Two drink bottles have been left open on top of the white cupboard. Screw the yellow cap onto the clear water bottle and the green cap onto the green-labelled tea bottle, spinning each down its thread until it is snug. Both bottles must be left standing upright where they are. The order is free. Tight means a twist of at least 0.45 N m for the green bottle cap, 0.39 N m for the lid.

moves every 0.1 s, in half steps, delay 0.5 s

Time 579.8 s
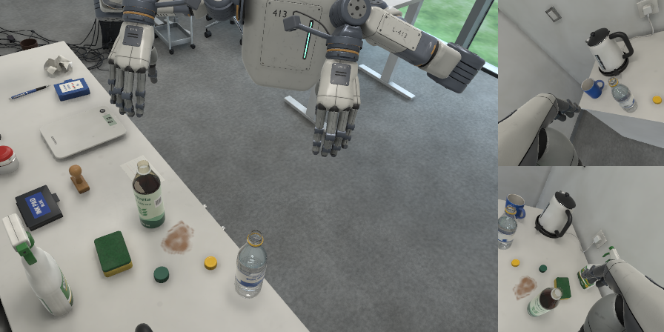C545 R455618414500600500488500401096t515488623i521606624m504606625r487607622l472604602e422604485 L545619395500600500512500599096t515512623i521394624m504394625r487393622l472396602e612594419

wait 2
Ri501500500r500489501l500498501
Ri502500500m501500500r500458494l502476507
Ri502500500m502500500r502437467l506446496
Rr503450448l507439468
Rr502477457l505462455
Rl501489465
Rl500500486
Rt500501500i501499500m500499500r500501495l500501494 Lt500499500i500501500m500501500r500501500l500501500
R508502492500498500500t500512501i500485501m500488500 L501506492500500504500t500496501i500505501m500505500r500505500l500503502
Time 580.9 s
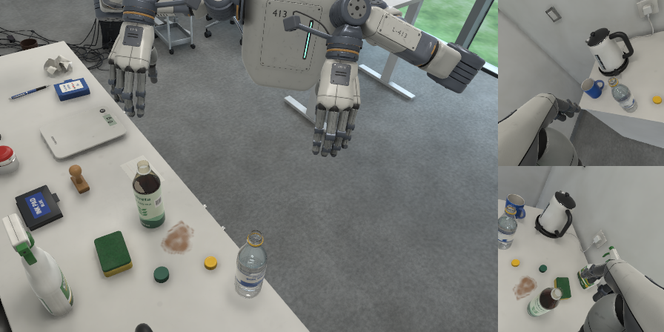C545 R455618414500600500488500401096t515488623i523605624m504606625r487577620l473589608e422604485 L545619395500600500512500599096t515512623i521394624m504394625r487393622l472396602e612594419

R522508479500494500500i500485501 L504514482501500513500t500495501i500507501r500505500
R543514462500488500500t500514501i500487500m500488500 L504524465504498526500t500492501i500507501m500505500r500505500
R563518446500482500500t500512500i500489500m500488500 L506534450504498537500m500505500r500505500l500503501
R576522435500478500500t500513500i500488500m500488500 L508544440504498545500t500498500i500501500m500501500r500505500l500504502
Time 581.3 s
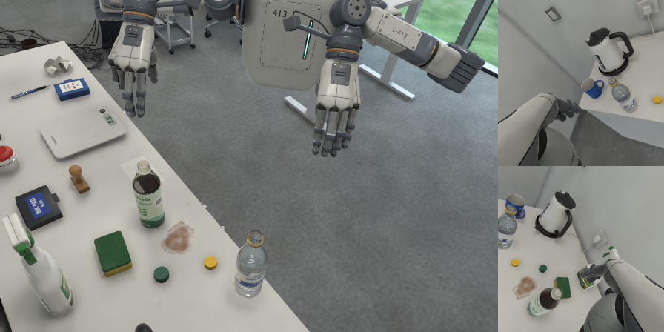C545 R455618414500600500488500401096t515488623i523606624m506606625r490539571l478538563e422604485 L545619395500600500512500599096t515512623i521394624m504394625r487393622l472396602e612594419

R581524428500476500500t500512500i500495500m501488500 L509548439504498550500t500490501i500505500m500503500r500503500
R585526426500474500500t500505500i500495500m501495500 L510548437504498552500t500499500i500499500m500501500l500499500
R587528425500474500500t500503500m500495500 L509550434505498554500t500491501i500503501m500503500l501501501
R578540427498478499500t500499500i500499500m500499500 L508550436505496554500t500505499i500498500m500501500
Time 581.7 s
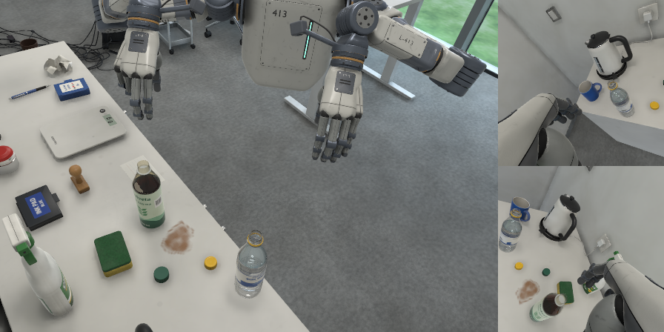C545 R459620410500600500492500400077t515500624i523590625m506594625r490540566l478539560e424609477 L545622391490600502511499599091t515506624i521402625m504399625r487399622l472398604e616599422

R566558428498480499500t500510499i500495500m500494499r500500498l501500498 L508550436505496554500
R547578437498486499500t500501500i500499500m500499500r500500499l501500500 L507550438504498552500t500506499
R525596448498492499500t501511499i500494499m500494499r500500499l500500499e528546497 L506552437504496552500
R508608456t500497500i500501500m500501500r500500501l500500501e520550509 L505554434506494553500
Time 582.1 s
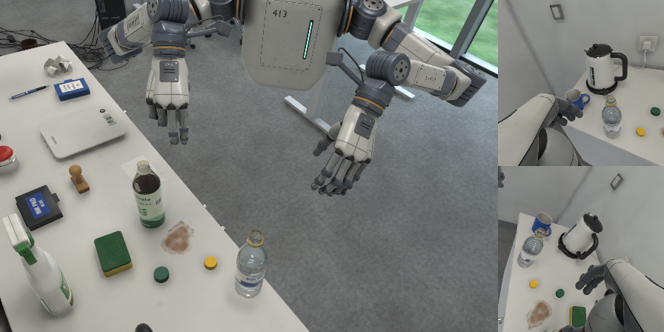C545 R477625394500600501511501401051t515514624i523580625m507580625r490540566l478539560e434616456 L545632378456590505511499599079t515498625i521406626m504402625r488403622l472402605e626611431

R500612461e516546513 L505554434506496553500
R497608466 L492554442503496554500
R496598470e509524508 L473552458501494553500
R495576476e505510504 L449542487500494546500
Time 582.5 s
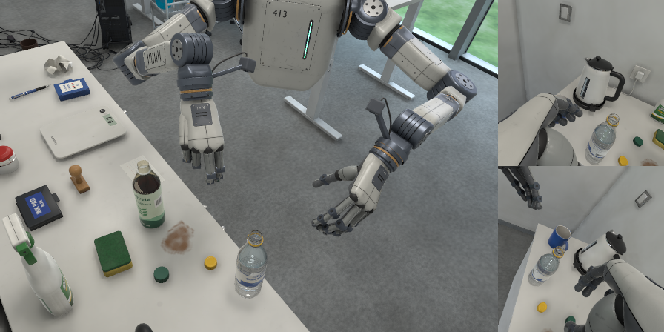C545 R491637379499600501525501403042t515519624i523576625m506576625r490540565l479539559e444621445 L545642364425565508510499600083t515502624i521404626m504403625r488403622l473403606e627621436

R494554484 L427528512497494538500
R495532491 L431514522495492526500
R498514499498500499500 L450506520495494517500
L474502510
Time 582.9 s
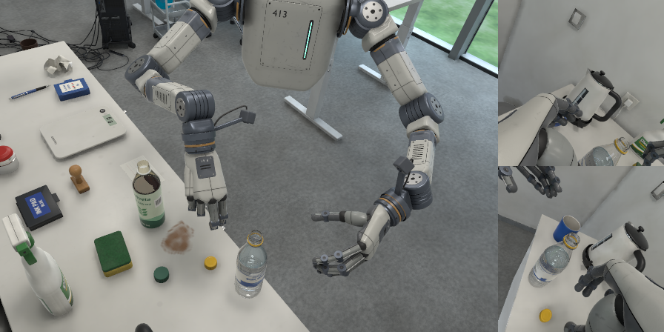C545 R493661370500600501527501404044t515517624i523577625m507577625r490540566l479539560e449631446 L545652350405530507507499600084t515503624i521404626m504403625r488403622l473403606e613638434

R498498499 L489502506499500502500
hold
hold
R500500500
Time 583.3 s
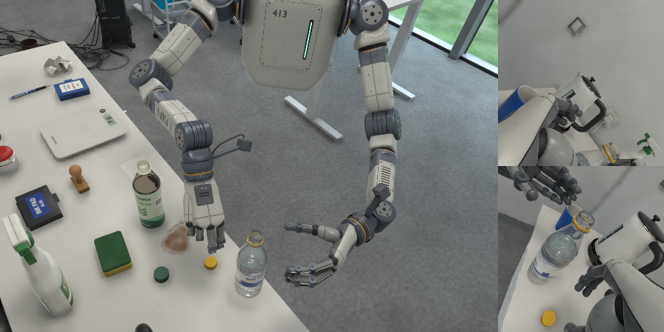C545 R492672366500600501527501404045t515517624i523577625m507577625r490540566l479539560e451633446 L533657350400503504504501600084t515503624i521404626m504403625r488403622l473403606e596649437

R500506500 L500504500
R500518500e500518500 L500516500e503516497
R500534500e500534500 L500534500e503534497
R500546500e500542500 L501546498e498542499
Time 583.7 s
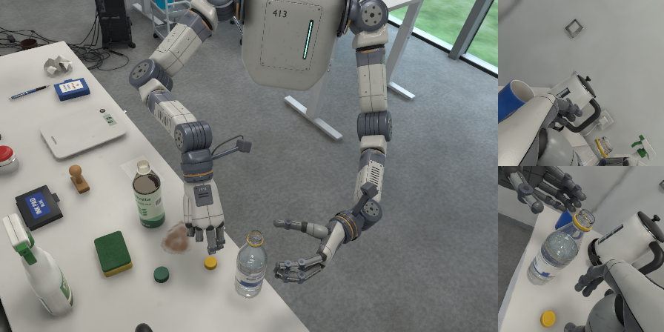C545 R492673366500600500527500404045t515517624i523577625m507577625r490540566l479539560e450633447 L528658352400497502501503600084t515503624i521404626m504403625r488403622l473403606e593651439

R500550500e500544500 L498550499e494542499
R500546500e500542500 L500546500e496542498
R500542500e500542500 L500542500e500540500
R500540500e500540500 L500540500e500540500
R500536500e500540500 L500536500e502540501
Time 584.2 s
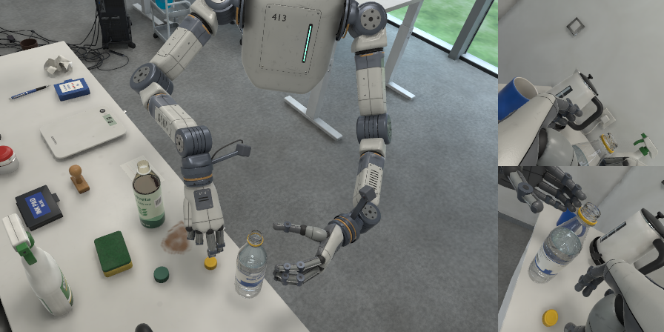C545 R492677366500600500527500404045t515517624i523577625m507577625r490540566l479539560e450637447 L528662352400498502502503600084t515503624i521404626m504403625r488403622l473403606e593655439

R500526500e499536497 L500526500e508538501
Le509520500
hold
hold
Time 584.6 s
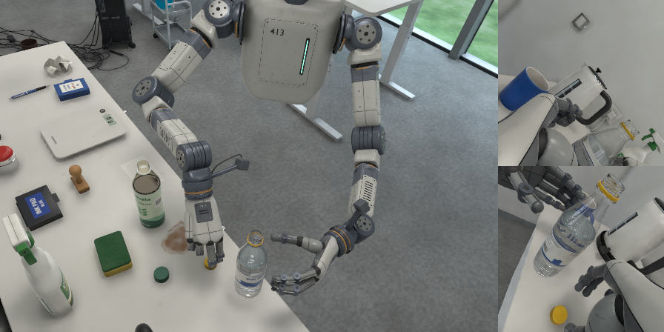C545 R492688366500600500527500404045t515517624i523577625m507577625r490540566l479539560e450646447 L528672352400497502502503600084t515503624i521404626m504403625r488403622l473403606e592664438

hold
hold
R497514501t500501500i500499500m500499500 L483500504t500498500i500499500r500503500l500502501
R497524501t501509499i500495499m500496499r500500499l500500499e497500503 L466498509t500489501i500504500m500503500
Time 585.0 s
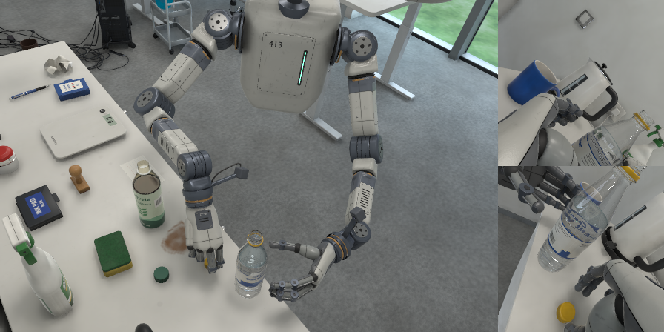C545 R492693366500600500527500404045t515517624i523577625m507577625r490540566l479539560e450653447 L528678352400498502502503600084t515503624i521404626m504403625r488403622l473403606e594671438

R497528501t500505500i500496500m500496500r501500500e495496502 L455496509t500497500i500503500
R498528499t500510499i500495500m500496500r500500499e497498501 L450496504t500489501i500505501m500504500
R500526500t501521495i499489498m499490498r500500497l501500498 L449496502t500504500i500500499m500501500
R500522500t500501500i500498500m500499500r499500500l501500500 L451500503t500497499i500502499m500505500r500505500l500504502
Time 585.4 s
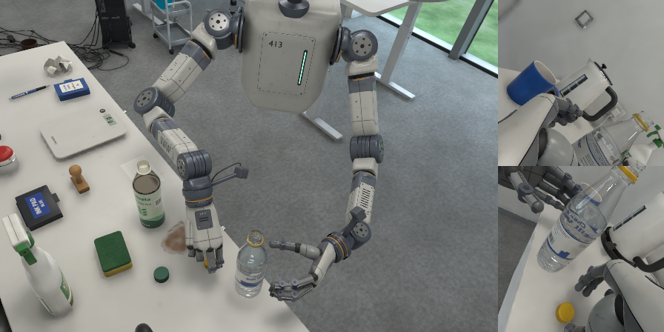C545 R492693366500600500527500404045t515517624i523577625m507577625r490540566l479539560e450653447 L528677352400498502502503600084t515503624i521404626m504403625r488403622l473403606e594671438

R500514500t500504499i500496499m500496499r500500499l500500499 L458500501t500500499i500502499m500505500
Rt500498501i500498500m500501501 L468500499i500505500m500505500r500505500
R499512502t501500501i500498500r500501498 L483500499t500495500i500506500m500505500r500505500l500507501
Ri500499500l501500499 L494500499i500506500m500505500r500505500
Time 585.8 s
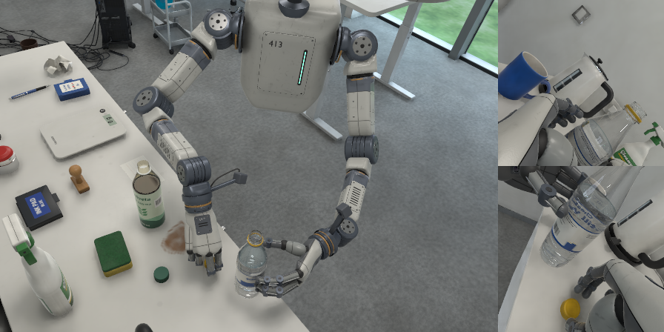C545 R492699366500600500527500404034t515523624i523572625m506573625r490540566l478539559e450653447 L519677353400497502502503600074t515496625i521407626m504406625r488406622l473405607e590672438

Lt500495500i500506500m500505500r500505500l500500501
Rt501505499i500497499m500497499 Lt500496500i500506500m500505500r500505500
Rt500507498i500495499m500496499r500500499l500501499 Lt500496500i500505500m500505500r500505500
Rt500508498 Lt500496500i500505500m500505500r500505500
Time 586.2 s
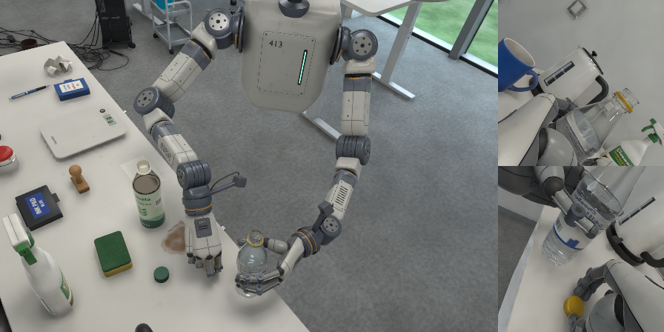C545 R492701365500600499527499404024t515530622i523569625m506569624r490540564l478539558e450653447 L510676353400497502502503600068t515494624i521410625m504412625r488411622l472409608e584672438

Rt501509498i499495499m500496499 Lt500496500i500505500m500505500r500505500
Rt501510498i499494499r500500499l500500499 Lt500496500i500505500m500505500r500505500
Rt501511497m500495499 Lt500496500i500499500m500505500r500505500
R499502502t501512497i499493499r500500499 Lt500501500m500505500r500505500
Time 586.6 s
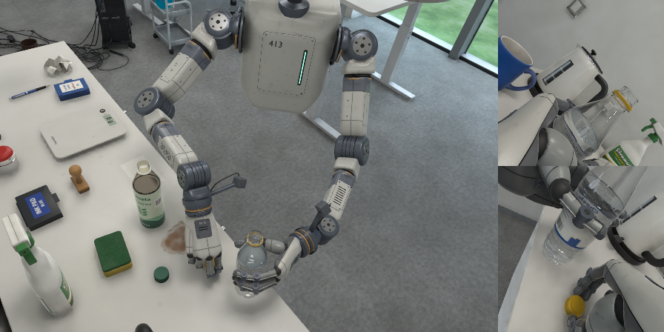C545 R492701365500600499527499404027t516527624i524569625m506569625r490541563l479539557e450653447 L509676353400498502502503600055t515488624i521418625m504418625r488417622l472411609e583672437

R499486497t501514497i499492499m500494499 Lm500505500r500505500
R499466493 Lm500505500r500505500
R500436485500498500500t501516496i499490498m500492498r500501499l500500499 Lm500505500r500505500
R500416480t502518494i498489497m500491497r500501498l500501498 Lm500505500r500499500
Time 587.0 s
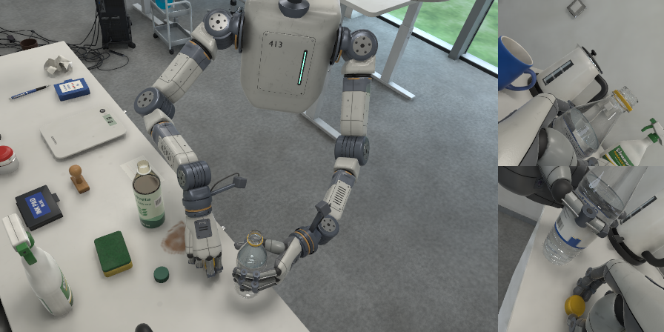C545 R492701366500600499527499404025t516528623i524569625m506568624r490541562l479540556e450654447 L509676353400498502502503600045t515484624i521424625m504424625r488423622l472411609e583672437

R501400477500498500500t501514495i499490497m500492497r500501498 Lm500505500r500499500
R500392476500496500500t500507498i499494499m500494499r500501498l501501498 Lt500493499i500503500m500501499r500502499l500502500
R500388474t498488506i501503503m500501503r500498507l501498506 Lt501478496i500511499m500504498l500502501
R502392475502498501500t498489506i501503503m500501504r500498507 Lt502466491i500517497m500508496r500504499l500503501
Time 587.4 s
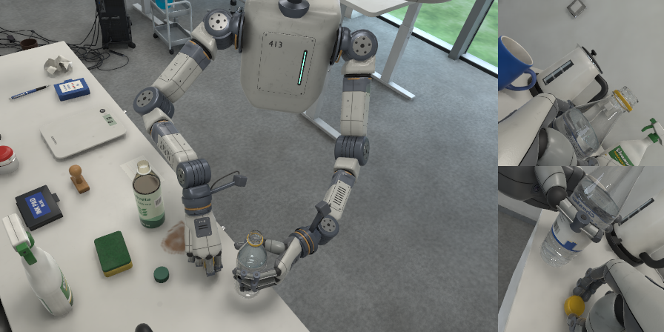C545 R492698365500600500527500404024t515529624i524569625m506568625r490541561l478540555e450652446 L509676353400498502502503600044t515485624i521422625m504430625r488429622l472411609e583672437

R507390475500496500500t499493504i501500501m500499502e527444464 Lt503467490i499517496m500511495r500505499
R517394475500494500500t500502501i501496500m500496500e537448466 Lt502469490i499517496m500514495r500506499
R546412481500490500500t500505500i500495500m500495500e546448465 Lt502471491r501507498
R575434487500486500500t500505500i500496500m500495500e554452467
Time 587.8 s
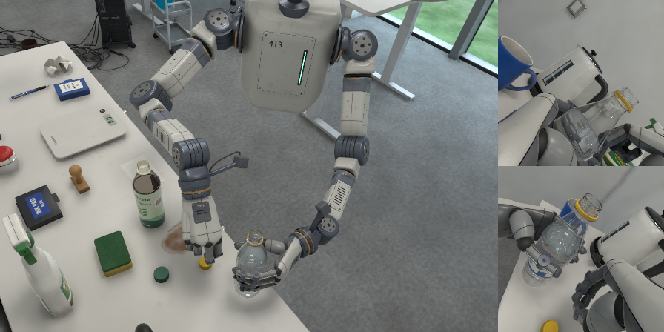C545 R492677360500600499529499404000t517546619i523557623m506557622r490542559l478541553e450642440 L509676353400498502502503600041t515484624i521422625m504433626r488429622l473411609e583672437

R589464497499484502500t500504500i500495500m500495500e552474475 Lt501472491
R584486502500486500500t501505498i499497499m500497498
R565496502500490500500t502519492i498491496m499491495r500500498l500501498
R541498500500494500500t504531484i496485493m499486491r500500497l501500497
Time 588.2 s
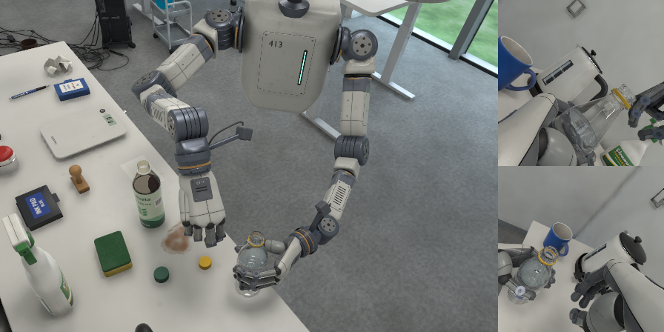C545 R493653355500600500532500405005t515537624i524558625m506557625r490540566l479539560e456630432 L509676353400498502502504600028t516475622i520428624m504434625r487431621l472413610e583672438

R520500500498496499500t504533482i496484493m499484491r500500497l501500497
R506500501r500500497l501500497
Ri496484492m500487492r500500497
Rt503524485i494487493r500500497l500500498
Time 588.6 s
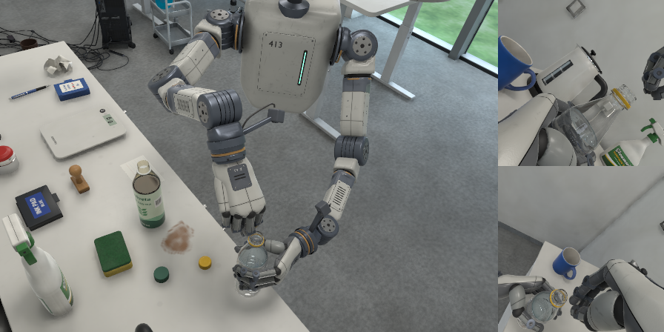C545 R511644353500600500542500409000t515542624i524553625m506552625r490540566l479539560e468623426 L509676353400497502502504600028t516475622i520429624m503435625r488431621l472413610e583672437

R496500500500502500500t504518489m500495497l500500498
R481500503500508500500t505505497i502496498m500504503r499500500l501500500
R461500505500516500500t503479505i504513502m501522507r500500502l500500502
R433504508502526501500t502461506i503524502m501533507r500501505l499501504 Lt500472492i500514498m501512495
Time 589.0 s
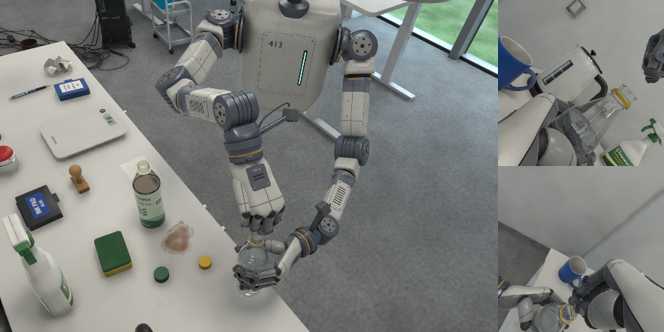C545 R517643354500600500545500411000t516550622i525551625m505547623r490540563l479539557e471623425 L509676353400497502502504600028t516475622i520429624m503435625r488431621l472413610e583672437

R416514513502534501500t501462507i502523502m500535508l500501504
R418546519500532500500i501519503m501532510r500501503l500500503
R434578521500522500500t499479502i500511500m501516503r500500502e446556538
R456600522500512500500e460564537
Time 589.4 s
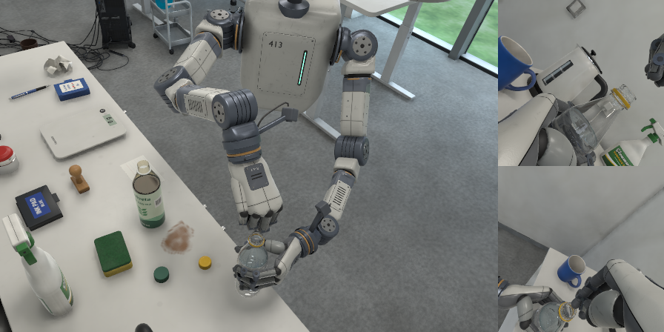C545 R515643354500600499543499410000t513557618i520549624m505540617r490540560l479539554e469623426 L509676353400497502502504600028t516475622i520429624m503435625r488431621l472413610e583672437

R473608521
R483612523i500502500
R485612524
R484604521
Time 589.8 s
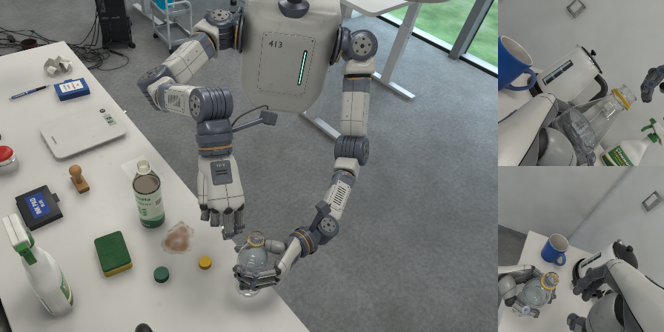C545 R499648357500600499522499402033t516524624i524571625m505573625r490541565l479540559e458627431 L509676353400497502502504600029t516476623i521429624m504435625r488431621l472413610e583672437

R487588516
R490568513
R494542508
R496520505 Lr500505499l501500500
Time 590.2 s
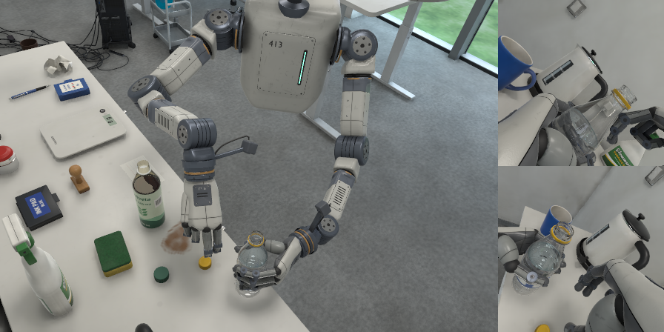C545 R492671362500600499517499401045t515517624i524577625m506577625r490541566l479539559e450640440 L509676353400497502502503600028t516476623i521429624m504435625r488432621l472413610e583672438

R499508502
hold
hold
R501514498t500504500i500496500m500495500
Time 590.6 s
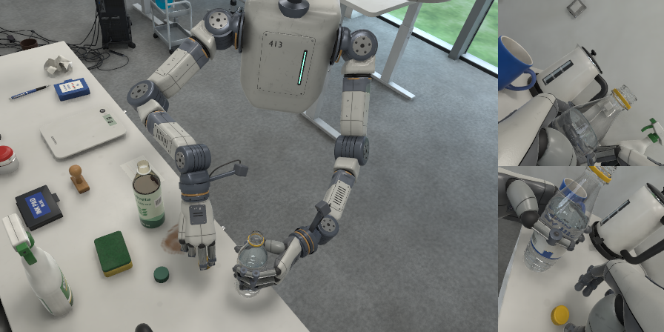C545 R489689365500600500517500401046t515516624i524577625m506577625r490541566l479539559e447648446 L509676353400497502502503600028t516476623i521429624m504435625r488432621l472413610e583672438

R501528498t500509499m500496499r500500499
R500534500t500504500m500496500r500499500
R500530500t501511499i499495500m500495499r500500499l500500499
R500526500t500498500i500500501m500501500r500500501l500500501
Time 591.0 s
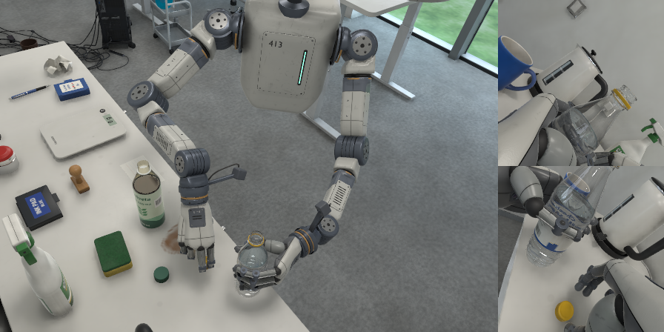C545 R488693366500600499517499401046t515516624i524577625m506577625r490541566l479539559e447649447 L509676353400497502502503600029t516476623i521429624m504435625r488431621l473413610e583672438

R500522500m500501500e507514503
R500514500t499495501i500501500m500502501 Lt499472492l499500500
hold
hold
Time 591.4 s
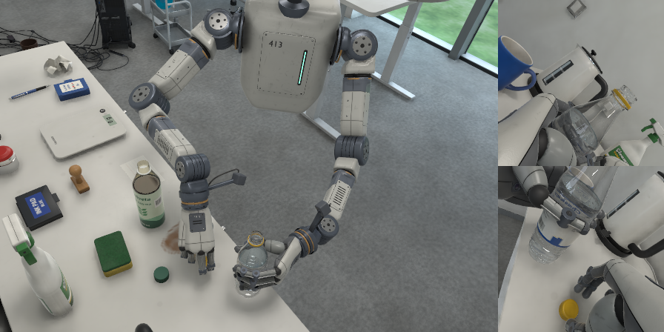C545 R488697366500600500517500401037t515522624i524574625m506574625r490541565l479539559e447651447 L509676353400497502502503600029t516476623i521429624m504435625r488431621l473413610e583672438

Ri500501500
Rt500505500i500495500m500495500
R500502500
R499502497t500505500i500495500m500495500
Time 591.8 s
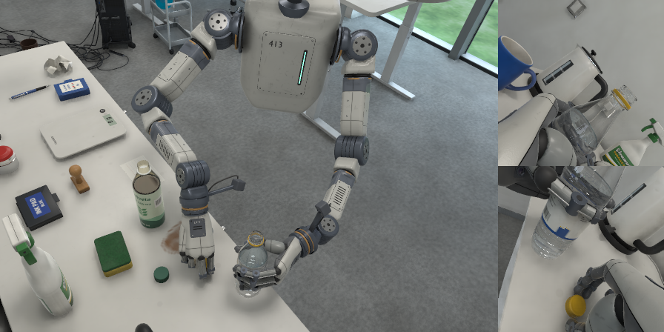C545 R488702366500600499517499401036t515521624i524572626m506573625r490540566l478539560e449653448 L509676353400498502502504600029t515476623i521429624m504435625r488431621l473413609e583672438

R500502496t500505500i500495500m500495500
Rt500505500i500495500m500495500
Rt500501500i500499500m500494500
R500502500t501510498i500496499m500497499r500500499l500500499
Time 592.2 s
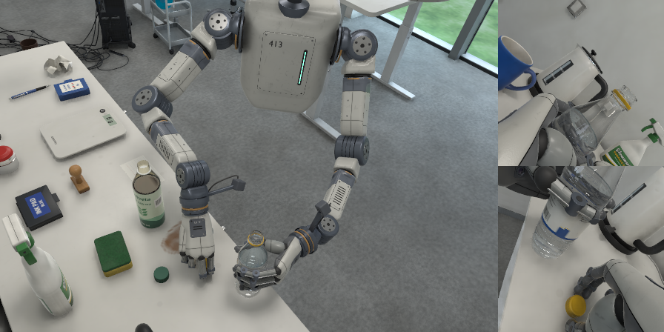C545 R488702366500600499517499401035t515522624i523572625m506572625r490540566l478539560e449653448 L509676353400497502501503600029t515476623i521429624m504435625r487431621l472412609e583672438

Rt502524493i499490497m500491496r500500497l501500497
Rt504536486i498483494m499486493
Rt504537484i497482493m499484492r500500497l501500497 Lt501472492i500513498l501500500
Rt504534487m499484493r500500497l501500497
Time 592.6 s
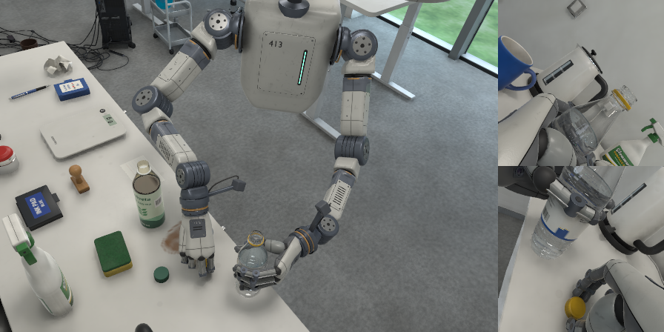C545 R489702365500600500517500401027t515524625i524566626m506566626r490540566l478539560e449653448 L509676353400498502501503600029t515476623i521429624m504435625r487431621l472412609e583672438

R501498498t503526491i497485495m500487495
R504480495r500500497l500500498
R510458491501498498500m500488495r499500497l500500498
R518428484501496498500l500500498
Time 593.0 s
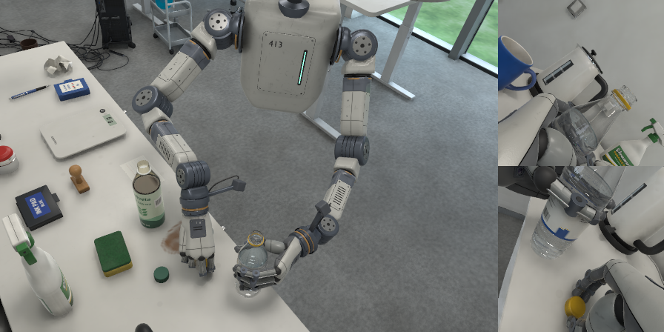C545 R489702366500600500517500401024t515526625i524565626m506565626r490540564l479539558e449653448 L509676353400498502501503600029t515476623i521429624m504435625r487431621l472412609e583672438

R522406479r500501497l500501498
R527390477500496500500
R528384475500496500500
R529382473502496501500r499501499l500501499e532448457
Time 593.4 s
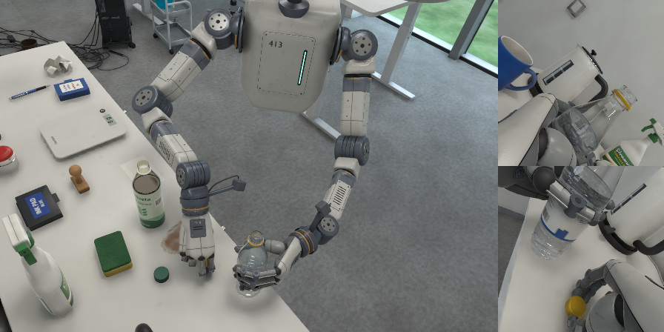C545 R489700365500600500517500401023t515527624i524566625m506564625r491540561l479539555e449652447 L509676353400497502501503600029t515476623i521428624m504435625r488431621l473412609e583672438

R528384475502494501500
R533382475500492500500
R539390476500490500500r500502499l500501499
R558418482500480500500
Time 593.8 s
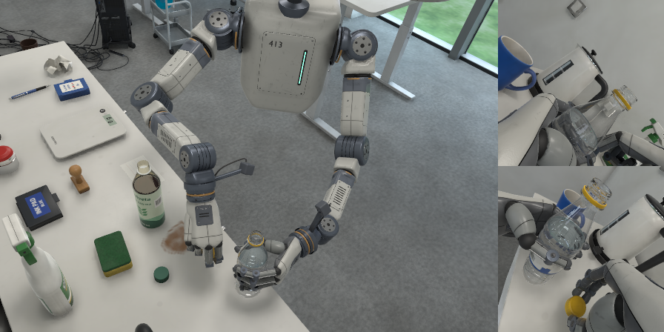C545 R494681361500600500519500402023t515527624i524566625m505564625r490541557l479540552e451644441 L509676353400497502501503600029t515476623i521428624m504435625r488431621l473412609e583672438

R573452492497472501500
R566480498497472501500
R546498500500480500500
R522502499501490498500
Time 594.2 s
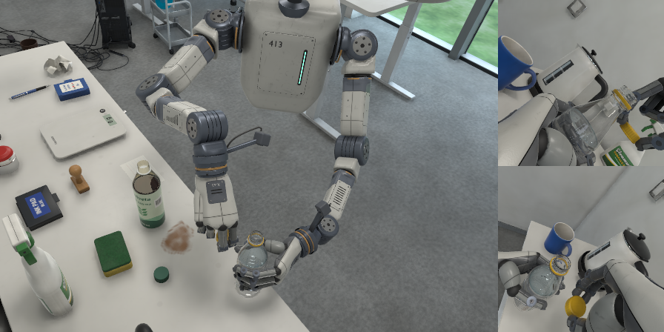C545 R500655356500600500524500403023t515527624i524566625m505564625r490542557l478541551e458631431 L509676353400497502501503600029t515476623i521428624m504435625r488431621l473412609e583672438

hold
Lt501473492l499499500
hold
R500502500
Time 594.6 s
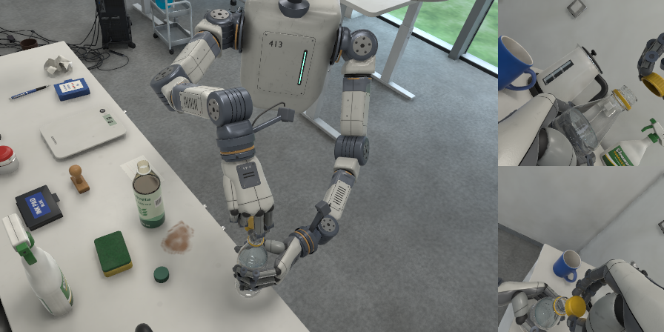C545 R514643354500600500541500409023t515527624i524566625m505564625r490543556l478542551e469622426 L509676353400497502501503600029t515476623i521428624m504435625r488431621l473412609e583672438

hold
R496502498
R490502493
R488502493
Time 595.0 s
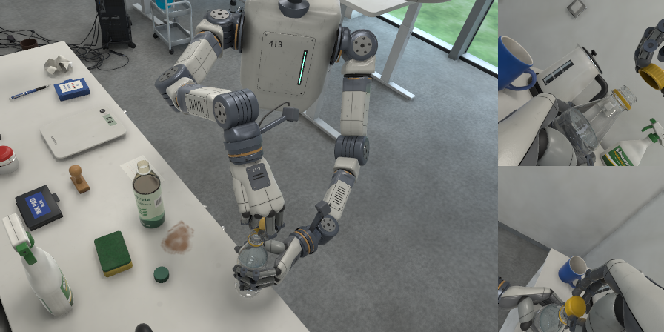C545 R517643354500600500545500411023t515527624i524566625m505564625r490543556l478542551e470622425 L509676353400497502501503600029t515476623i521428624m504435625r488431621l473411609e583672438

Lt500473493l501500500
R498500499
hold
hold
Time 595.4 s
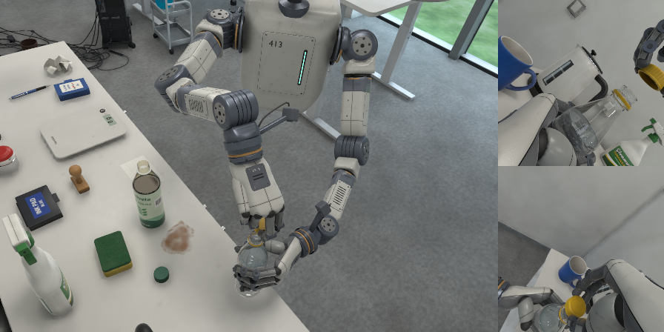C545 R516643354500600500545500411023t515527624i524566625m505564625r490543556l478542551e470622425 L509676353400498502501503600029t515476623i521429624m504436625r488431621l472410609e583672438

R500512500 Ll501499500
R500524500
R500524500
R500518500
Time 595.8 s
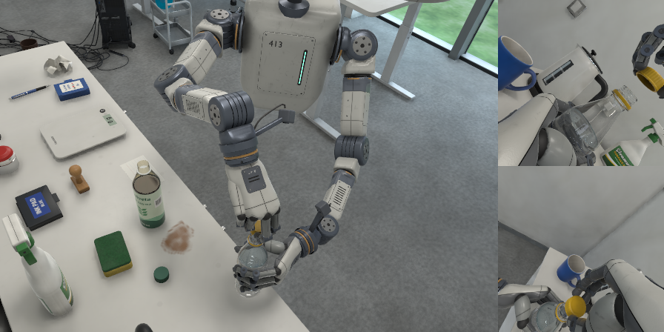C545 R515643353500600500545500411023t515527624i524566625m505564625r490543556l478542551e470622425 L509676353400498502502503600029t515476623i521429624m504436625r488432621l472409608e583672438

R502516501t502526491i497484495m501488495
R500512500
R500506500
R500504500
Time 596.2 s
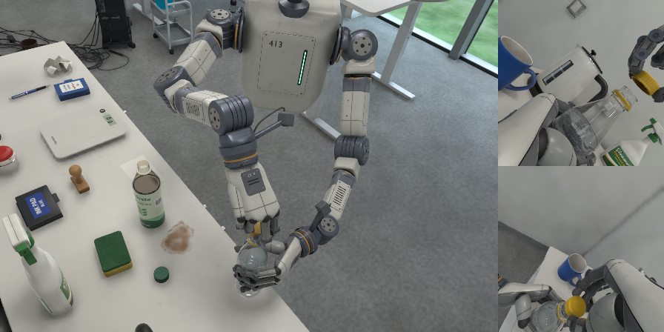C545 R515645353500600500545500411023t515527624i524566625m505564625r490543556l478542551e469623426 L509676353400497502502504600029t515477623i521429624m504436625r488432621l472408608e583672437

hold
hold
R500502500
R500506500
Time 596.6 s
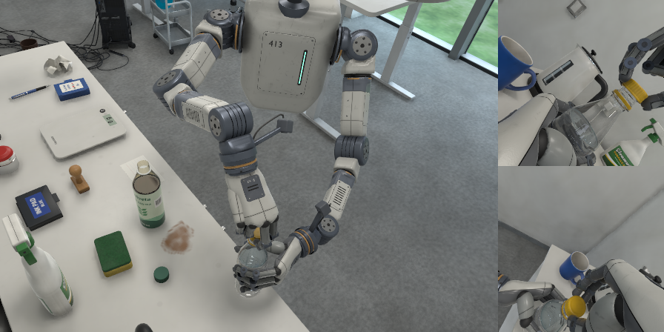C545 R515649353500600500545500411023t515527624i524566625m506565625r490543556l478542551e469625426 L509676353400497502502504600029t515477623i521429624m504436625r488432621l473408608e583672438

R500506500
R502504501500504500500 L500500500500498500500
R502504501500524500500 L500500500500492500500
R500504500502546501500t504528490i498483495m499487495 L499500497500486500500
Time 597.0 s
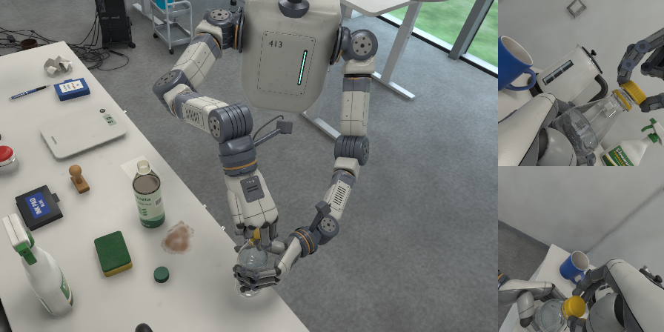C545 R515650353500600500545500411023t514527624i524566625m507565625r490543556l478542551e469626426 L509676353400497502502504600029t515477623i521429624m504436625r488432621l473408608e583672438

R499504502502568501500t506532488i497482494m499485494 L499500497502480501500
R501504503502584501500t507535486i497480493m499484493 L499500497500474500500
R502504501502588501500t507537485i497479492m499483492 L499500497500472500500
R502504501502588501500e555458485 L499500497500472500500t501473492m501512494r500505499l499500500
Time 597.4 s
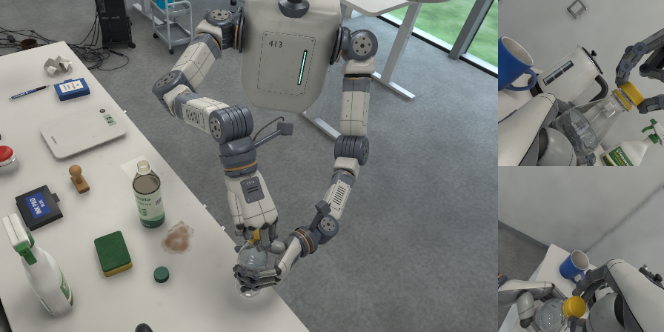C545 R515651353500600500541499409023t513527624i524565625m507565625r490543556l478542551e468626426 L509676353400497500500504600029t515476623i521429624m504436625r488432621l473408608e583672438

R501504503501590503500e568448488 L499500497500472500500
R499504502501588503500e585452491 L497500497500474500500
R500504500502576501500t509537484e587460501 L499500497500478500500
R499504502500562500500t507528490i496485495m499487495 L499500497502482501500
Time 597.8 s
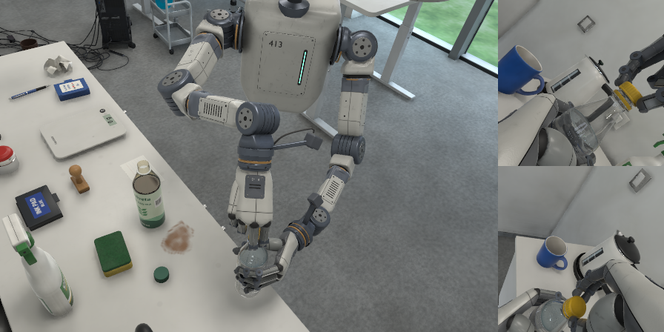C545 R515651353501600500490500401023t513527624i524565625m507565625r490543556l478542551e471625425 L509676352401497484484504599029t515477623i521429624m504436625r488432621l473408608e583675443

R499502502500534500500t502510498i498495499m500496499e551482503 L498500499501488503500
Rt499499500i500501500m500501500
R500504500500502500500t499497500i501503500m500503500 L498500499500500500500
Rt499496500i501505500m500505500
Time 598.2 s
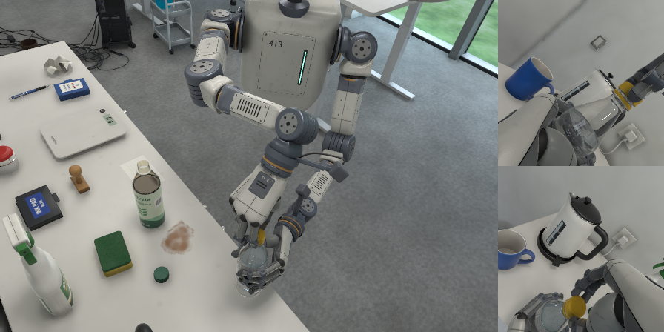C545 R515651353500600500432500427022t512527624i526564625m506564625r490543556l478542551e486616423 L510676351406498465465504593028t515476623i521429624m505436625r487432621l472408608e578679449

Rt501494500i499508500m500508500r500498504l500498504 Lt501473493r500506498l500501500
Rt502496500i499506500r500499503l500499503
Rt502498500i498503500m500503500r500498507l501498505
R500498500500496500500t501500500i499500500r500499504l501499502
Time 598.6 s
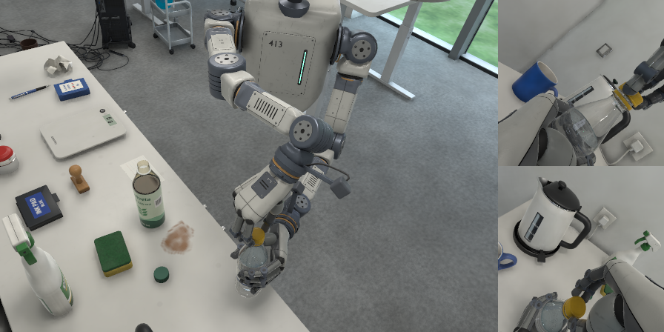C545 R515651353500600500418500443026t513525625i525566626m506566625r490543556l478542551e497611424 L510676351409497458458504591028t515476623i521429624m505436625r487432621l472408608e572680453

R500498500500476500500t501501500m500499500r500500504l500500502 L499500502502510501500
R498500499500452500500r500500502l500500502 L498500504502524501500
R498502499500432500500r500500502 L499500502500532500500
R500502500500418500500r500500502 L499500502500538500500
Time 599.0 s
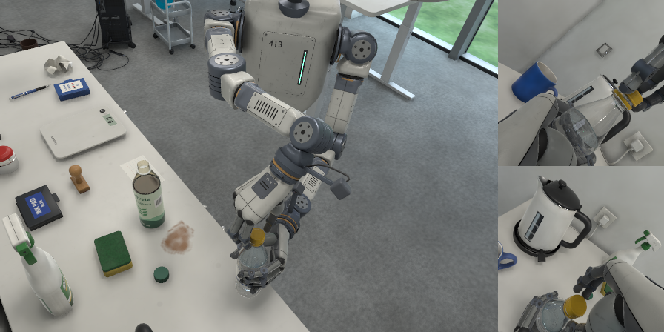C545 R515651353500600500417500444039t514520625i525574626m506574625r490542559l478541554e497611424 L510676350409497458458504591029t515477623i521429624m505436625r487433621l472409608e572680452

R500502500501412498500r500500502l500500502 L501500503500542500500e531472453
R498502499501412498500 L501500503500542500500
R498500499500412500500r500499501 L501502503500540500500
R500500500500414500500l501500501 L500502504500540500500
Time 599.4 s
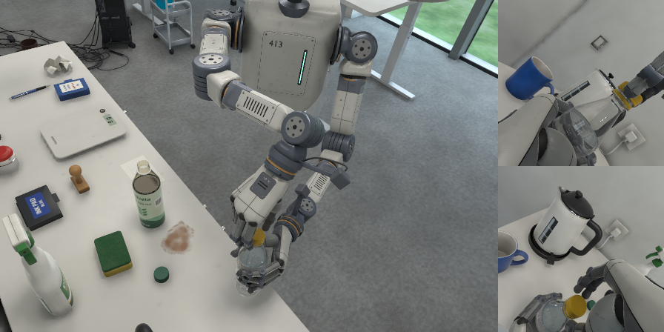C545 R515651353500600500434500425037t515521625i524573626m506573625r490541564l478540557e489611423 L509676351405497469469503595029t516477623i521430624m505436625r487433621l472409609e577679449

R501500498501426498500l501499501 L500502504502534501500
R499500497499442497500 L498500504502528501500t499472493r501505499l501499500
R498500499498466499500
L499500502500506500500
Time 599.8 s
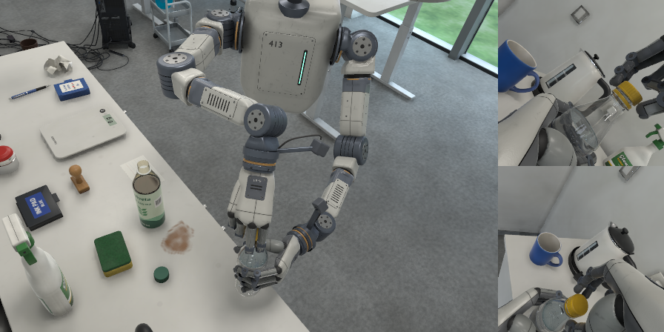C545 R515652353500600500494500400037t515521625i524573626m506573625r490541566l478540559e470614425 L509676353400497500499504600029t516477623i521430624m505436625r487433621l472410609e583673439

hold
hold
hold
hold
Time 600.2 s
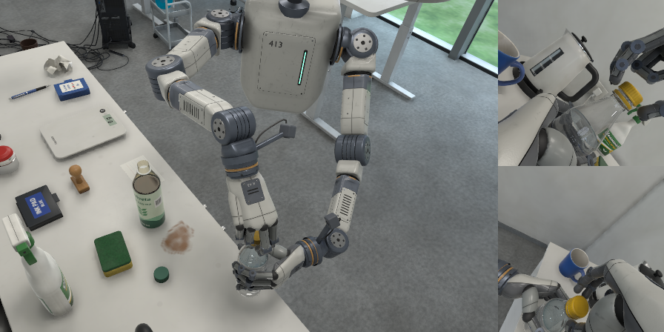C545 R515652353501600500543500410037t515521625i524573626m506573625r490540566l479539560e465617427 L510676355403497523523504597029t516477623i521430624m505436625r487433621l473409608e580664429

Rt500505500i500494500m500495500
hold
Rt500505500i500494500m500495500
Rt500505500i500494500m500495500
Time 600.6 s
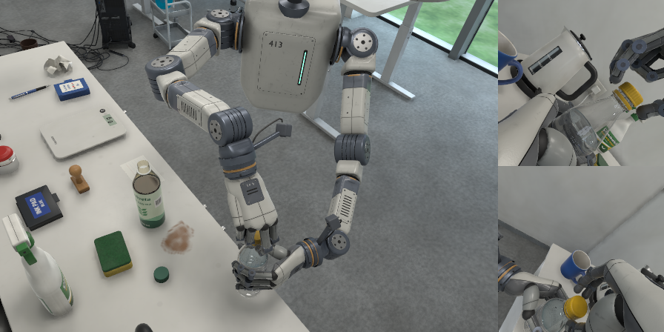C545 R515652353500600500545500411037t515521625i524573626m506573625r490540566l479539560e464617427 L510676355403497524524503597029t515477623i521429624m505436625r488433621l473408608e579663428

Rt500500499i500494500m500495500
Rt500499500i500499500m500498500
Rt501515496i499493497m500495497r500500498l500500499
Rt503530490i498487495m499490495r500500497l500500497
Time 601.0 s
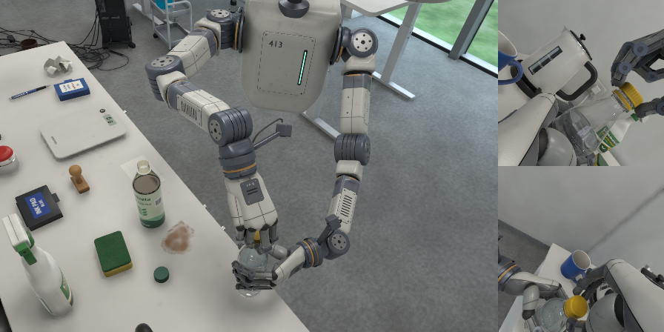C545 R515652353500600500545500411029t515524625i524568626m506568625r490540566l479539560e464617427 L510676355403497524524503597029t515477623i521429624m505436625r488432621l473408608e579663428

R500500500t504539484i497482493m499484493r500500497l501500497 Ll500501501
Rt504536485r500500497
Ri497481493r500500497l501501497 Ll500499500
Rr500500497 Ll500501500
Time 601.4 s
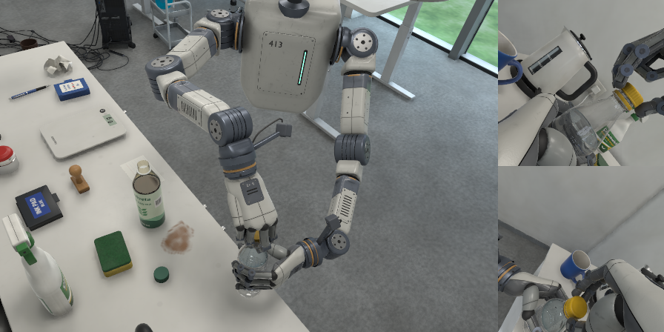C545 R515652353500600500545499411027t515524625i524566626m506565626r490540566l479539560e464617427 L509676355403497524524504597029t515477623i521429624m505436625r488433621l473408608e579663428

Rr500500497l500500498
Rr500500497l500500498
R500500500500512500500 L498500499500494500500t501472492m500513494r501506498l500504501
R500500500500536500500 L499500497500482500500
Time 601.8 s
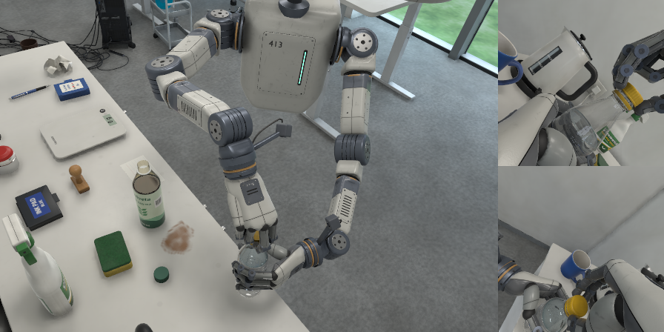C545 R515652353500600500545500411022t515528624i524565625m506565625r490540563l479539557e464617427 L510676355403497524524504597029t515477623i521430624m505436625r488433621l473408608e579663428

R500500500502558501500r500501498l500501498 L499502497500472500500
R500500500502576501500 L502502496500464500500
R502500501500586500500 L502500496500460500500
R500500500499588502500t507535485m499484492r499502499l500501499 L502500496500458500500
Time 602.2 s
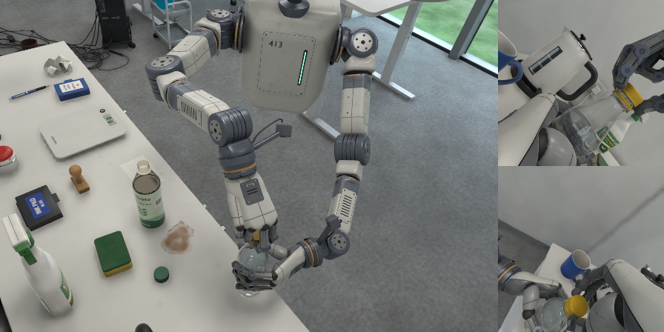C545 R515652353500600500544500410022t515528624i525565625m506565625r490540559l479540553e464617427 L509676355403497523523503597029t515476623i521429624m505436625r488433621l473410608e579663428

R500500500500588500500e575490483 L502500496500458500500
R500500500500588500500 L502500496500460500500
R500500500500582500500 L502500496500462500500
R500500500499570502500 L502500496500468500500
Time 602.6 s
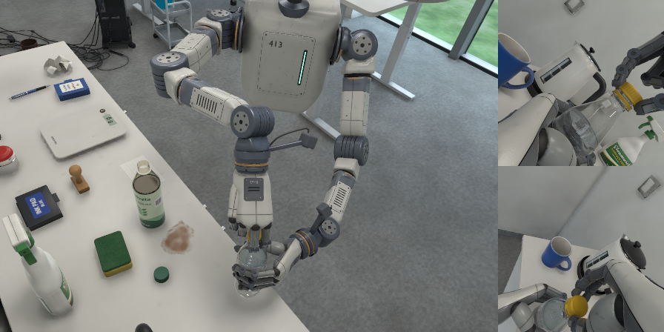C545 R515652353500600500506500400022t513528624i525564625m506565625r490540557l479540552e467614426 L509676354400497505505503600028t515476623i521429624m504436625r488433621l473413609e582671436

R500500500499546502500t503519494i498491497m501492497 L502500496500478500500
R500500500500520500500t499500500i500499500m500499500
Rt500498500i500502500m500502500 L500500500500498500500
Rt500496500i500504500m499504500
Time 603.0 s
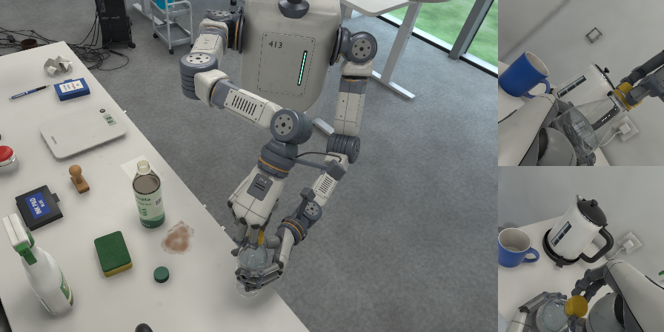C545 R515652353500600500437500422022t515528624i525565625m505565624r490542556l478541551e482612423 L509676351404497471471503596028t515476623i521429624m504436625r488433621l473413609e580678446

Rt500494500i500507500m500508500r500499502l500499501
R500500500t501495500i499507500r500497503l501497503
R500500500500500500500t501497500i499504500m501503500r500499506l501498505 L500500500
Rt501500500i499501500r500500504
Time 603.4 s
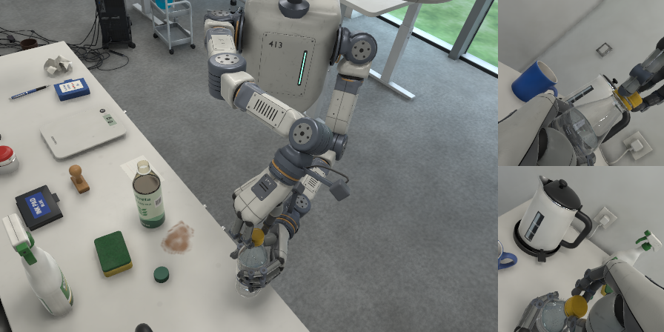C545 R515652353500600500417500444025t514525624i525565625m505565625r490542556l478541551e497611424 L510676351409497458458503591028t515476623i521429624m504436625r488433621l473413609e573680452

R500500500500488500500t500501500r500500503 L500500500500504500500
R500500500500464500500r500500502l500500502 L500500500500514500500
R500500500500440500500r500500502 L497500501500524500500
R500500500500424500500r500500502l500500502 L499500502500532500500
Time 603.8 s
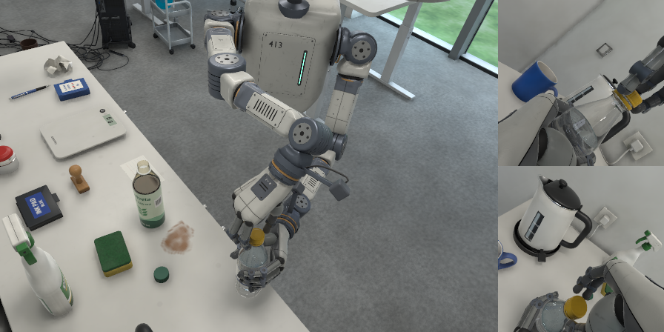C545 R515652353500600500418500443038t515520624i525573625m505573625r490540559l478539553e497611424 L510676351409497458458503591028t515476623i521429624m504436625r488433621l473413609e573680452

R500500500501416498500r500500502e413514510 L498500504501534498500e540474458
R500500500501412498500r500500502l501500502 L501500503501534498500
R500502500500412500500 L501500503500536500500
R500500500500412500500 L501500503500536500500
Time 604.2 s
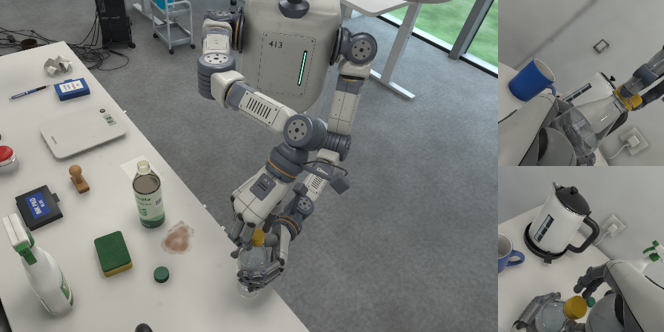C545 R515652353500600500425500434037t515520624i524573625m506573625r490540563l479539556e491611423 L510676351407497463462503593028t515476623i521429624m504436625r488433621l473413609e575680450

R500500500500420500500 L501500503501532498500
R499500497498432499500 L501500503501528498500
R499500497499454497500 L501500503500518500500
R498498499500478500500 L499500502500508500500
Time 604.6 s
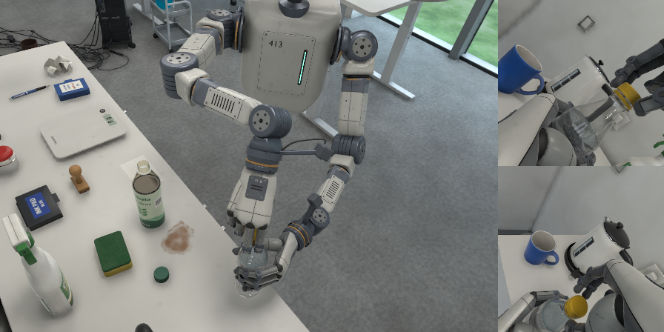C545 R515652353500600500486500401037t515521624i524573625m506573625r490540565l479539559e472613425 L509676353401497490490503599028t515476623i521429624m504436625r488433621l473413609e583675442

R499500502
R502500501500500500500 Lt503472492i499513497r500506498
hold
Rt500505500i500495500m500496500
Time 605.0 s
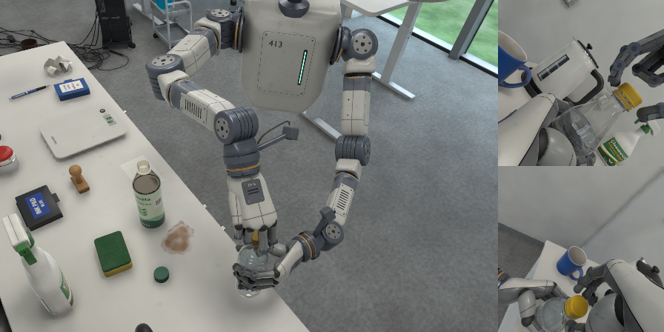C545 R515652352500600500540500408037t515521624i524573625m506573625r490540566l479539559e465616427 L509676354401497513512503599028t515476623i521429624m504436625r488433621l473413609e582669434

hold
Ri500495500m500496500
Rt500501500i500495500m500496500
Rt500499500i500495500m500496500
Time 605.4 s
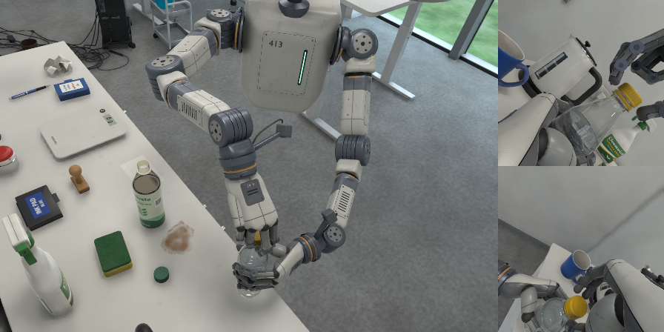C545 R515652353500600500545500411037t515521624i524573625m506573625r490540566l479539559e464617427 L509676354401497514514503599028t515476623i521430624m504436625r488433621l473413609e582667433

Ri499499500m500496501
Rt500501500i499499500m500501501
Rt501516497i499493498m500496498r500500499l500500499
Rt502528491i498486496m500490495r500500497l500500497
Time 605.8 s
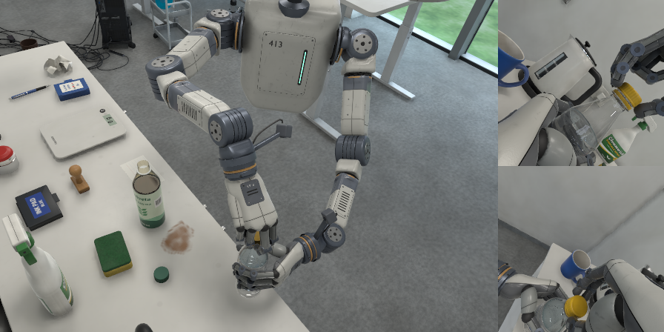C545 R515652353500600500545500411029t515524624i524568625m506568625r490540566l479539559e464617427 L509676354401497514514503599028t515476623i521430624m504436625r488433621l473413609e582667433

Rt503531489i498484495m500486494 Ll500499500
Rt503530489i498483494r500500497l501500497
Rt503531489i497482494m499485494r500500497l501501498
Rt503531488i497482494l501501498
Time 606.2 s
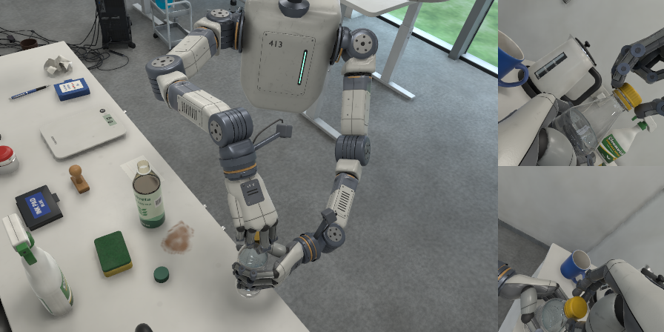C545 R515652352500600500545500411028t515523624i524566626m506566626r490540566l479539559e465617427 L509676354401497514514504599028t515476623i521430624m504436625r488433621l473413609e582667433

Rt503532487m499485493r500500497l500500498
R500500500500514500500t504533486i497482493l500500498 L500500500500498500500
R500500500500540500500t504534486i497481493m500485493r500501497l500500498 L501500498500492500500
R499502502502568501500m500484493l500501498 L501500498501486498500
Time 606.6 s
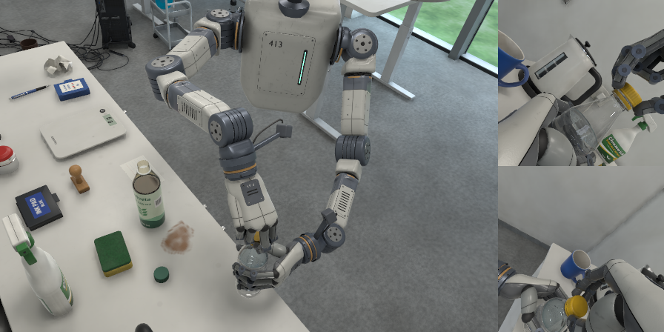C545 R515652353500600500545500411023t515527624i524565626m506565625r490540563l479539556e464617427 L509676354401497514514503599028t515476623i521430624m504436625r488433621l473412609e582667433

R502502501502588501500t505534486r500501498 L501500498501480498500
R502502501499598502500 L502500496502478501500
R500502500499600502500e575492483 L502500496502480501500t501473492i500512498l501499500
R498502499500596500500t511534486m500482492r500501499l500501499 L503500497500480500500e507514518
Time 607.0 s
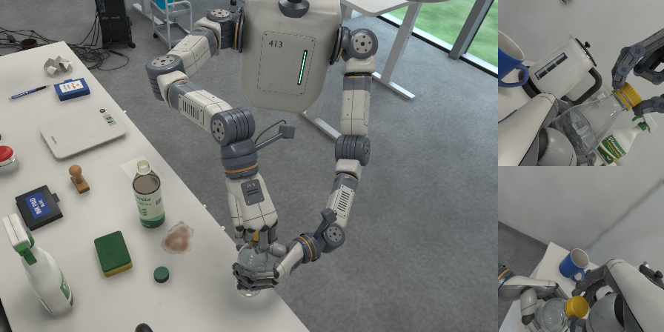C545 R515652353500600500537500407022t514527624i524564625m505565625r490540559l479540553e464617427 L509676354401497513513504599028t516476623i521429624m504436625r488433621l473411609e582667433

R499504502500582500500t516534486i496485494m500480491 L504500495500482500500
R498502504500556500500t521534487i496487495r499501499 L504500495502486501500
R498502504502526501500t524533487r499501499 Li499511498m501511495r500504499l501500500
R497502501t526533486i496487495m499479490
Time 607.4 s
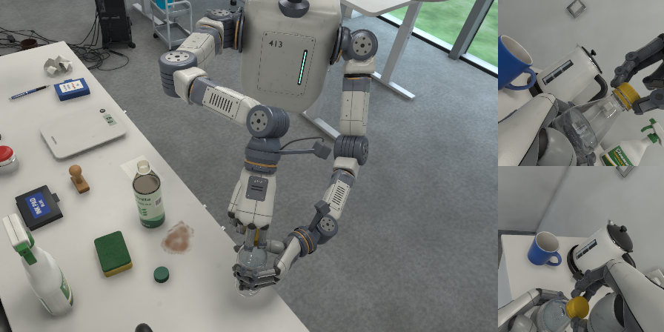C545 R515652353500600500473500404021t508528623i525562625m505566625r490541557l479541552e471613425 L509676354400497500500503600028t516476623i521430624m504436625r488433621l473411609e583672438

Rt527534486
Rt528534485 Lt501473493m500510495l500499500
R497502501500512500500
R497502501501526498500t528534485i495486494m497478490
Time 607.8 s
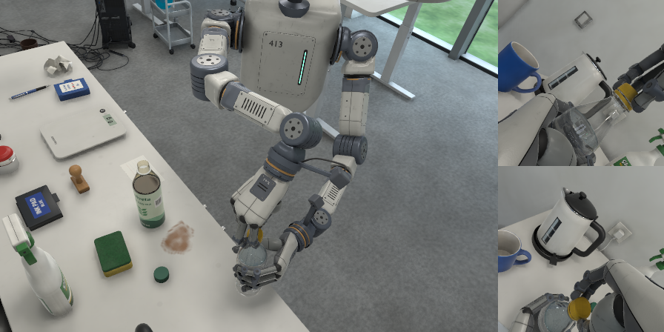C545 R515652353500600499430499428018t500530622i525559624m507567625r490542556l478542551e487612423 L509676353401497490490504599027t515476623i521430624m504438624r488434621l473408608e583674441

R499502502503528499500
Ri495482493m497480490
R499502502500506500500
hold
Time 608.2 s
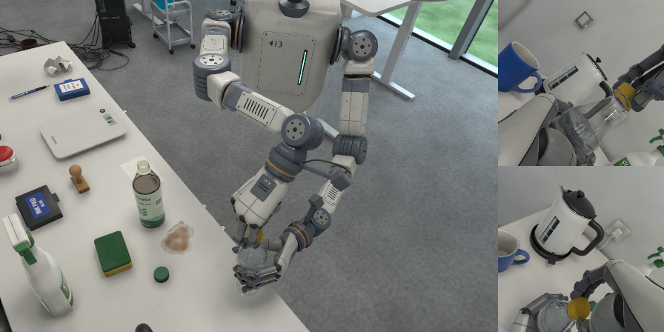C545 R515652353500600499429499430018t502530622i526560624m508567625r490543556l478542551e489612423 L509676353401497490490504599027t515476623i521430624m504438624r487434621l473407608e583674441

Ri494481492m499482492
Rt513518495i496489496m500492496 Lt500487497i500506499m500505498r500502499
Rt499500500i500499500m501501501 Lt500501500i500501500m500501500r500500501
Rt499498500i500501500m501503501 Lt500502500i500498500m500498500r500498500l500498499
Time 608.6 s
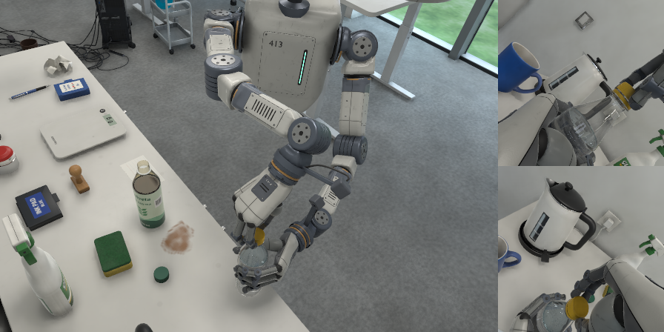C545 R515652353500600500421500439019t503530622i526562625m506565625r490543556l478542551e495611423 L509676353401497490490503599026t515475623i520430624m504438624r487434621l472407608e583674441

Rt501496500i500504500m500505500 Lt500502500i500496500m500496500r500495500l500496498
Rt505490501i501511500m500511500r500499502l500499501 Lt500508501i500489501m500488500r500487500l500491496
Rt510490501i500512499m500508500r501497503l501498505 Lt500518501i500480501m500480501r500480501l501490495
Rt509494502i497507500m501504501r500498506l500499504 Lt500520501i500485501m500479501r500483500
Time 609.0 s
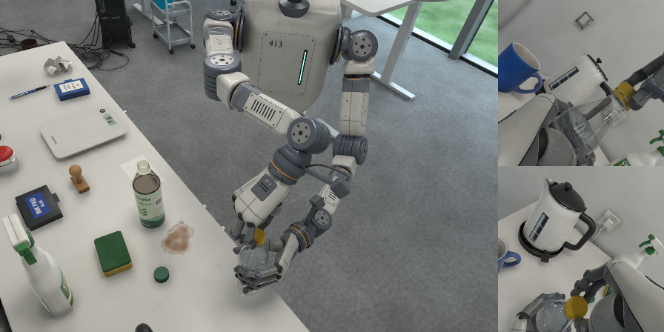C545 R515652353500600499420500439019t504529622i526563625m505563624r490543556l478542551e494611423 L509676353401497490490503599027t515476623i520430624m504438624r487434621l472407608e583674441

Rt506499501r500499504l501498504 Lt500512500i500494500r500490500l500496498
Rr500500503l500499504 Lt500500501l499501501
Rt502501500i499499500r500500502l501499504 Lt500495500l499504502
R500494500500496500500t501497500i500503500m500504500r500500502l500501503 L511500500t500504500i501493500m500491500r500492500l500499500
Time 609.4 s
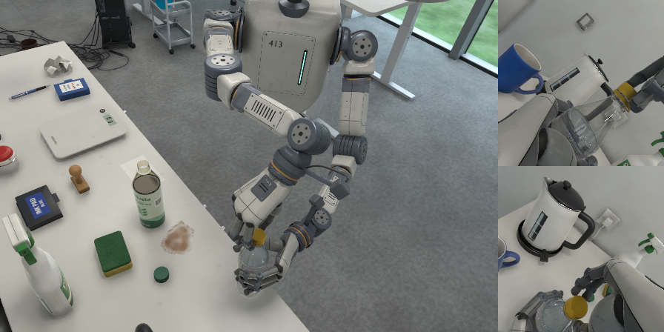C545 R515653353500600500420500440034t506522623i527570625m506572625r490542557l478541551e495612423 L509676352401497489489503599044t515485623i520421625m504429625r487425621l472402606e583674441

R500482500500488500500t501497500i500503500r500500502l501500502 L529502504t500506500m500492500l500499500
R498468499500476500500r500500502l500500501 L556502507l500501501
R493452501500464500500r500500502 L581502509l500506503
R466456507500464500500 L595500522501500498500
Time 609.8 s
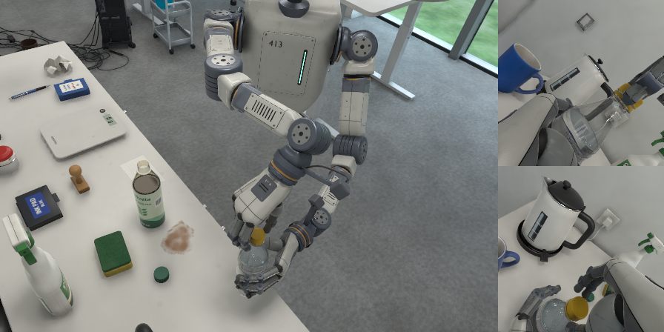C545 R515653353500600500420500441040t513519624i524574625m507573625r490540562l478539557e495612423 L509676353401497489488503599071t515498625i520411625m504412625r487411622l472397603e583674441

R428480515500476500500 L596494546502502496500l500502501
R404512519 L572486570503502493500
R403546523503504499500 L535476594506504492500e617464551
R412568523503512499500 L507470610507504490500
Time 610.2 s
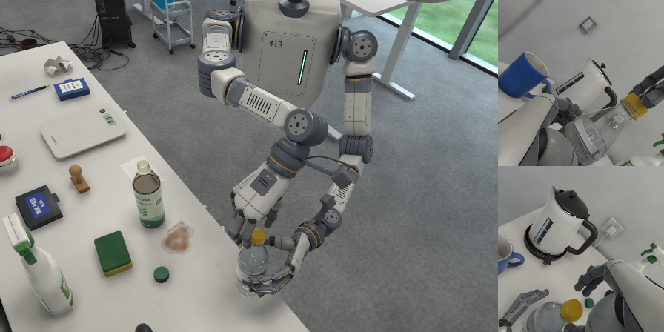C545 R515648353500600500428500430046t515516624i524577625m507577625r490540565l479539560e491610423 L518677353401497488488503599083t515503625i521404625m504404625r487404622l472399604e588675443

R417580521500516500500 L492468614509506489500
R421584520500516500500 L485470615508506491500
R424584519500516500500 L484474613508508492500
R426586514500516500500 L471492607503514497500
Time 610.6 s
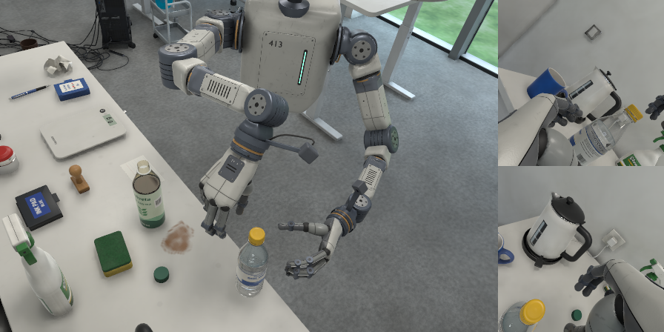C545 R499646356500600499439499421046t515516624i524577625m507577625r490540566l478539560e471608426 L536675365401502489489501599084t515503625i521404625m504404625r487404622l472402606e608674452

R430592506500514500500 L452518595498526506500
R443586495500510500500 L442538573494530515500
R463570484 L450548539495526515500e412620593
R476558479500502500500 L460552522495524515500e402596571
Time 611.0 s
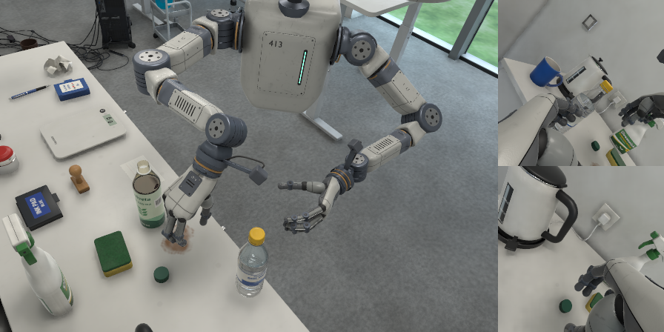C545 R481663361500600500430500428046t515516624i524577625m507577625r490540566l478539560e456617431 L534669390401510492492495600084t515503625i521404625m504404625r487404622l472402606e632657457

R485548478 L464540517494522515500
R488538482 L470530513494516513500
R494522489 L481518509497510507500
hold
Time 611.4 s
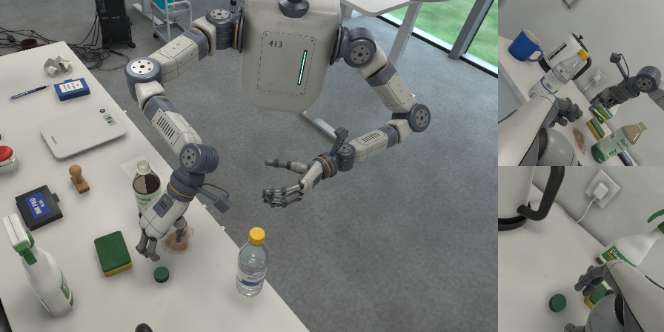C545 R467682361500600500424500435046t515516624i524577625m507577625r490540566l478539560e450625436 L524673409401505510510497599084t515503625i521404625m504404625r487404622l472402606e630663466

R500500500
hold
Rt500503500i500498500m500497500
R498510499t501506500i500497500
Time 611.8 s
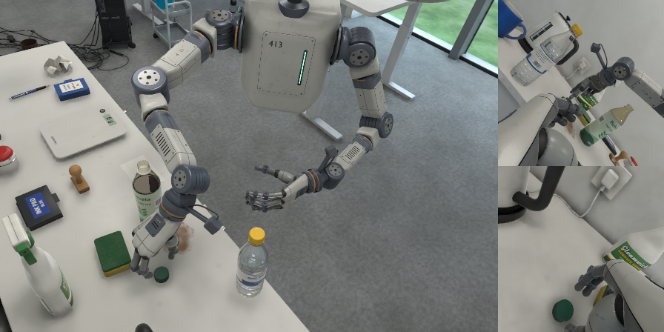C545 R464692357501600500424501435046t515516624i524577625m507577625r490540566l478539560e453630434 L517681413403495524524503597084t515503625i521404625m504404625r487404622l472402606e612679477

R499522497t500501500i500499500m500499500
R501530498t501509499i499495500m500495499l501500499
R502528501t500501500i500499500m500499500l501500500
R502526501t500507499i500496499m500496499l500500499
R500524500t499500500i500498500m500498500l500501500
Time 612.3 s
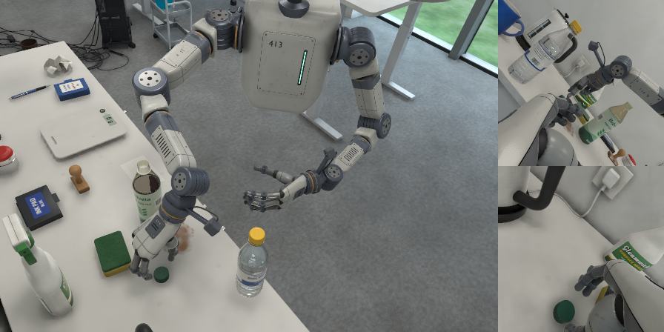C545 R464692357500600500424500435045t515517624i524577625m507577625r490540566l478539560e453631434 L517681413403495525524503597084t515503625i521404625m504404625r487404622l472402606e610680477

R498518499t500503500i500496500m500496500
R500508500m500496501l500500501
Rt500500501i500496500m500496500
Rt500501500i500499500m500499500
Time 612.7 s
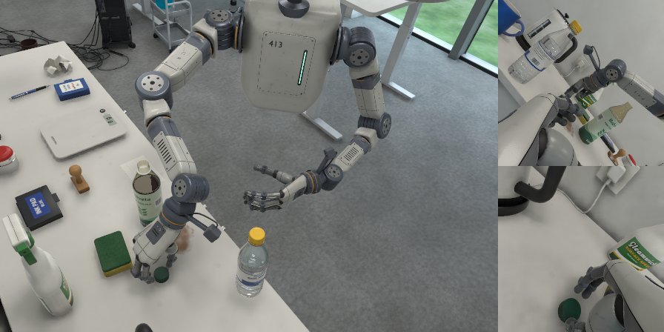C545 R464698357500600500424500435034t516523624i523573625m507572625r490540566l479539559e455633434 L517681413403495525524503597084t515503625i521404625m504404625r487404622l472402606e610679477

R500502500t501516496i499493498m499494497r500500499l501500498
Rt503530489i498488496m499489495r500500497
Rt504535486i498484495m499485494l501500497
Ri498483495r500500497l501500497
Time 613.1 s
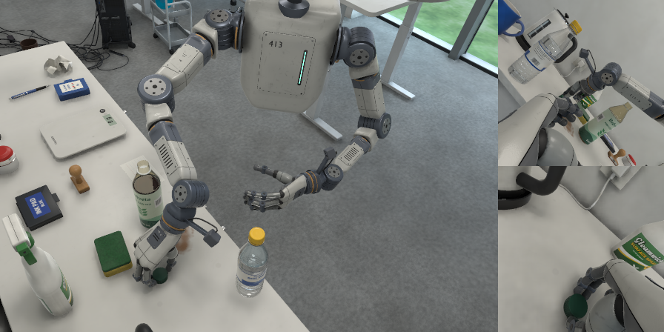C545 R464701356500600500424500435030t515525624i524570625m507569625r490540566l479539559e456635434 L517681413403495525524503597084t515503625i521404625m504404625r487404622l472402606e610679477

Ri498481495m500484494r500500497
Rr500500497l500500498
Rr500500497l500500498
R500486500500494500500 L487500494
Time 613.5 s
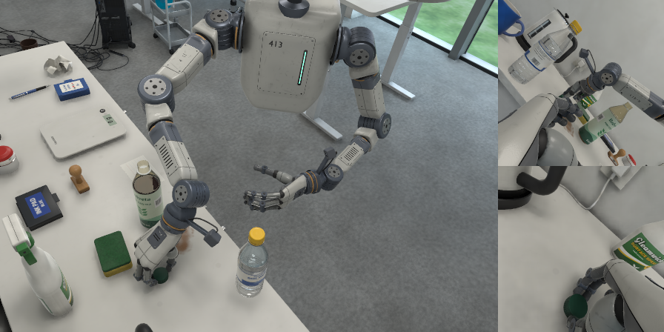C545 R464701357500600500424500435026t515527624i523569625m506568624r490540565l479539558e456635434 L517681413403495525524503597084t515503625i521404625m504404625r487404622l472402606e610679477

R497464501500484500500r500501497l500501498 L468498488
R496434500500472500500 L442496477
R496408500500460500500 L418494469
R497394501500450500500t503533487i497482494r499501499l500501498 L403492462
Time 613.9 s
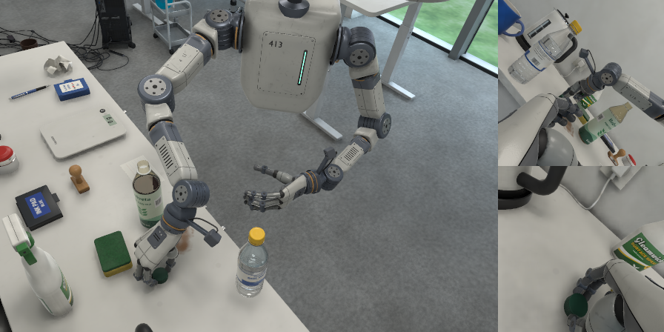C545 R464701357500600500424500435025t515528624i524568625m506567625r490540561l479539555e456635434 L517681413403495525524503597084t515503625i521404625m504404625r487404622l472402606e610679477

R496384500500446500500 L394492458500500500500
R495382502500446500500 L390492457
R496380500501444498500r500502499l500501499 L390492457
R496388500501446498500 L398494460e408482451
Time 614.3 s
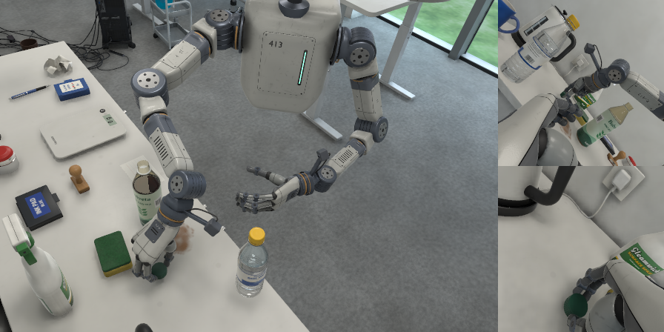C545 R464693357500600500432500426025t515528624i524568625m506567625r490540558l479540553e451631436 L510681411403495525525503597084t515503625i521404625m504404625r487404622l472402606e606681472

R496394500500450500500 L405494463e413474454
R497418503499462502500 L428496471e435476463
R499444502500474500500 L452498481e457480475
R500470500502486501500 L472500490e476486485
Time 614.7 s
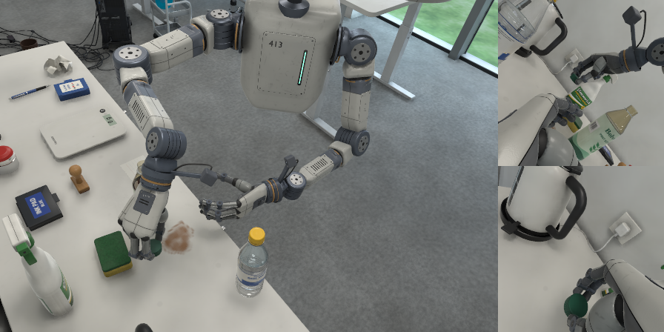C545 R463668357500600499466499406025t515528624i523568625m506567625r490541557l478541551e441620442 L487679402403494525525503597084t515503625i521404625m504404625r487404622l472402606e588683459

Le492494494
R500500500500500500500
hold
hold
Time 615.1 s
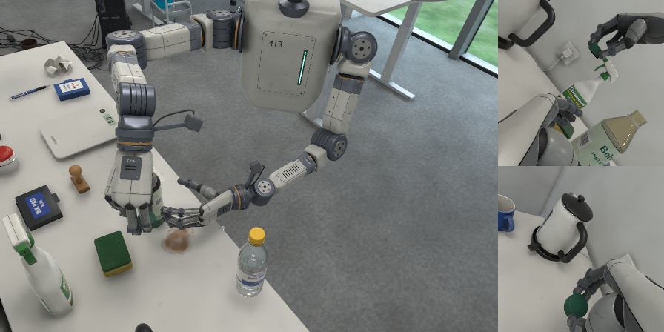C545 R462646357500600499501499400025t515528624i523568625m506567625r490543556l478542551e440612445 L468678394403494525525503597084t515503625i521404625m504404625r487404622l472402606e569678450

R498500499
R498498499e503512497 L501498498e508510492
Re506518496 Le515518485
Rt502533487e507518494 Le520522478
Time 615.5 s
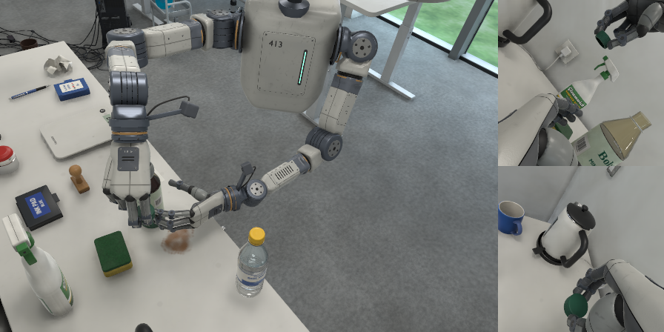C545 R462642357500600500507500400025t515528624i523568625m506567625r490543556l478542550e440611444 L464678393403495525525503597084t515503625i521404625m504404625r487404622l472402606e566676448

Re509516495 Le520522474
Re509516495 Le520520474
R500500500e508516497 L500500500e517516475
Re506512496 Le513510480
R502502501
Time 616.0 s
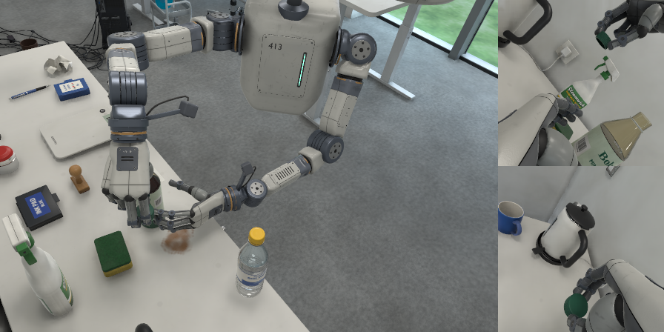C545 R462642357500600500507500400025t515528624i523568625m506567625r490543556l478542550e441613444 L464678392403495524524503597084t515503625i521404625m504404625r487404622l472402606e568678446

hold
hold
hold
hold
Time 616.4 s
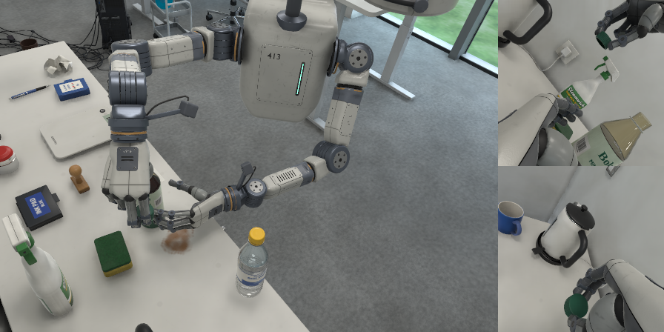C545 R462642357500600500507500400025t514528624i523568625m506567625r490543556l478542550e442617443 L464678392403495525524503597084t515503625i521404625m504404625r487404622l472402606e572683441

R495500515500498500500 L484498506500508500500t500497500i500503500m500503500r500503500l500502501
R490500537500496500500 L467496510500516500500t500496501m500501500l500503501e473488486
R482502562500496500500 L455494513500514500500t500484501i499509501m500505500r500502500e463484484
R478502582500494500500 L453496517500510500500t500495500i500503500m500502500e460484491
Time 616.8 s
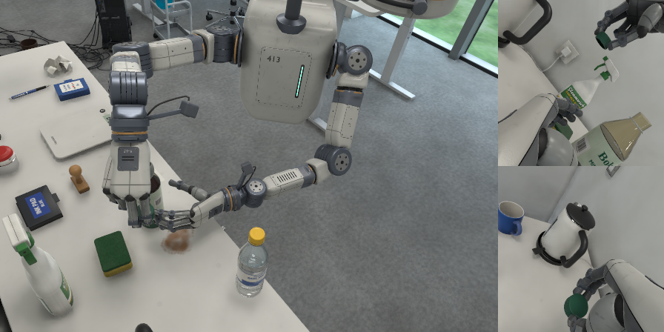C545 R462642358500600500507500400025t514528624i523568625m506567625r490543556l478542550e443617442 L464678392403495525524503597084t515503625i521404625m504404625r487404622l472402606e573683439

R475502598500492500500 L453494519t500486500i500507501m500505500e460486498
R472504604503492499500 L455498518t500504499i500500499m500502500r500506500l501505502e462488503
R474504595503492499500 L461498514t500491500i500507500m500506500r500509500l501508502e465490505
R479502583503492499500 L469498511t501478497i499514499m500510499r500509500l500508502e472492503
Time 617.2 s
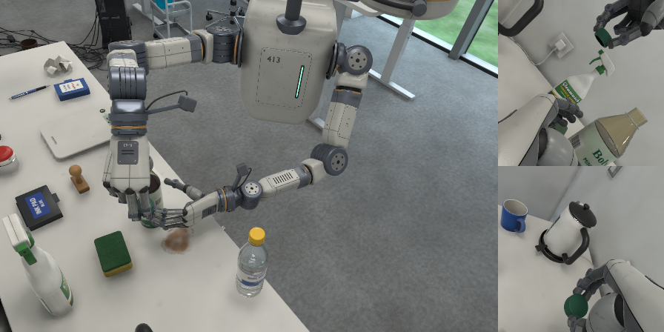C545 R460643363500600500509500400025t514528624i523568625m506567625r490543556l478542550e440618446 L460677394405495532531503595078t515500625i521407625m504406625r487406622l472405607e570682438

R484502563503494499500 L482500505t502465493i499520498m500513498r500507500l500506501e484496502
R490500539 Lt502470491i500518497m500512498r500507500l500504501e496498500
R496502518 Lt502472490i500522495m500514498r500512500l500504501
Lt501475492r500511500l500505501
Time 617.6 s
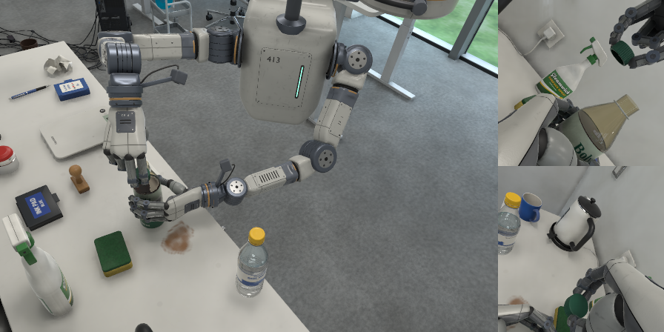C545 R455643384500600499514499401025t514528624i523568625m506567625r490543556l478542550e428622463 L450676398406495535535503594064t515491625i521413626m504410625r487409622l472408608e561679437

R498500499
Lt500474492i500517498
hold
hold
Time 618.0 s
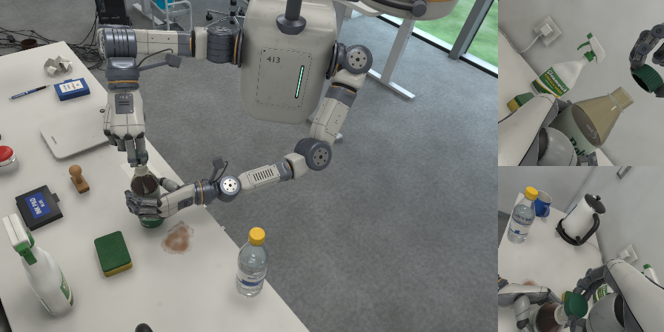C545 R452643396500600500517500401025t514528624i523568625m506567625r490543556l478542550e423624475 L446676399406495534534503594035t517475623i521423624m504425623r487420622l473413609e557678438

hold
hold
hold
hold
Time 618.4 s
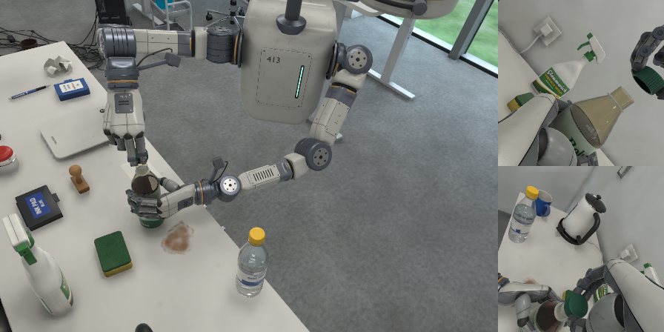C545 R452643396500600500517500401025t514528624i523568625m506567625r490543556l478542550e423624476 L446676399406495534534503594032t517475623i521425624m504430623r487429622l473415609e557678438

hold
hold
hold
Lt499474492i499518497l501503500
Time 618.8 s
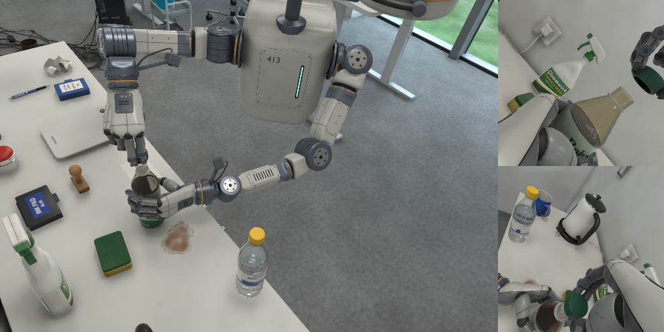C545 R452643396500600500517500401025t514528624i523568625m506567625r490543556l478542550e423624476 L446676399406495534534503594033t517476623i521425624m504430623r487429622l473415609e557678438

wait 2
R500512500 Lr500505499l500504501
R498524499
R498526499i498481494
R498518499 Lr500501500
R500514500
R500514500
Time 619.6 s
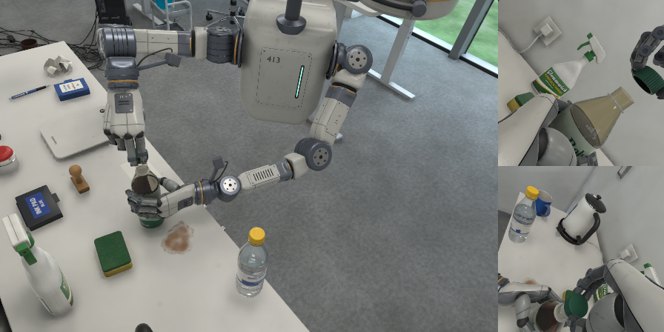C545 R452644396500600500517500401025t514528624i523568625m506567625r490543556l478542550e423624476 L446676399406495534534503594033t516475623i521425624m504430623r487429622l473416609e557678438

hold
R500502500
hold
hold
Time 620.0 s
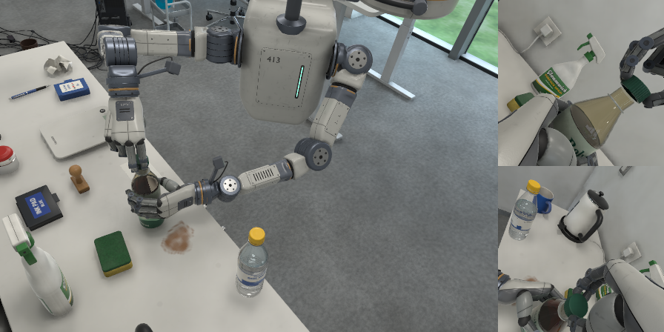C545 R451648396500600500517500401025t514528624i524568625m506568625r490543556l478542550e423625477 L446676399406495534534503594033t516476623i521426624m504431623r487430622l473416609e557678438

R498506499
R500512500
R500512500 Lt499474493i500517497m501503499l500502500
R500508500500504500500
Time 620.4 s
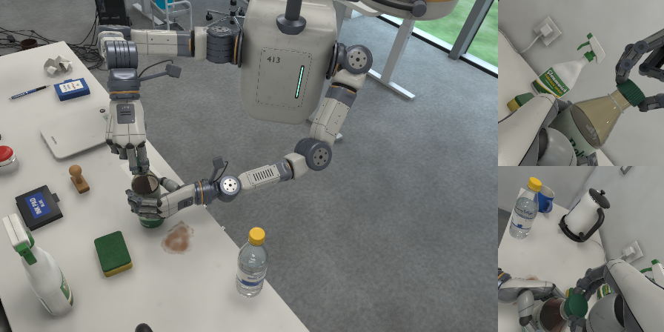C545 R452650396500600500517500401025t514528624i524568625m506568625r490543556l478542550e423626478 L446676399406495534534503594033t516476623i521425624m504431623r487430622l473416609e557678438

R500504500500526500500
R500504500500554500500t505533486i497481493 Ll500503500
R500504500502578501500
R500504500502594501500 Lt499474493m500504499r501502499l500504501
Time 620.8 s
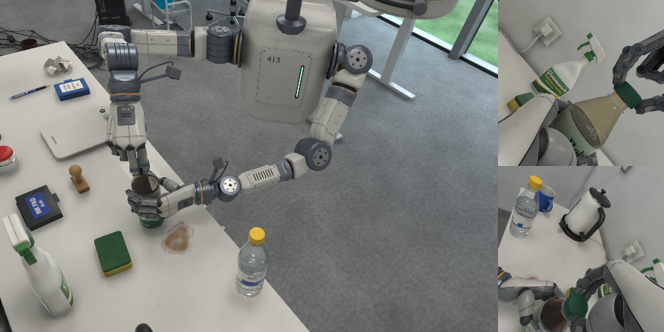C545 R452651396500600500517500401025t514528624i524568625m506568625r490543556l478542550e423626478 L446676399406495534534503594033t516476623i521425624m504431623r487430622l473416609e557678438

R501504498502600501500
R501504498502602501500e528476425
R501504498502602501500 Lr500504499l500503500
R500504500502600501500e545456426
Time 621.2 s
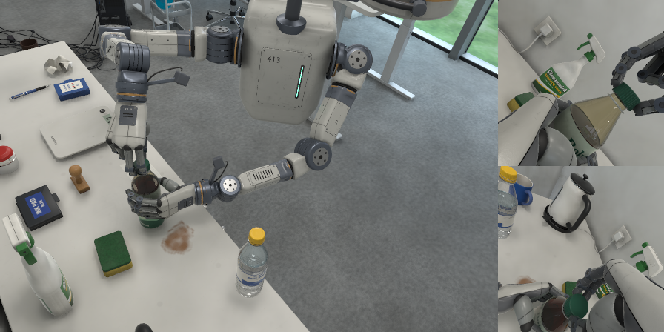C545 R452652396500600500490500401025t513527624i524567625m506567625r490543556l478542550e423626478 L446676399406495535534503594033t516476623i521426624m505431623r487430622l473417609e557678438

R501504498502596501500e549432443
R501504498501592503500e555418454 Lr500503499l500504501
R500504500502594501500e562422457
R498504499502600501500t507534486m500485494e571432457
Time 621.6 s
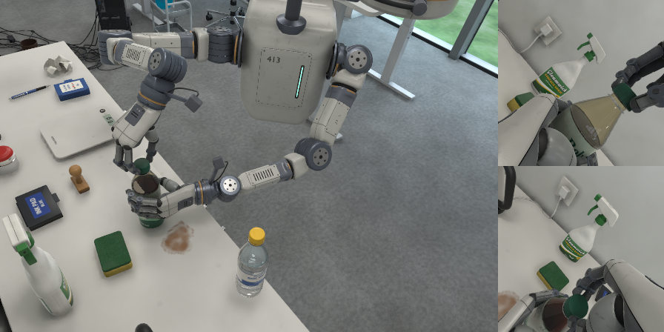C545 R452652396501600500431500427025t514527624i524567625m506567625r490543556l478542550e427623465 L446676399406495534534503594033t516476623i521426624m505431623r488430621l473417609e557678438

R498504499502602501500e573450458
R499502497500602500500e573464458 Li500516498m500504498l500503500
R499502497500592500500e566478463
R499502497500576500500t505531488i497484494m500487495e555488469
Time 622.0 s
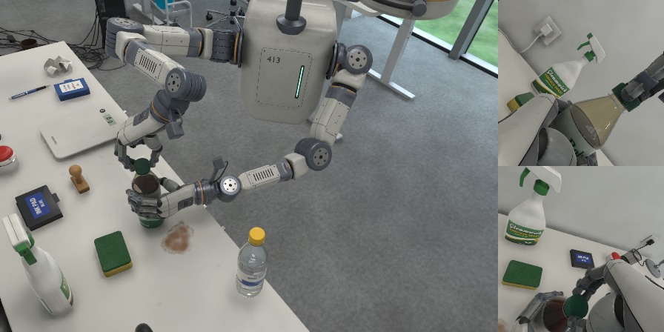C545 R452652396500600500400500499025t513527624i524567625m506567625r490543556l478542550e437610452 L446676399406495535534503594032t515476623i521426624m505431623r488430621l473417609e557678438

R499502497500550500500t502515496i498492498m500494498
Rt500499500i500501500m500501500e515498491
R500502500498504499500t500497500i500502500m500502500
R501502498t501496500i500504500m500504500
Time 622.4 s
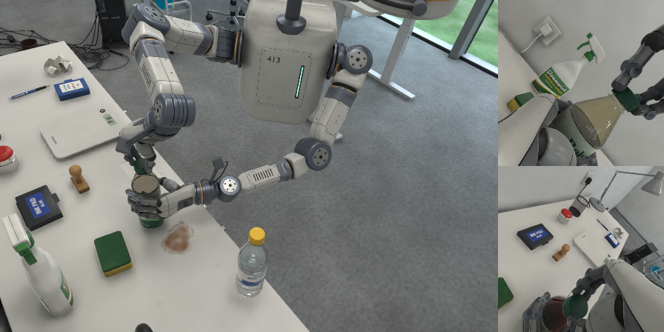C545 R452652396500600500426500567025t514527624i524567625m506567625r490543556l478542550e452598443 L446676399406495535534503594033t516476623i521426624m505431623r488430621l473418609e557678438

Rt501493500i500506500m500506500r500498502l500499501
Rt501495500i500506500m500507500r500497504l501498505
Rt500497500i500502500m500502500r500498506l500498504
R500500500500498500500l501499506
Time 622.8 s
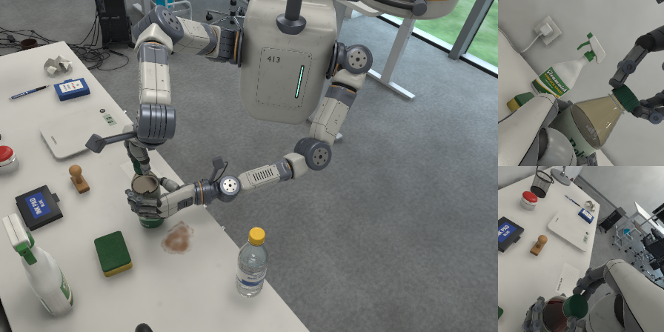C545 R452652396500600500449500586028t514525624i524569625m507569625r490543556l478542550e460597439 L446676399406495535534503594033t515476623i521425625m505431623r488430621l473418609e557678438

R500500500500480500500t500501500r500500502
R500500500500454500500r500500502l501499504
R500500500500428500500r500500502l500500502
R499500502500410500500r500500502
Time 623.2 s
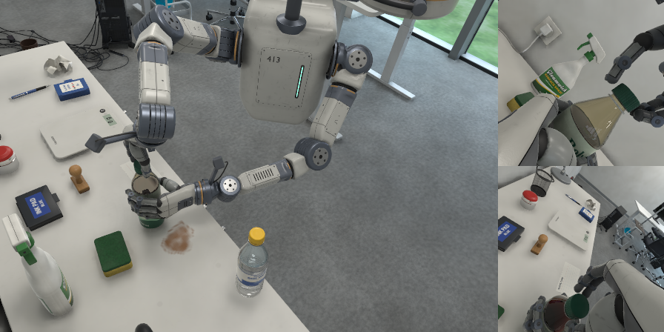C545 R452652396500600500450500586041t515519624i524575625m507575625r490540559l478540553e460596439 L446676399406495535534503594033t515476623i521426625m505431623r488430621l473418609e557678438

R499502502500402500500r500500502l500500501e454484552 Lt500474494l499504501
R500502500500400500500r500500502
R500502500501400498500e431516559
R501500503503400499500e420542559 Lt501473493l500502500
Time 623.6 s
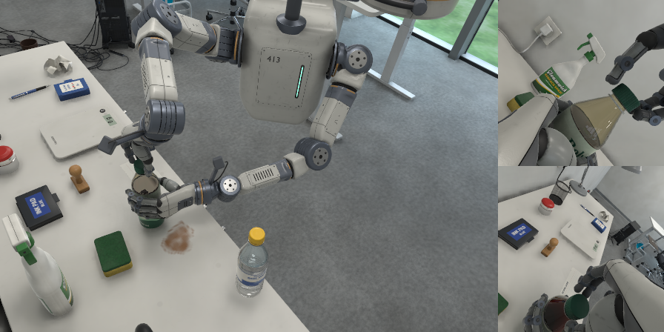C545 R452652396500600500430500572039t515520624i524574625m507574625r490540563l479539559e458594441 L446676399406495534534503594033t515476623i521426625m505431623r488430621l473418609e557678438

R499502502500400500500e419560565
R498502499498400499500
R498500499500400500500m500500501
R499500502500400500500 Lm500504498l499503501
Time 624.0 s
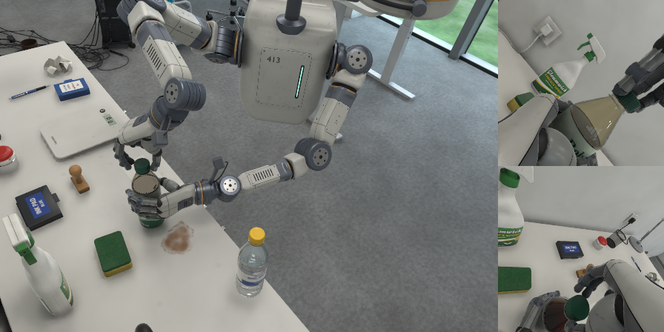C545 R452653396500600500400500506039t515520624i524574625m507574625r490540566l478539560e449591452 L446676399406495534534503594034t515478623i521426625m505431623r488430621l473418609e557678438

R499502502500402500500
R498502499500404500500
R498502499500414500500
R498500499498424499500 Ll500502500
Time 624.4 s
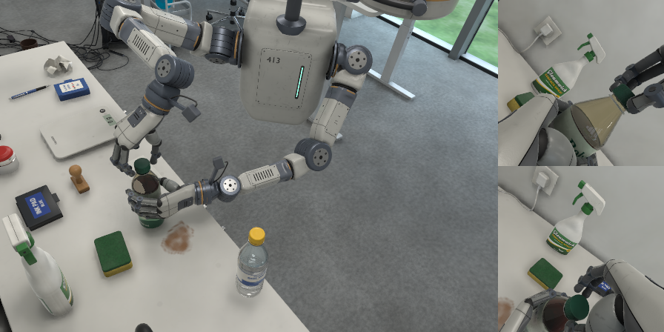C545 R452653396500600500424500435039t515520624i524574625m507574625r490540566l478539560e432601467 L446676399406495534534503594033t515477623i521426625m505431623r488430621l473418609e557678438

R498500499498448499500
R498500499500478500500
hold
hold
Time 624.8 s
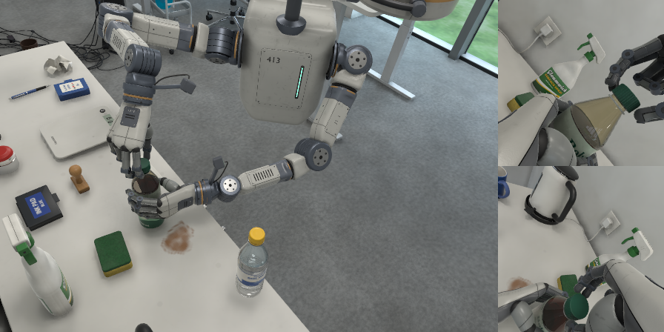C545 R452653396500600500486500401039t515520624i524574625m507574626r490540566l478539560e424614479 L446676399406495534534503594033t515477623i521426625m504432623r488430621l473418609e557678438

Rm500498500
R502502501t500504501i500496501m500494500
R504502502
Rt500504500i500495500m500494499
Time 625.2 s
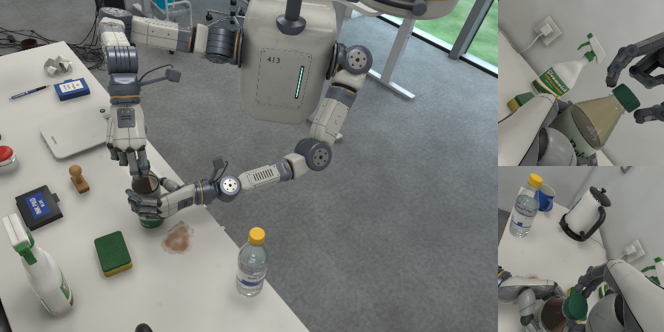C545 R451653396500600500517500402039t515520624i524574625m507574626r490540566l478539560e423617482 L446676399406495534534503594033t515477623i521426625m504432623r488430621l473418609e557678438

Rt500505500i500493500m500494500
Rt500503500i500494500m500499500
Rt500501500i500494500
Rt501514496i499494498m499493497r500500499l500500499
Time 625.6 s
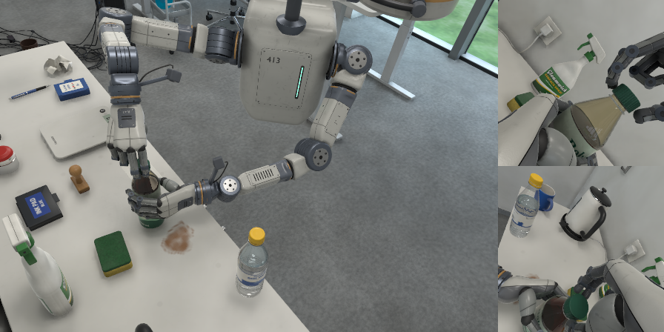C545 R452653396500600500517500401035t515522624i524572626m507570626r490540566l478539560e423617482 L446676399406495534534503594033t515477623i521426625m504431623r488430621l473418609e557678438

R500502500500504500500t502527491i498488495m499486494r500500497l501500497
R499502502500526500500t503528491
R499500502502550501500i498487496m500486495r500500497l501501497
R500500500502572501500r500500497l501500497e510468482
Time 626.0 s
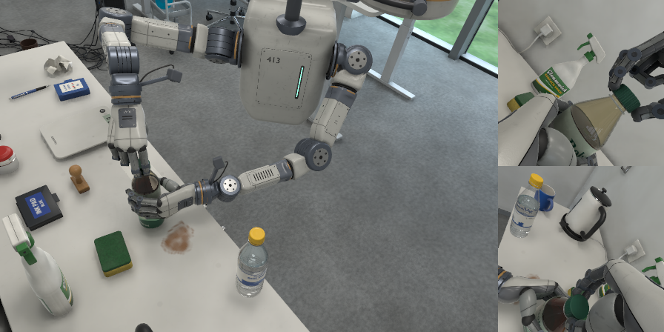C545 R452653396500600500517500401029t515523625i524567626m507568626r490540566l478539560e423617482 L446676399406495534534503594033t515477623i521426625m504431623r488430621l473418609e557678438

R500502500500588500500l501500498
R500502500499594502500t504528491i497486496m499485494r500500497l500500498
R500502500502596501500t504531488i497484495m499483493l500500498
R500502500500594500500t504534486i497482494m499481492r500501497l500500498
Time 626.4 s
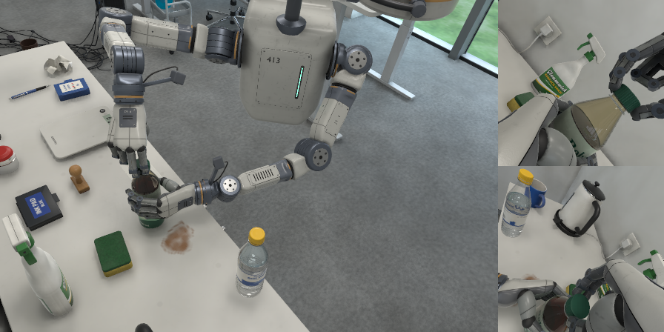C545 R452653397500600500504500400025t514526624i525566625m506567625r490540563l479539557e423617482 L446676399406495534534503594033t515477623i521426625m504431623r488430621l473418609e557678438

R500502500500596500500t504533487i497483494m499482492l500501498e550450430 Lt502473493m500505498l499503500
R500502500500594500500t503525492i497486496m499486495r500501498l500501498
R500502500500596500500
R499502502500594500500r499501499l500501499
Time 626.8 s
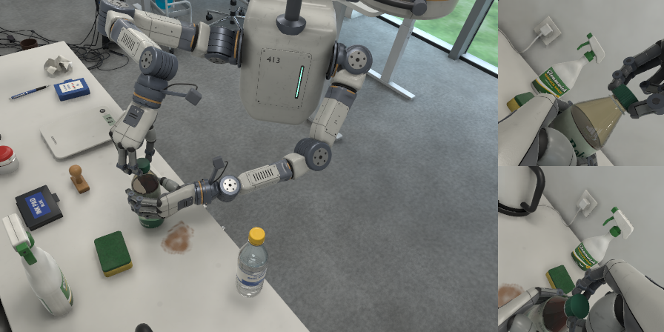C545 R452653397500600500442500418025t515526624i525566625m506567625r490540560l479540554e426609475 L446676399406495534534503594033t515477623i521426625m504432623r488430621l473418609e557678438

R499502502502594501500t505529489i497485495m500484493 Ll499503501
R502504501502594501500t509533487i497484495m499481492r500502499e547502446 L501502498501500498500
R502504501500592500500t513536485i496483494m498478490
R501504503500582500500t516535485i496484494l500501500e541500466
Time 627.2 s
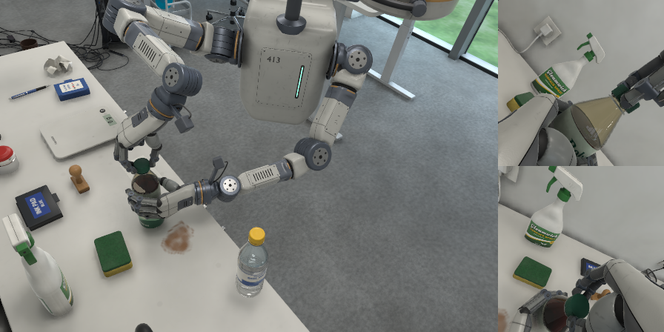C545 R452653396500600500403500477025t515526624i525566625m506567625r490541557l479540552e436599460 L446676399406495535534503594033t516477623i521426625m504432623r488430621l473419608e557678438

R501504503501564498500t520535486e539492476 Lt503472493i499514498l499503500
R504502502499538497500t524535486m499477490
hold
Rt527536485
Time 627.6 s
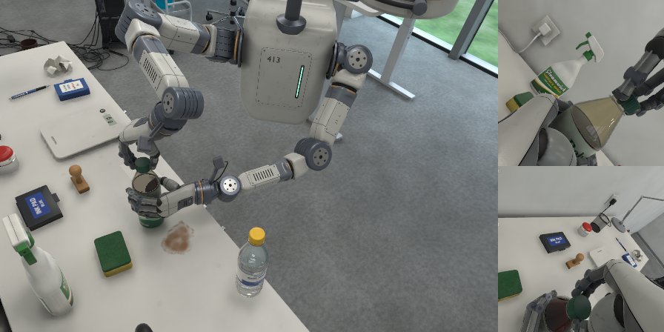C545 R452653396499600500411499545023t505527623i525563625m507568626r490542556l478541551e447598447 L446676400407495535535504593033t515478623i522427625m504432623r488431621l473418609e557678438

Rt528536484
R502504501501506498500
R502504501499518497500e509498495
R502502501499526497500
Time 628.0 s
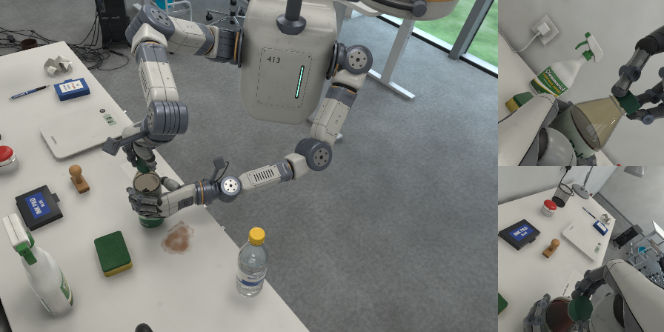C545 R452653397499600500434499575021t501528622i524561624m506568626r490543556l478542551e455598442 L447676400407495536536504593033t515478623i521427625m504433623r488431621l473419608e558678438

R502502501499520497500e509498493
Lt504472493l499504501
Ri496486495m499476489
hold
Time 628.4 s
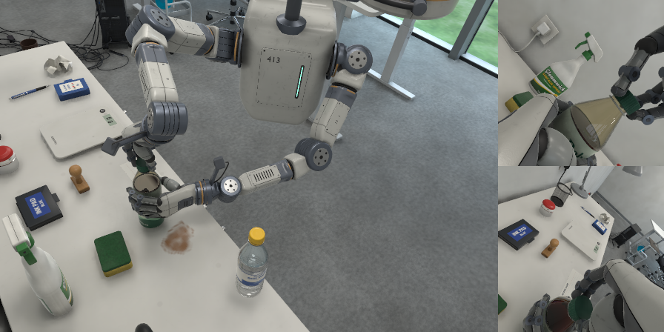C545 R452653397499600500436499576021t501529622i525561624m506568626r490543556l478542551e455598441 L447676400407494536536504593033t515478623i521427625m504433623r488431621l473419608e558678438

Rt517528491i497489496m498481492 Lt503479495i499511498m500503498r500502500l500502500
Rt508510499i499496499m498493498 Lt501493499i500504499m500501499r500501500l500501500
Rt500499500i500501500m499501500 Lt500501500i500499500m500499500r500499500l500499500
Rt502497500i500504500m499503500 Lt500502500i500496500m500496500r500496500l500496500
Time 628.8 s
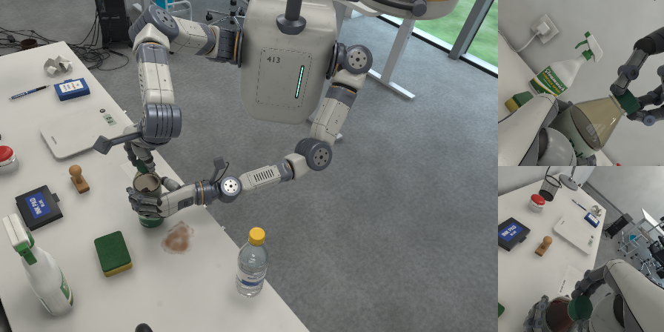C545 R452653397499600500443499582021t501529622i525561624m506568626r490543556l478542551e457597440 L447676400407494537537504593033t515478623i521427625m504433623r488431621l473419609e558678438

Rt503495500i500506500m499505500 L497502497t500503500i500494500m500494500r500494500l500495500
Rt510489501i500513500m499510499r500500503l501498502 Lt499513501i500486501m500483502r500486501l500488499
Rt512490502i500514501m500505500r500499504l500499503 Lt499515501m500484503r500486501l500495500
Rt511495502i498510501m500501500r500498507l500499504 Lt500510501m500488502r500488500l500500501
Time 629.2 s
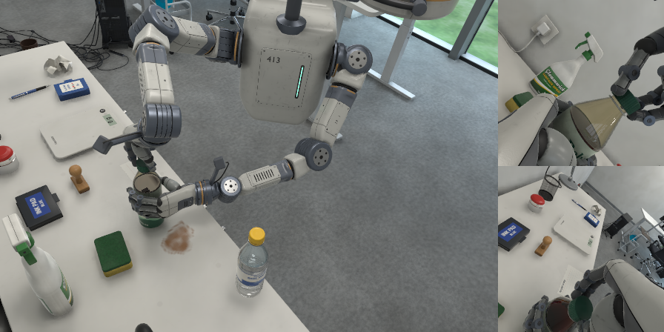C545 R452653397499600500444499583022t499528622i525560624m507569626r490543556l478542551e457597440 L447676400407495536536504593035t515480623i521428624m504433622r488431621l473419609e558678438

Rt506501501i498502501r500499504l500499503 Lt500502500
Rt503503500i499498500r499501503l501498504 Lm500498500l500502501
R500498500t502499500i500499500m500502500r500500502l501499504 L502498501t500504500i500494500m500493500r500493500l500495498
R500490500500492500500t501498500i500501500m500502500r500500502l501499503 L515500496t500507500i500492500m500491500r500491500l500493497
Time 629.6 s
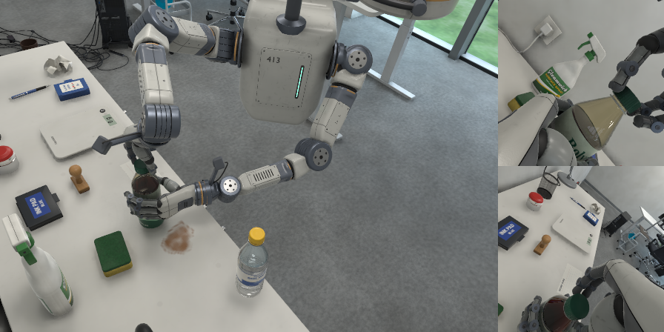C545 R452654397500600500444500583039t505520623i525571624m506577625r490543557l478541552e457597440 L446676399406495535535503594056t515490624i521416625m504420624r488420622l473409608e558678438

R500476500500480500500l500500502 L534502487l500491496
R500458500500468500500r500499501 L560504478l499493497
R502446505500458500500r500499501 L578504471l499497499
R509446524500450500500e489456545 L581504470
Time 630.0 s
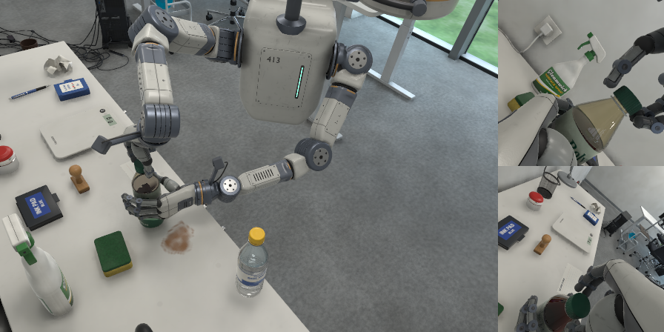C545 R452654397500600500445500583042t514518624i524576625m506576626r490542563l479539557e457597441 L446676399406495535535503594068t515495624i521412626m504412625r488412622l473410609e558678438

R517452542500448500500e480454561 L576504472
R519458552502450501500r500500501 L559502480e542508503
R520466550502456501500 L539502486e525506507
R516476539500470500500 L518502493e512502503
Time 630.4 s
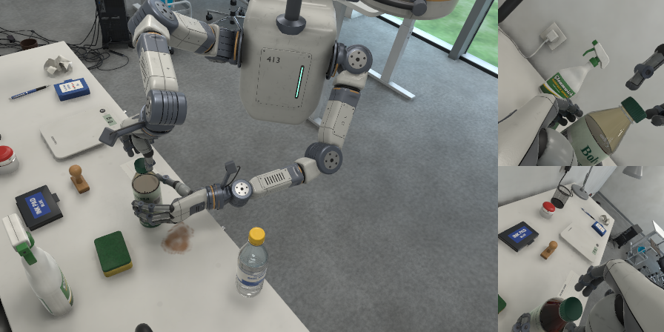C545 R452647397500600500430500572046t514516624i524577625m506578626r490541565l479539560e456594443 L456677395406495535535503594083t515502624i521404626m504404625r488403622l473401605e565679436

R510484526501480498500 Le504502502
R505492513503490499500
R501498503
R501500498500500500500
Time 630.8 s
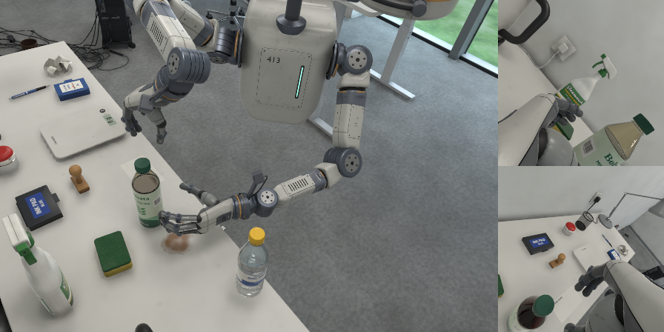C545 R456637406500600500409500541046t514516624i524577625m506578626r490540566l478539560e452585455 L471677390406495535535503594083t515502624i521404626m504404625r488403622l472402606e578680434

hold
hold
hold
hold
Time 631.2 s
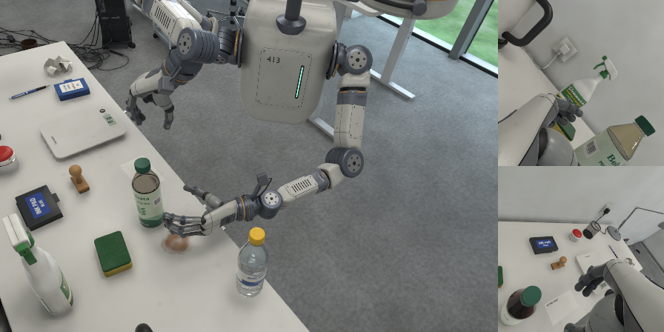C545 R458634411500600500404500528046t514516624i524577625m506578626r490540566l478539560e449583462 L472677390406495535535503594083t515502624i521404626m504404625r488403622l472402606e580680434

hold
hold
hold
hold
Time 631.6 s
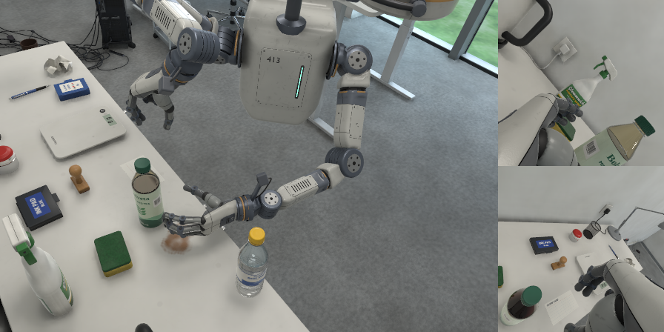C545 R458634411500600500404500528046t514516624i524577625m506578626r490540566l478539560e449583462 L472678390406495535535503594083t515502624i521404626m504404625r488403622l472402606e580680434

hold
hold
hold
hold
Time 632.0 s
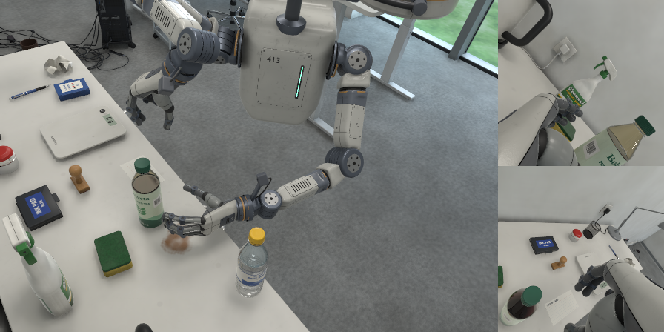C545 R458634411500600500404500528046t514516624i524577625m506578626r490540566l478539560e449583462 L472678390406495535535503594083t515502624i521404626m504404625r488403622l472402606e579680434

done
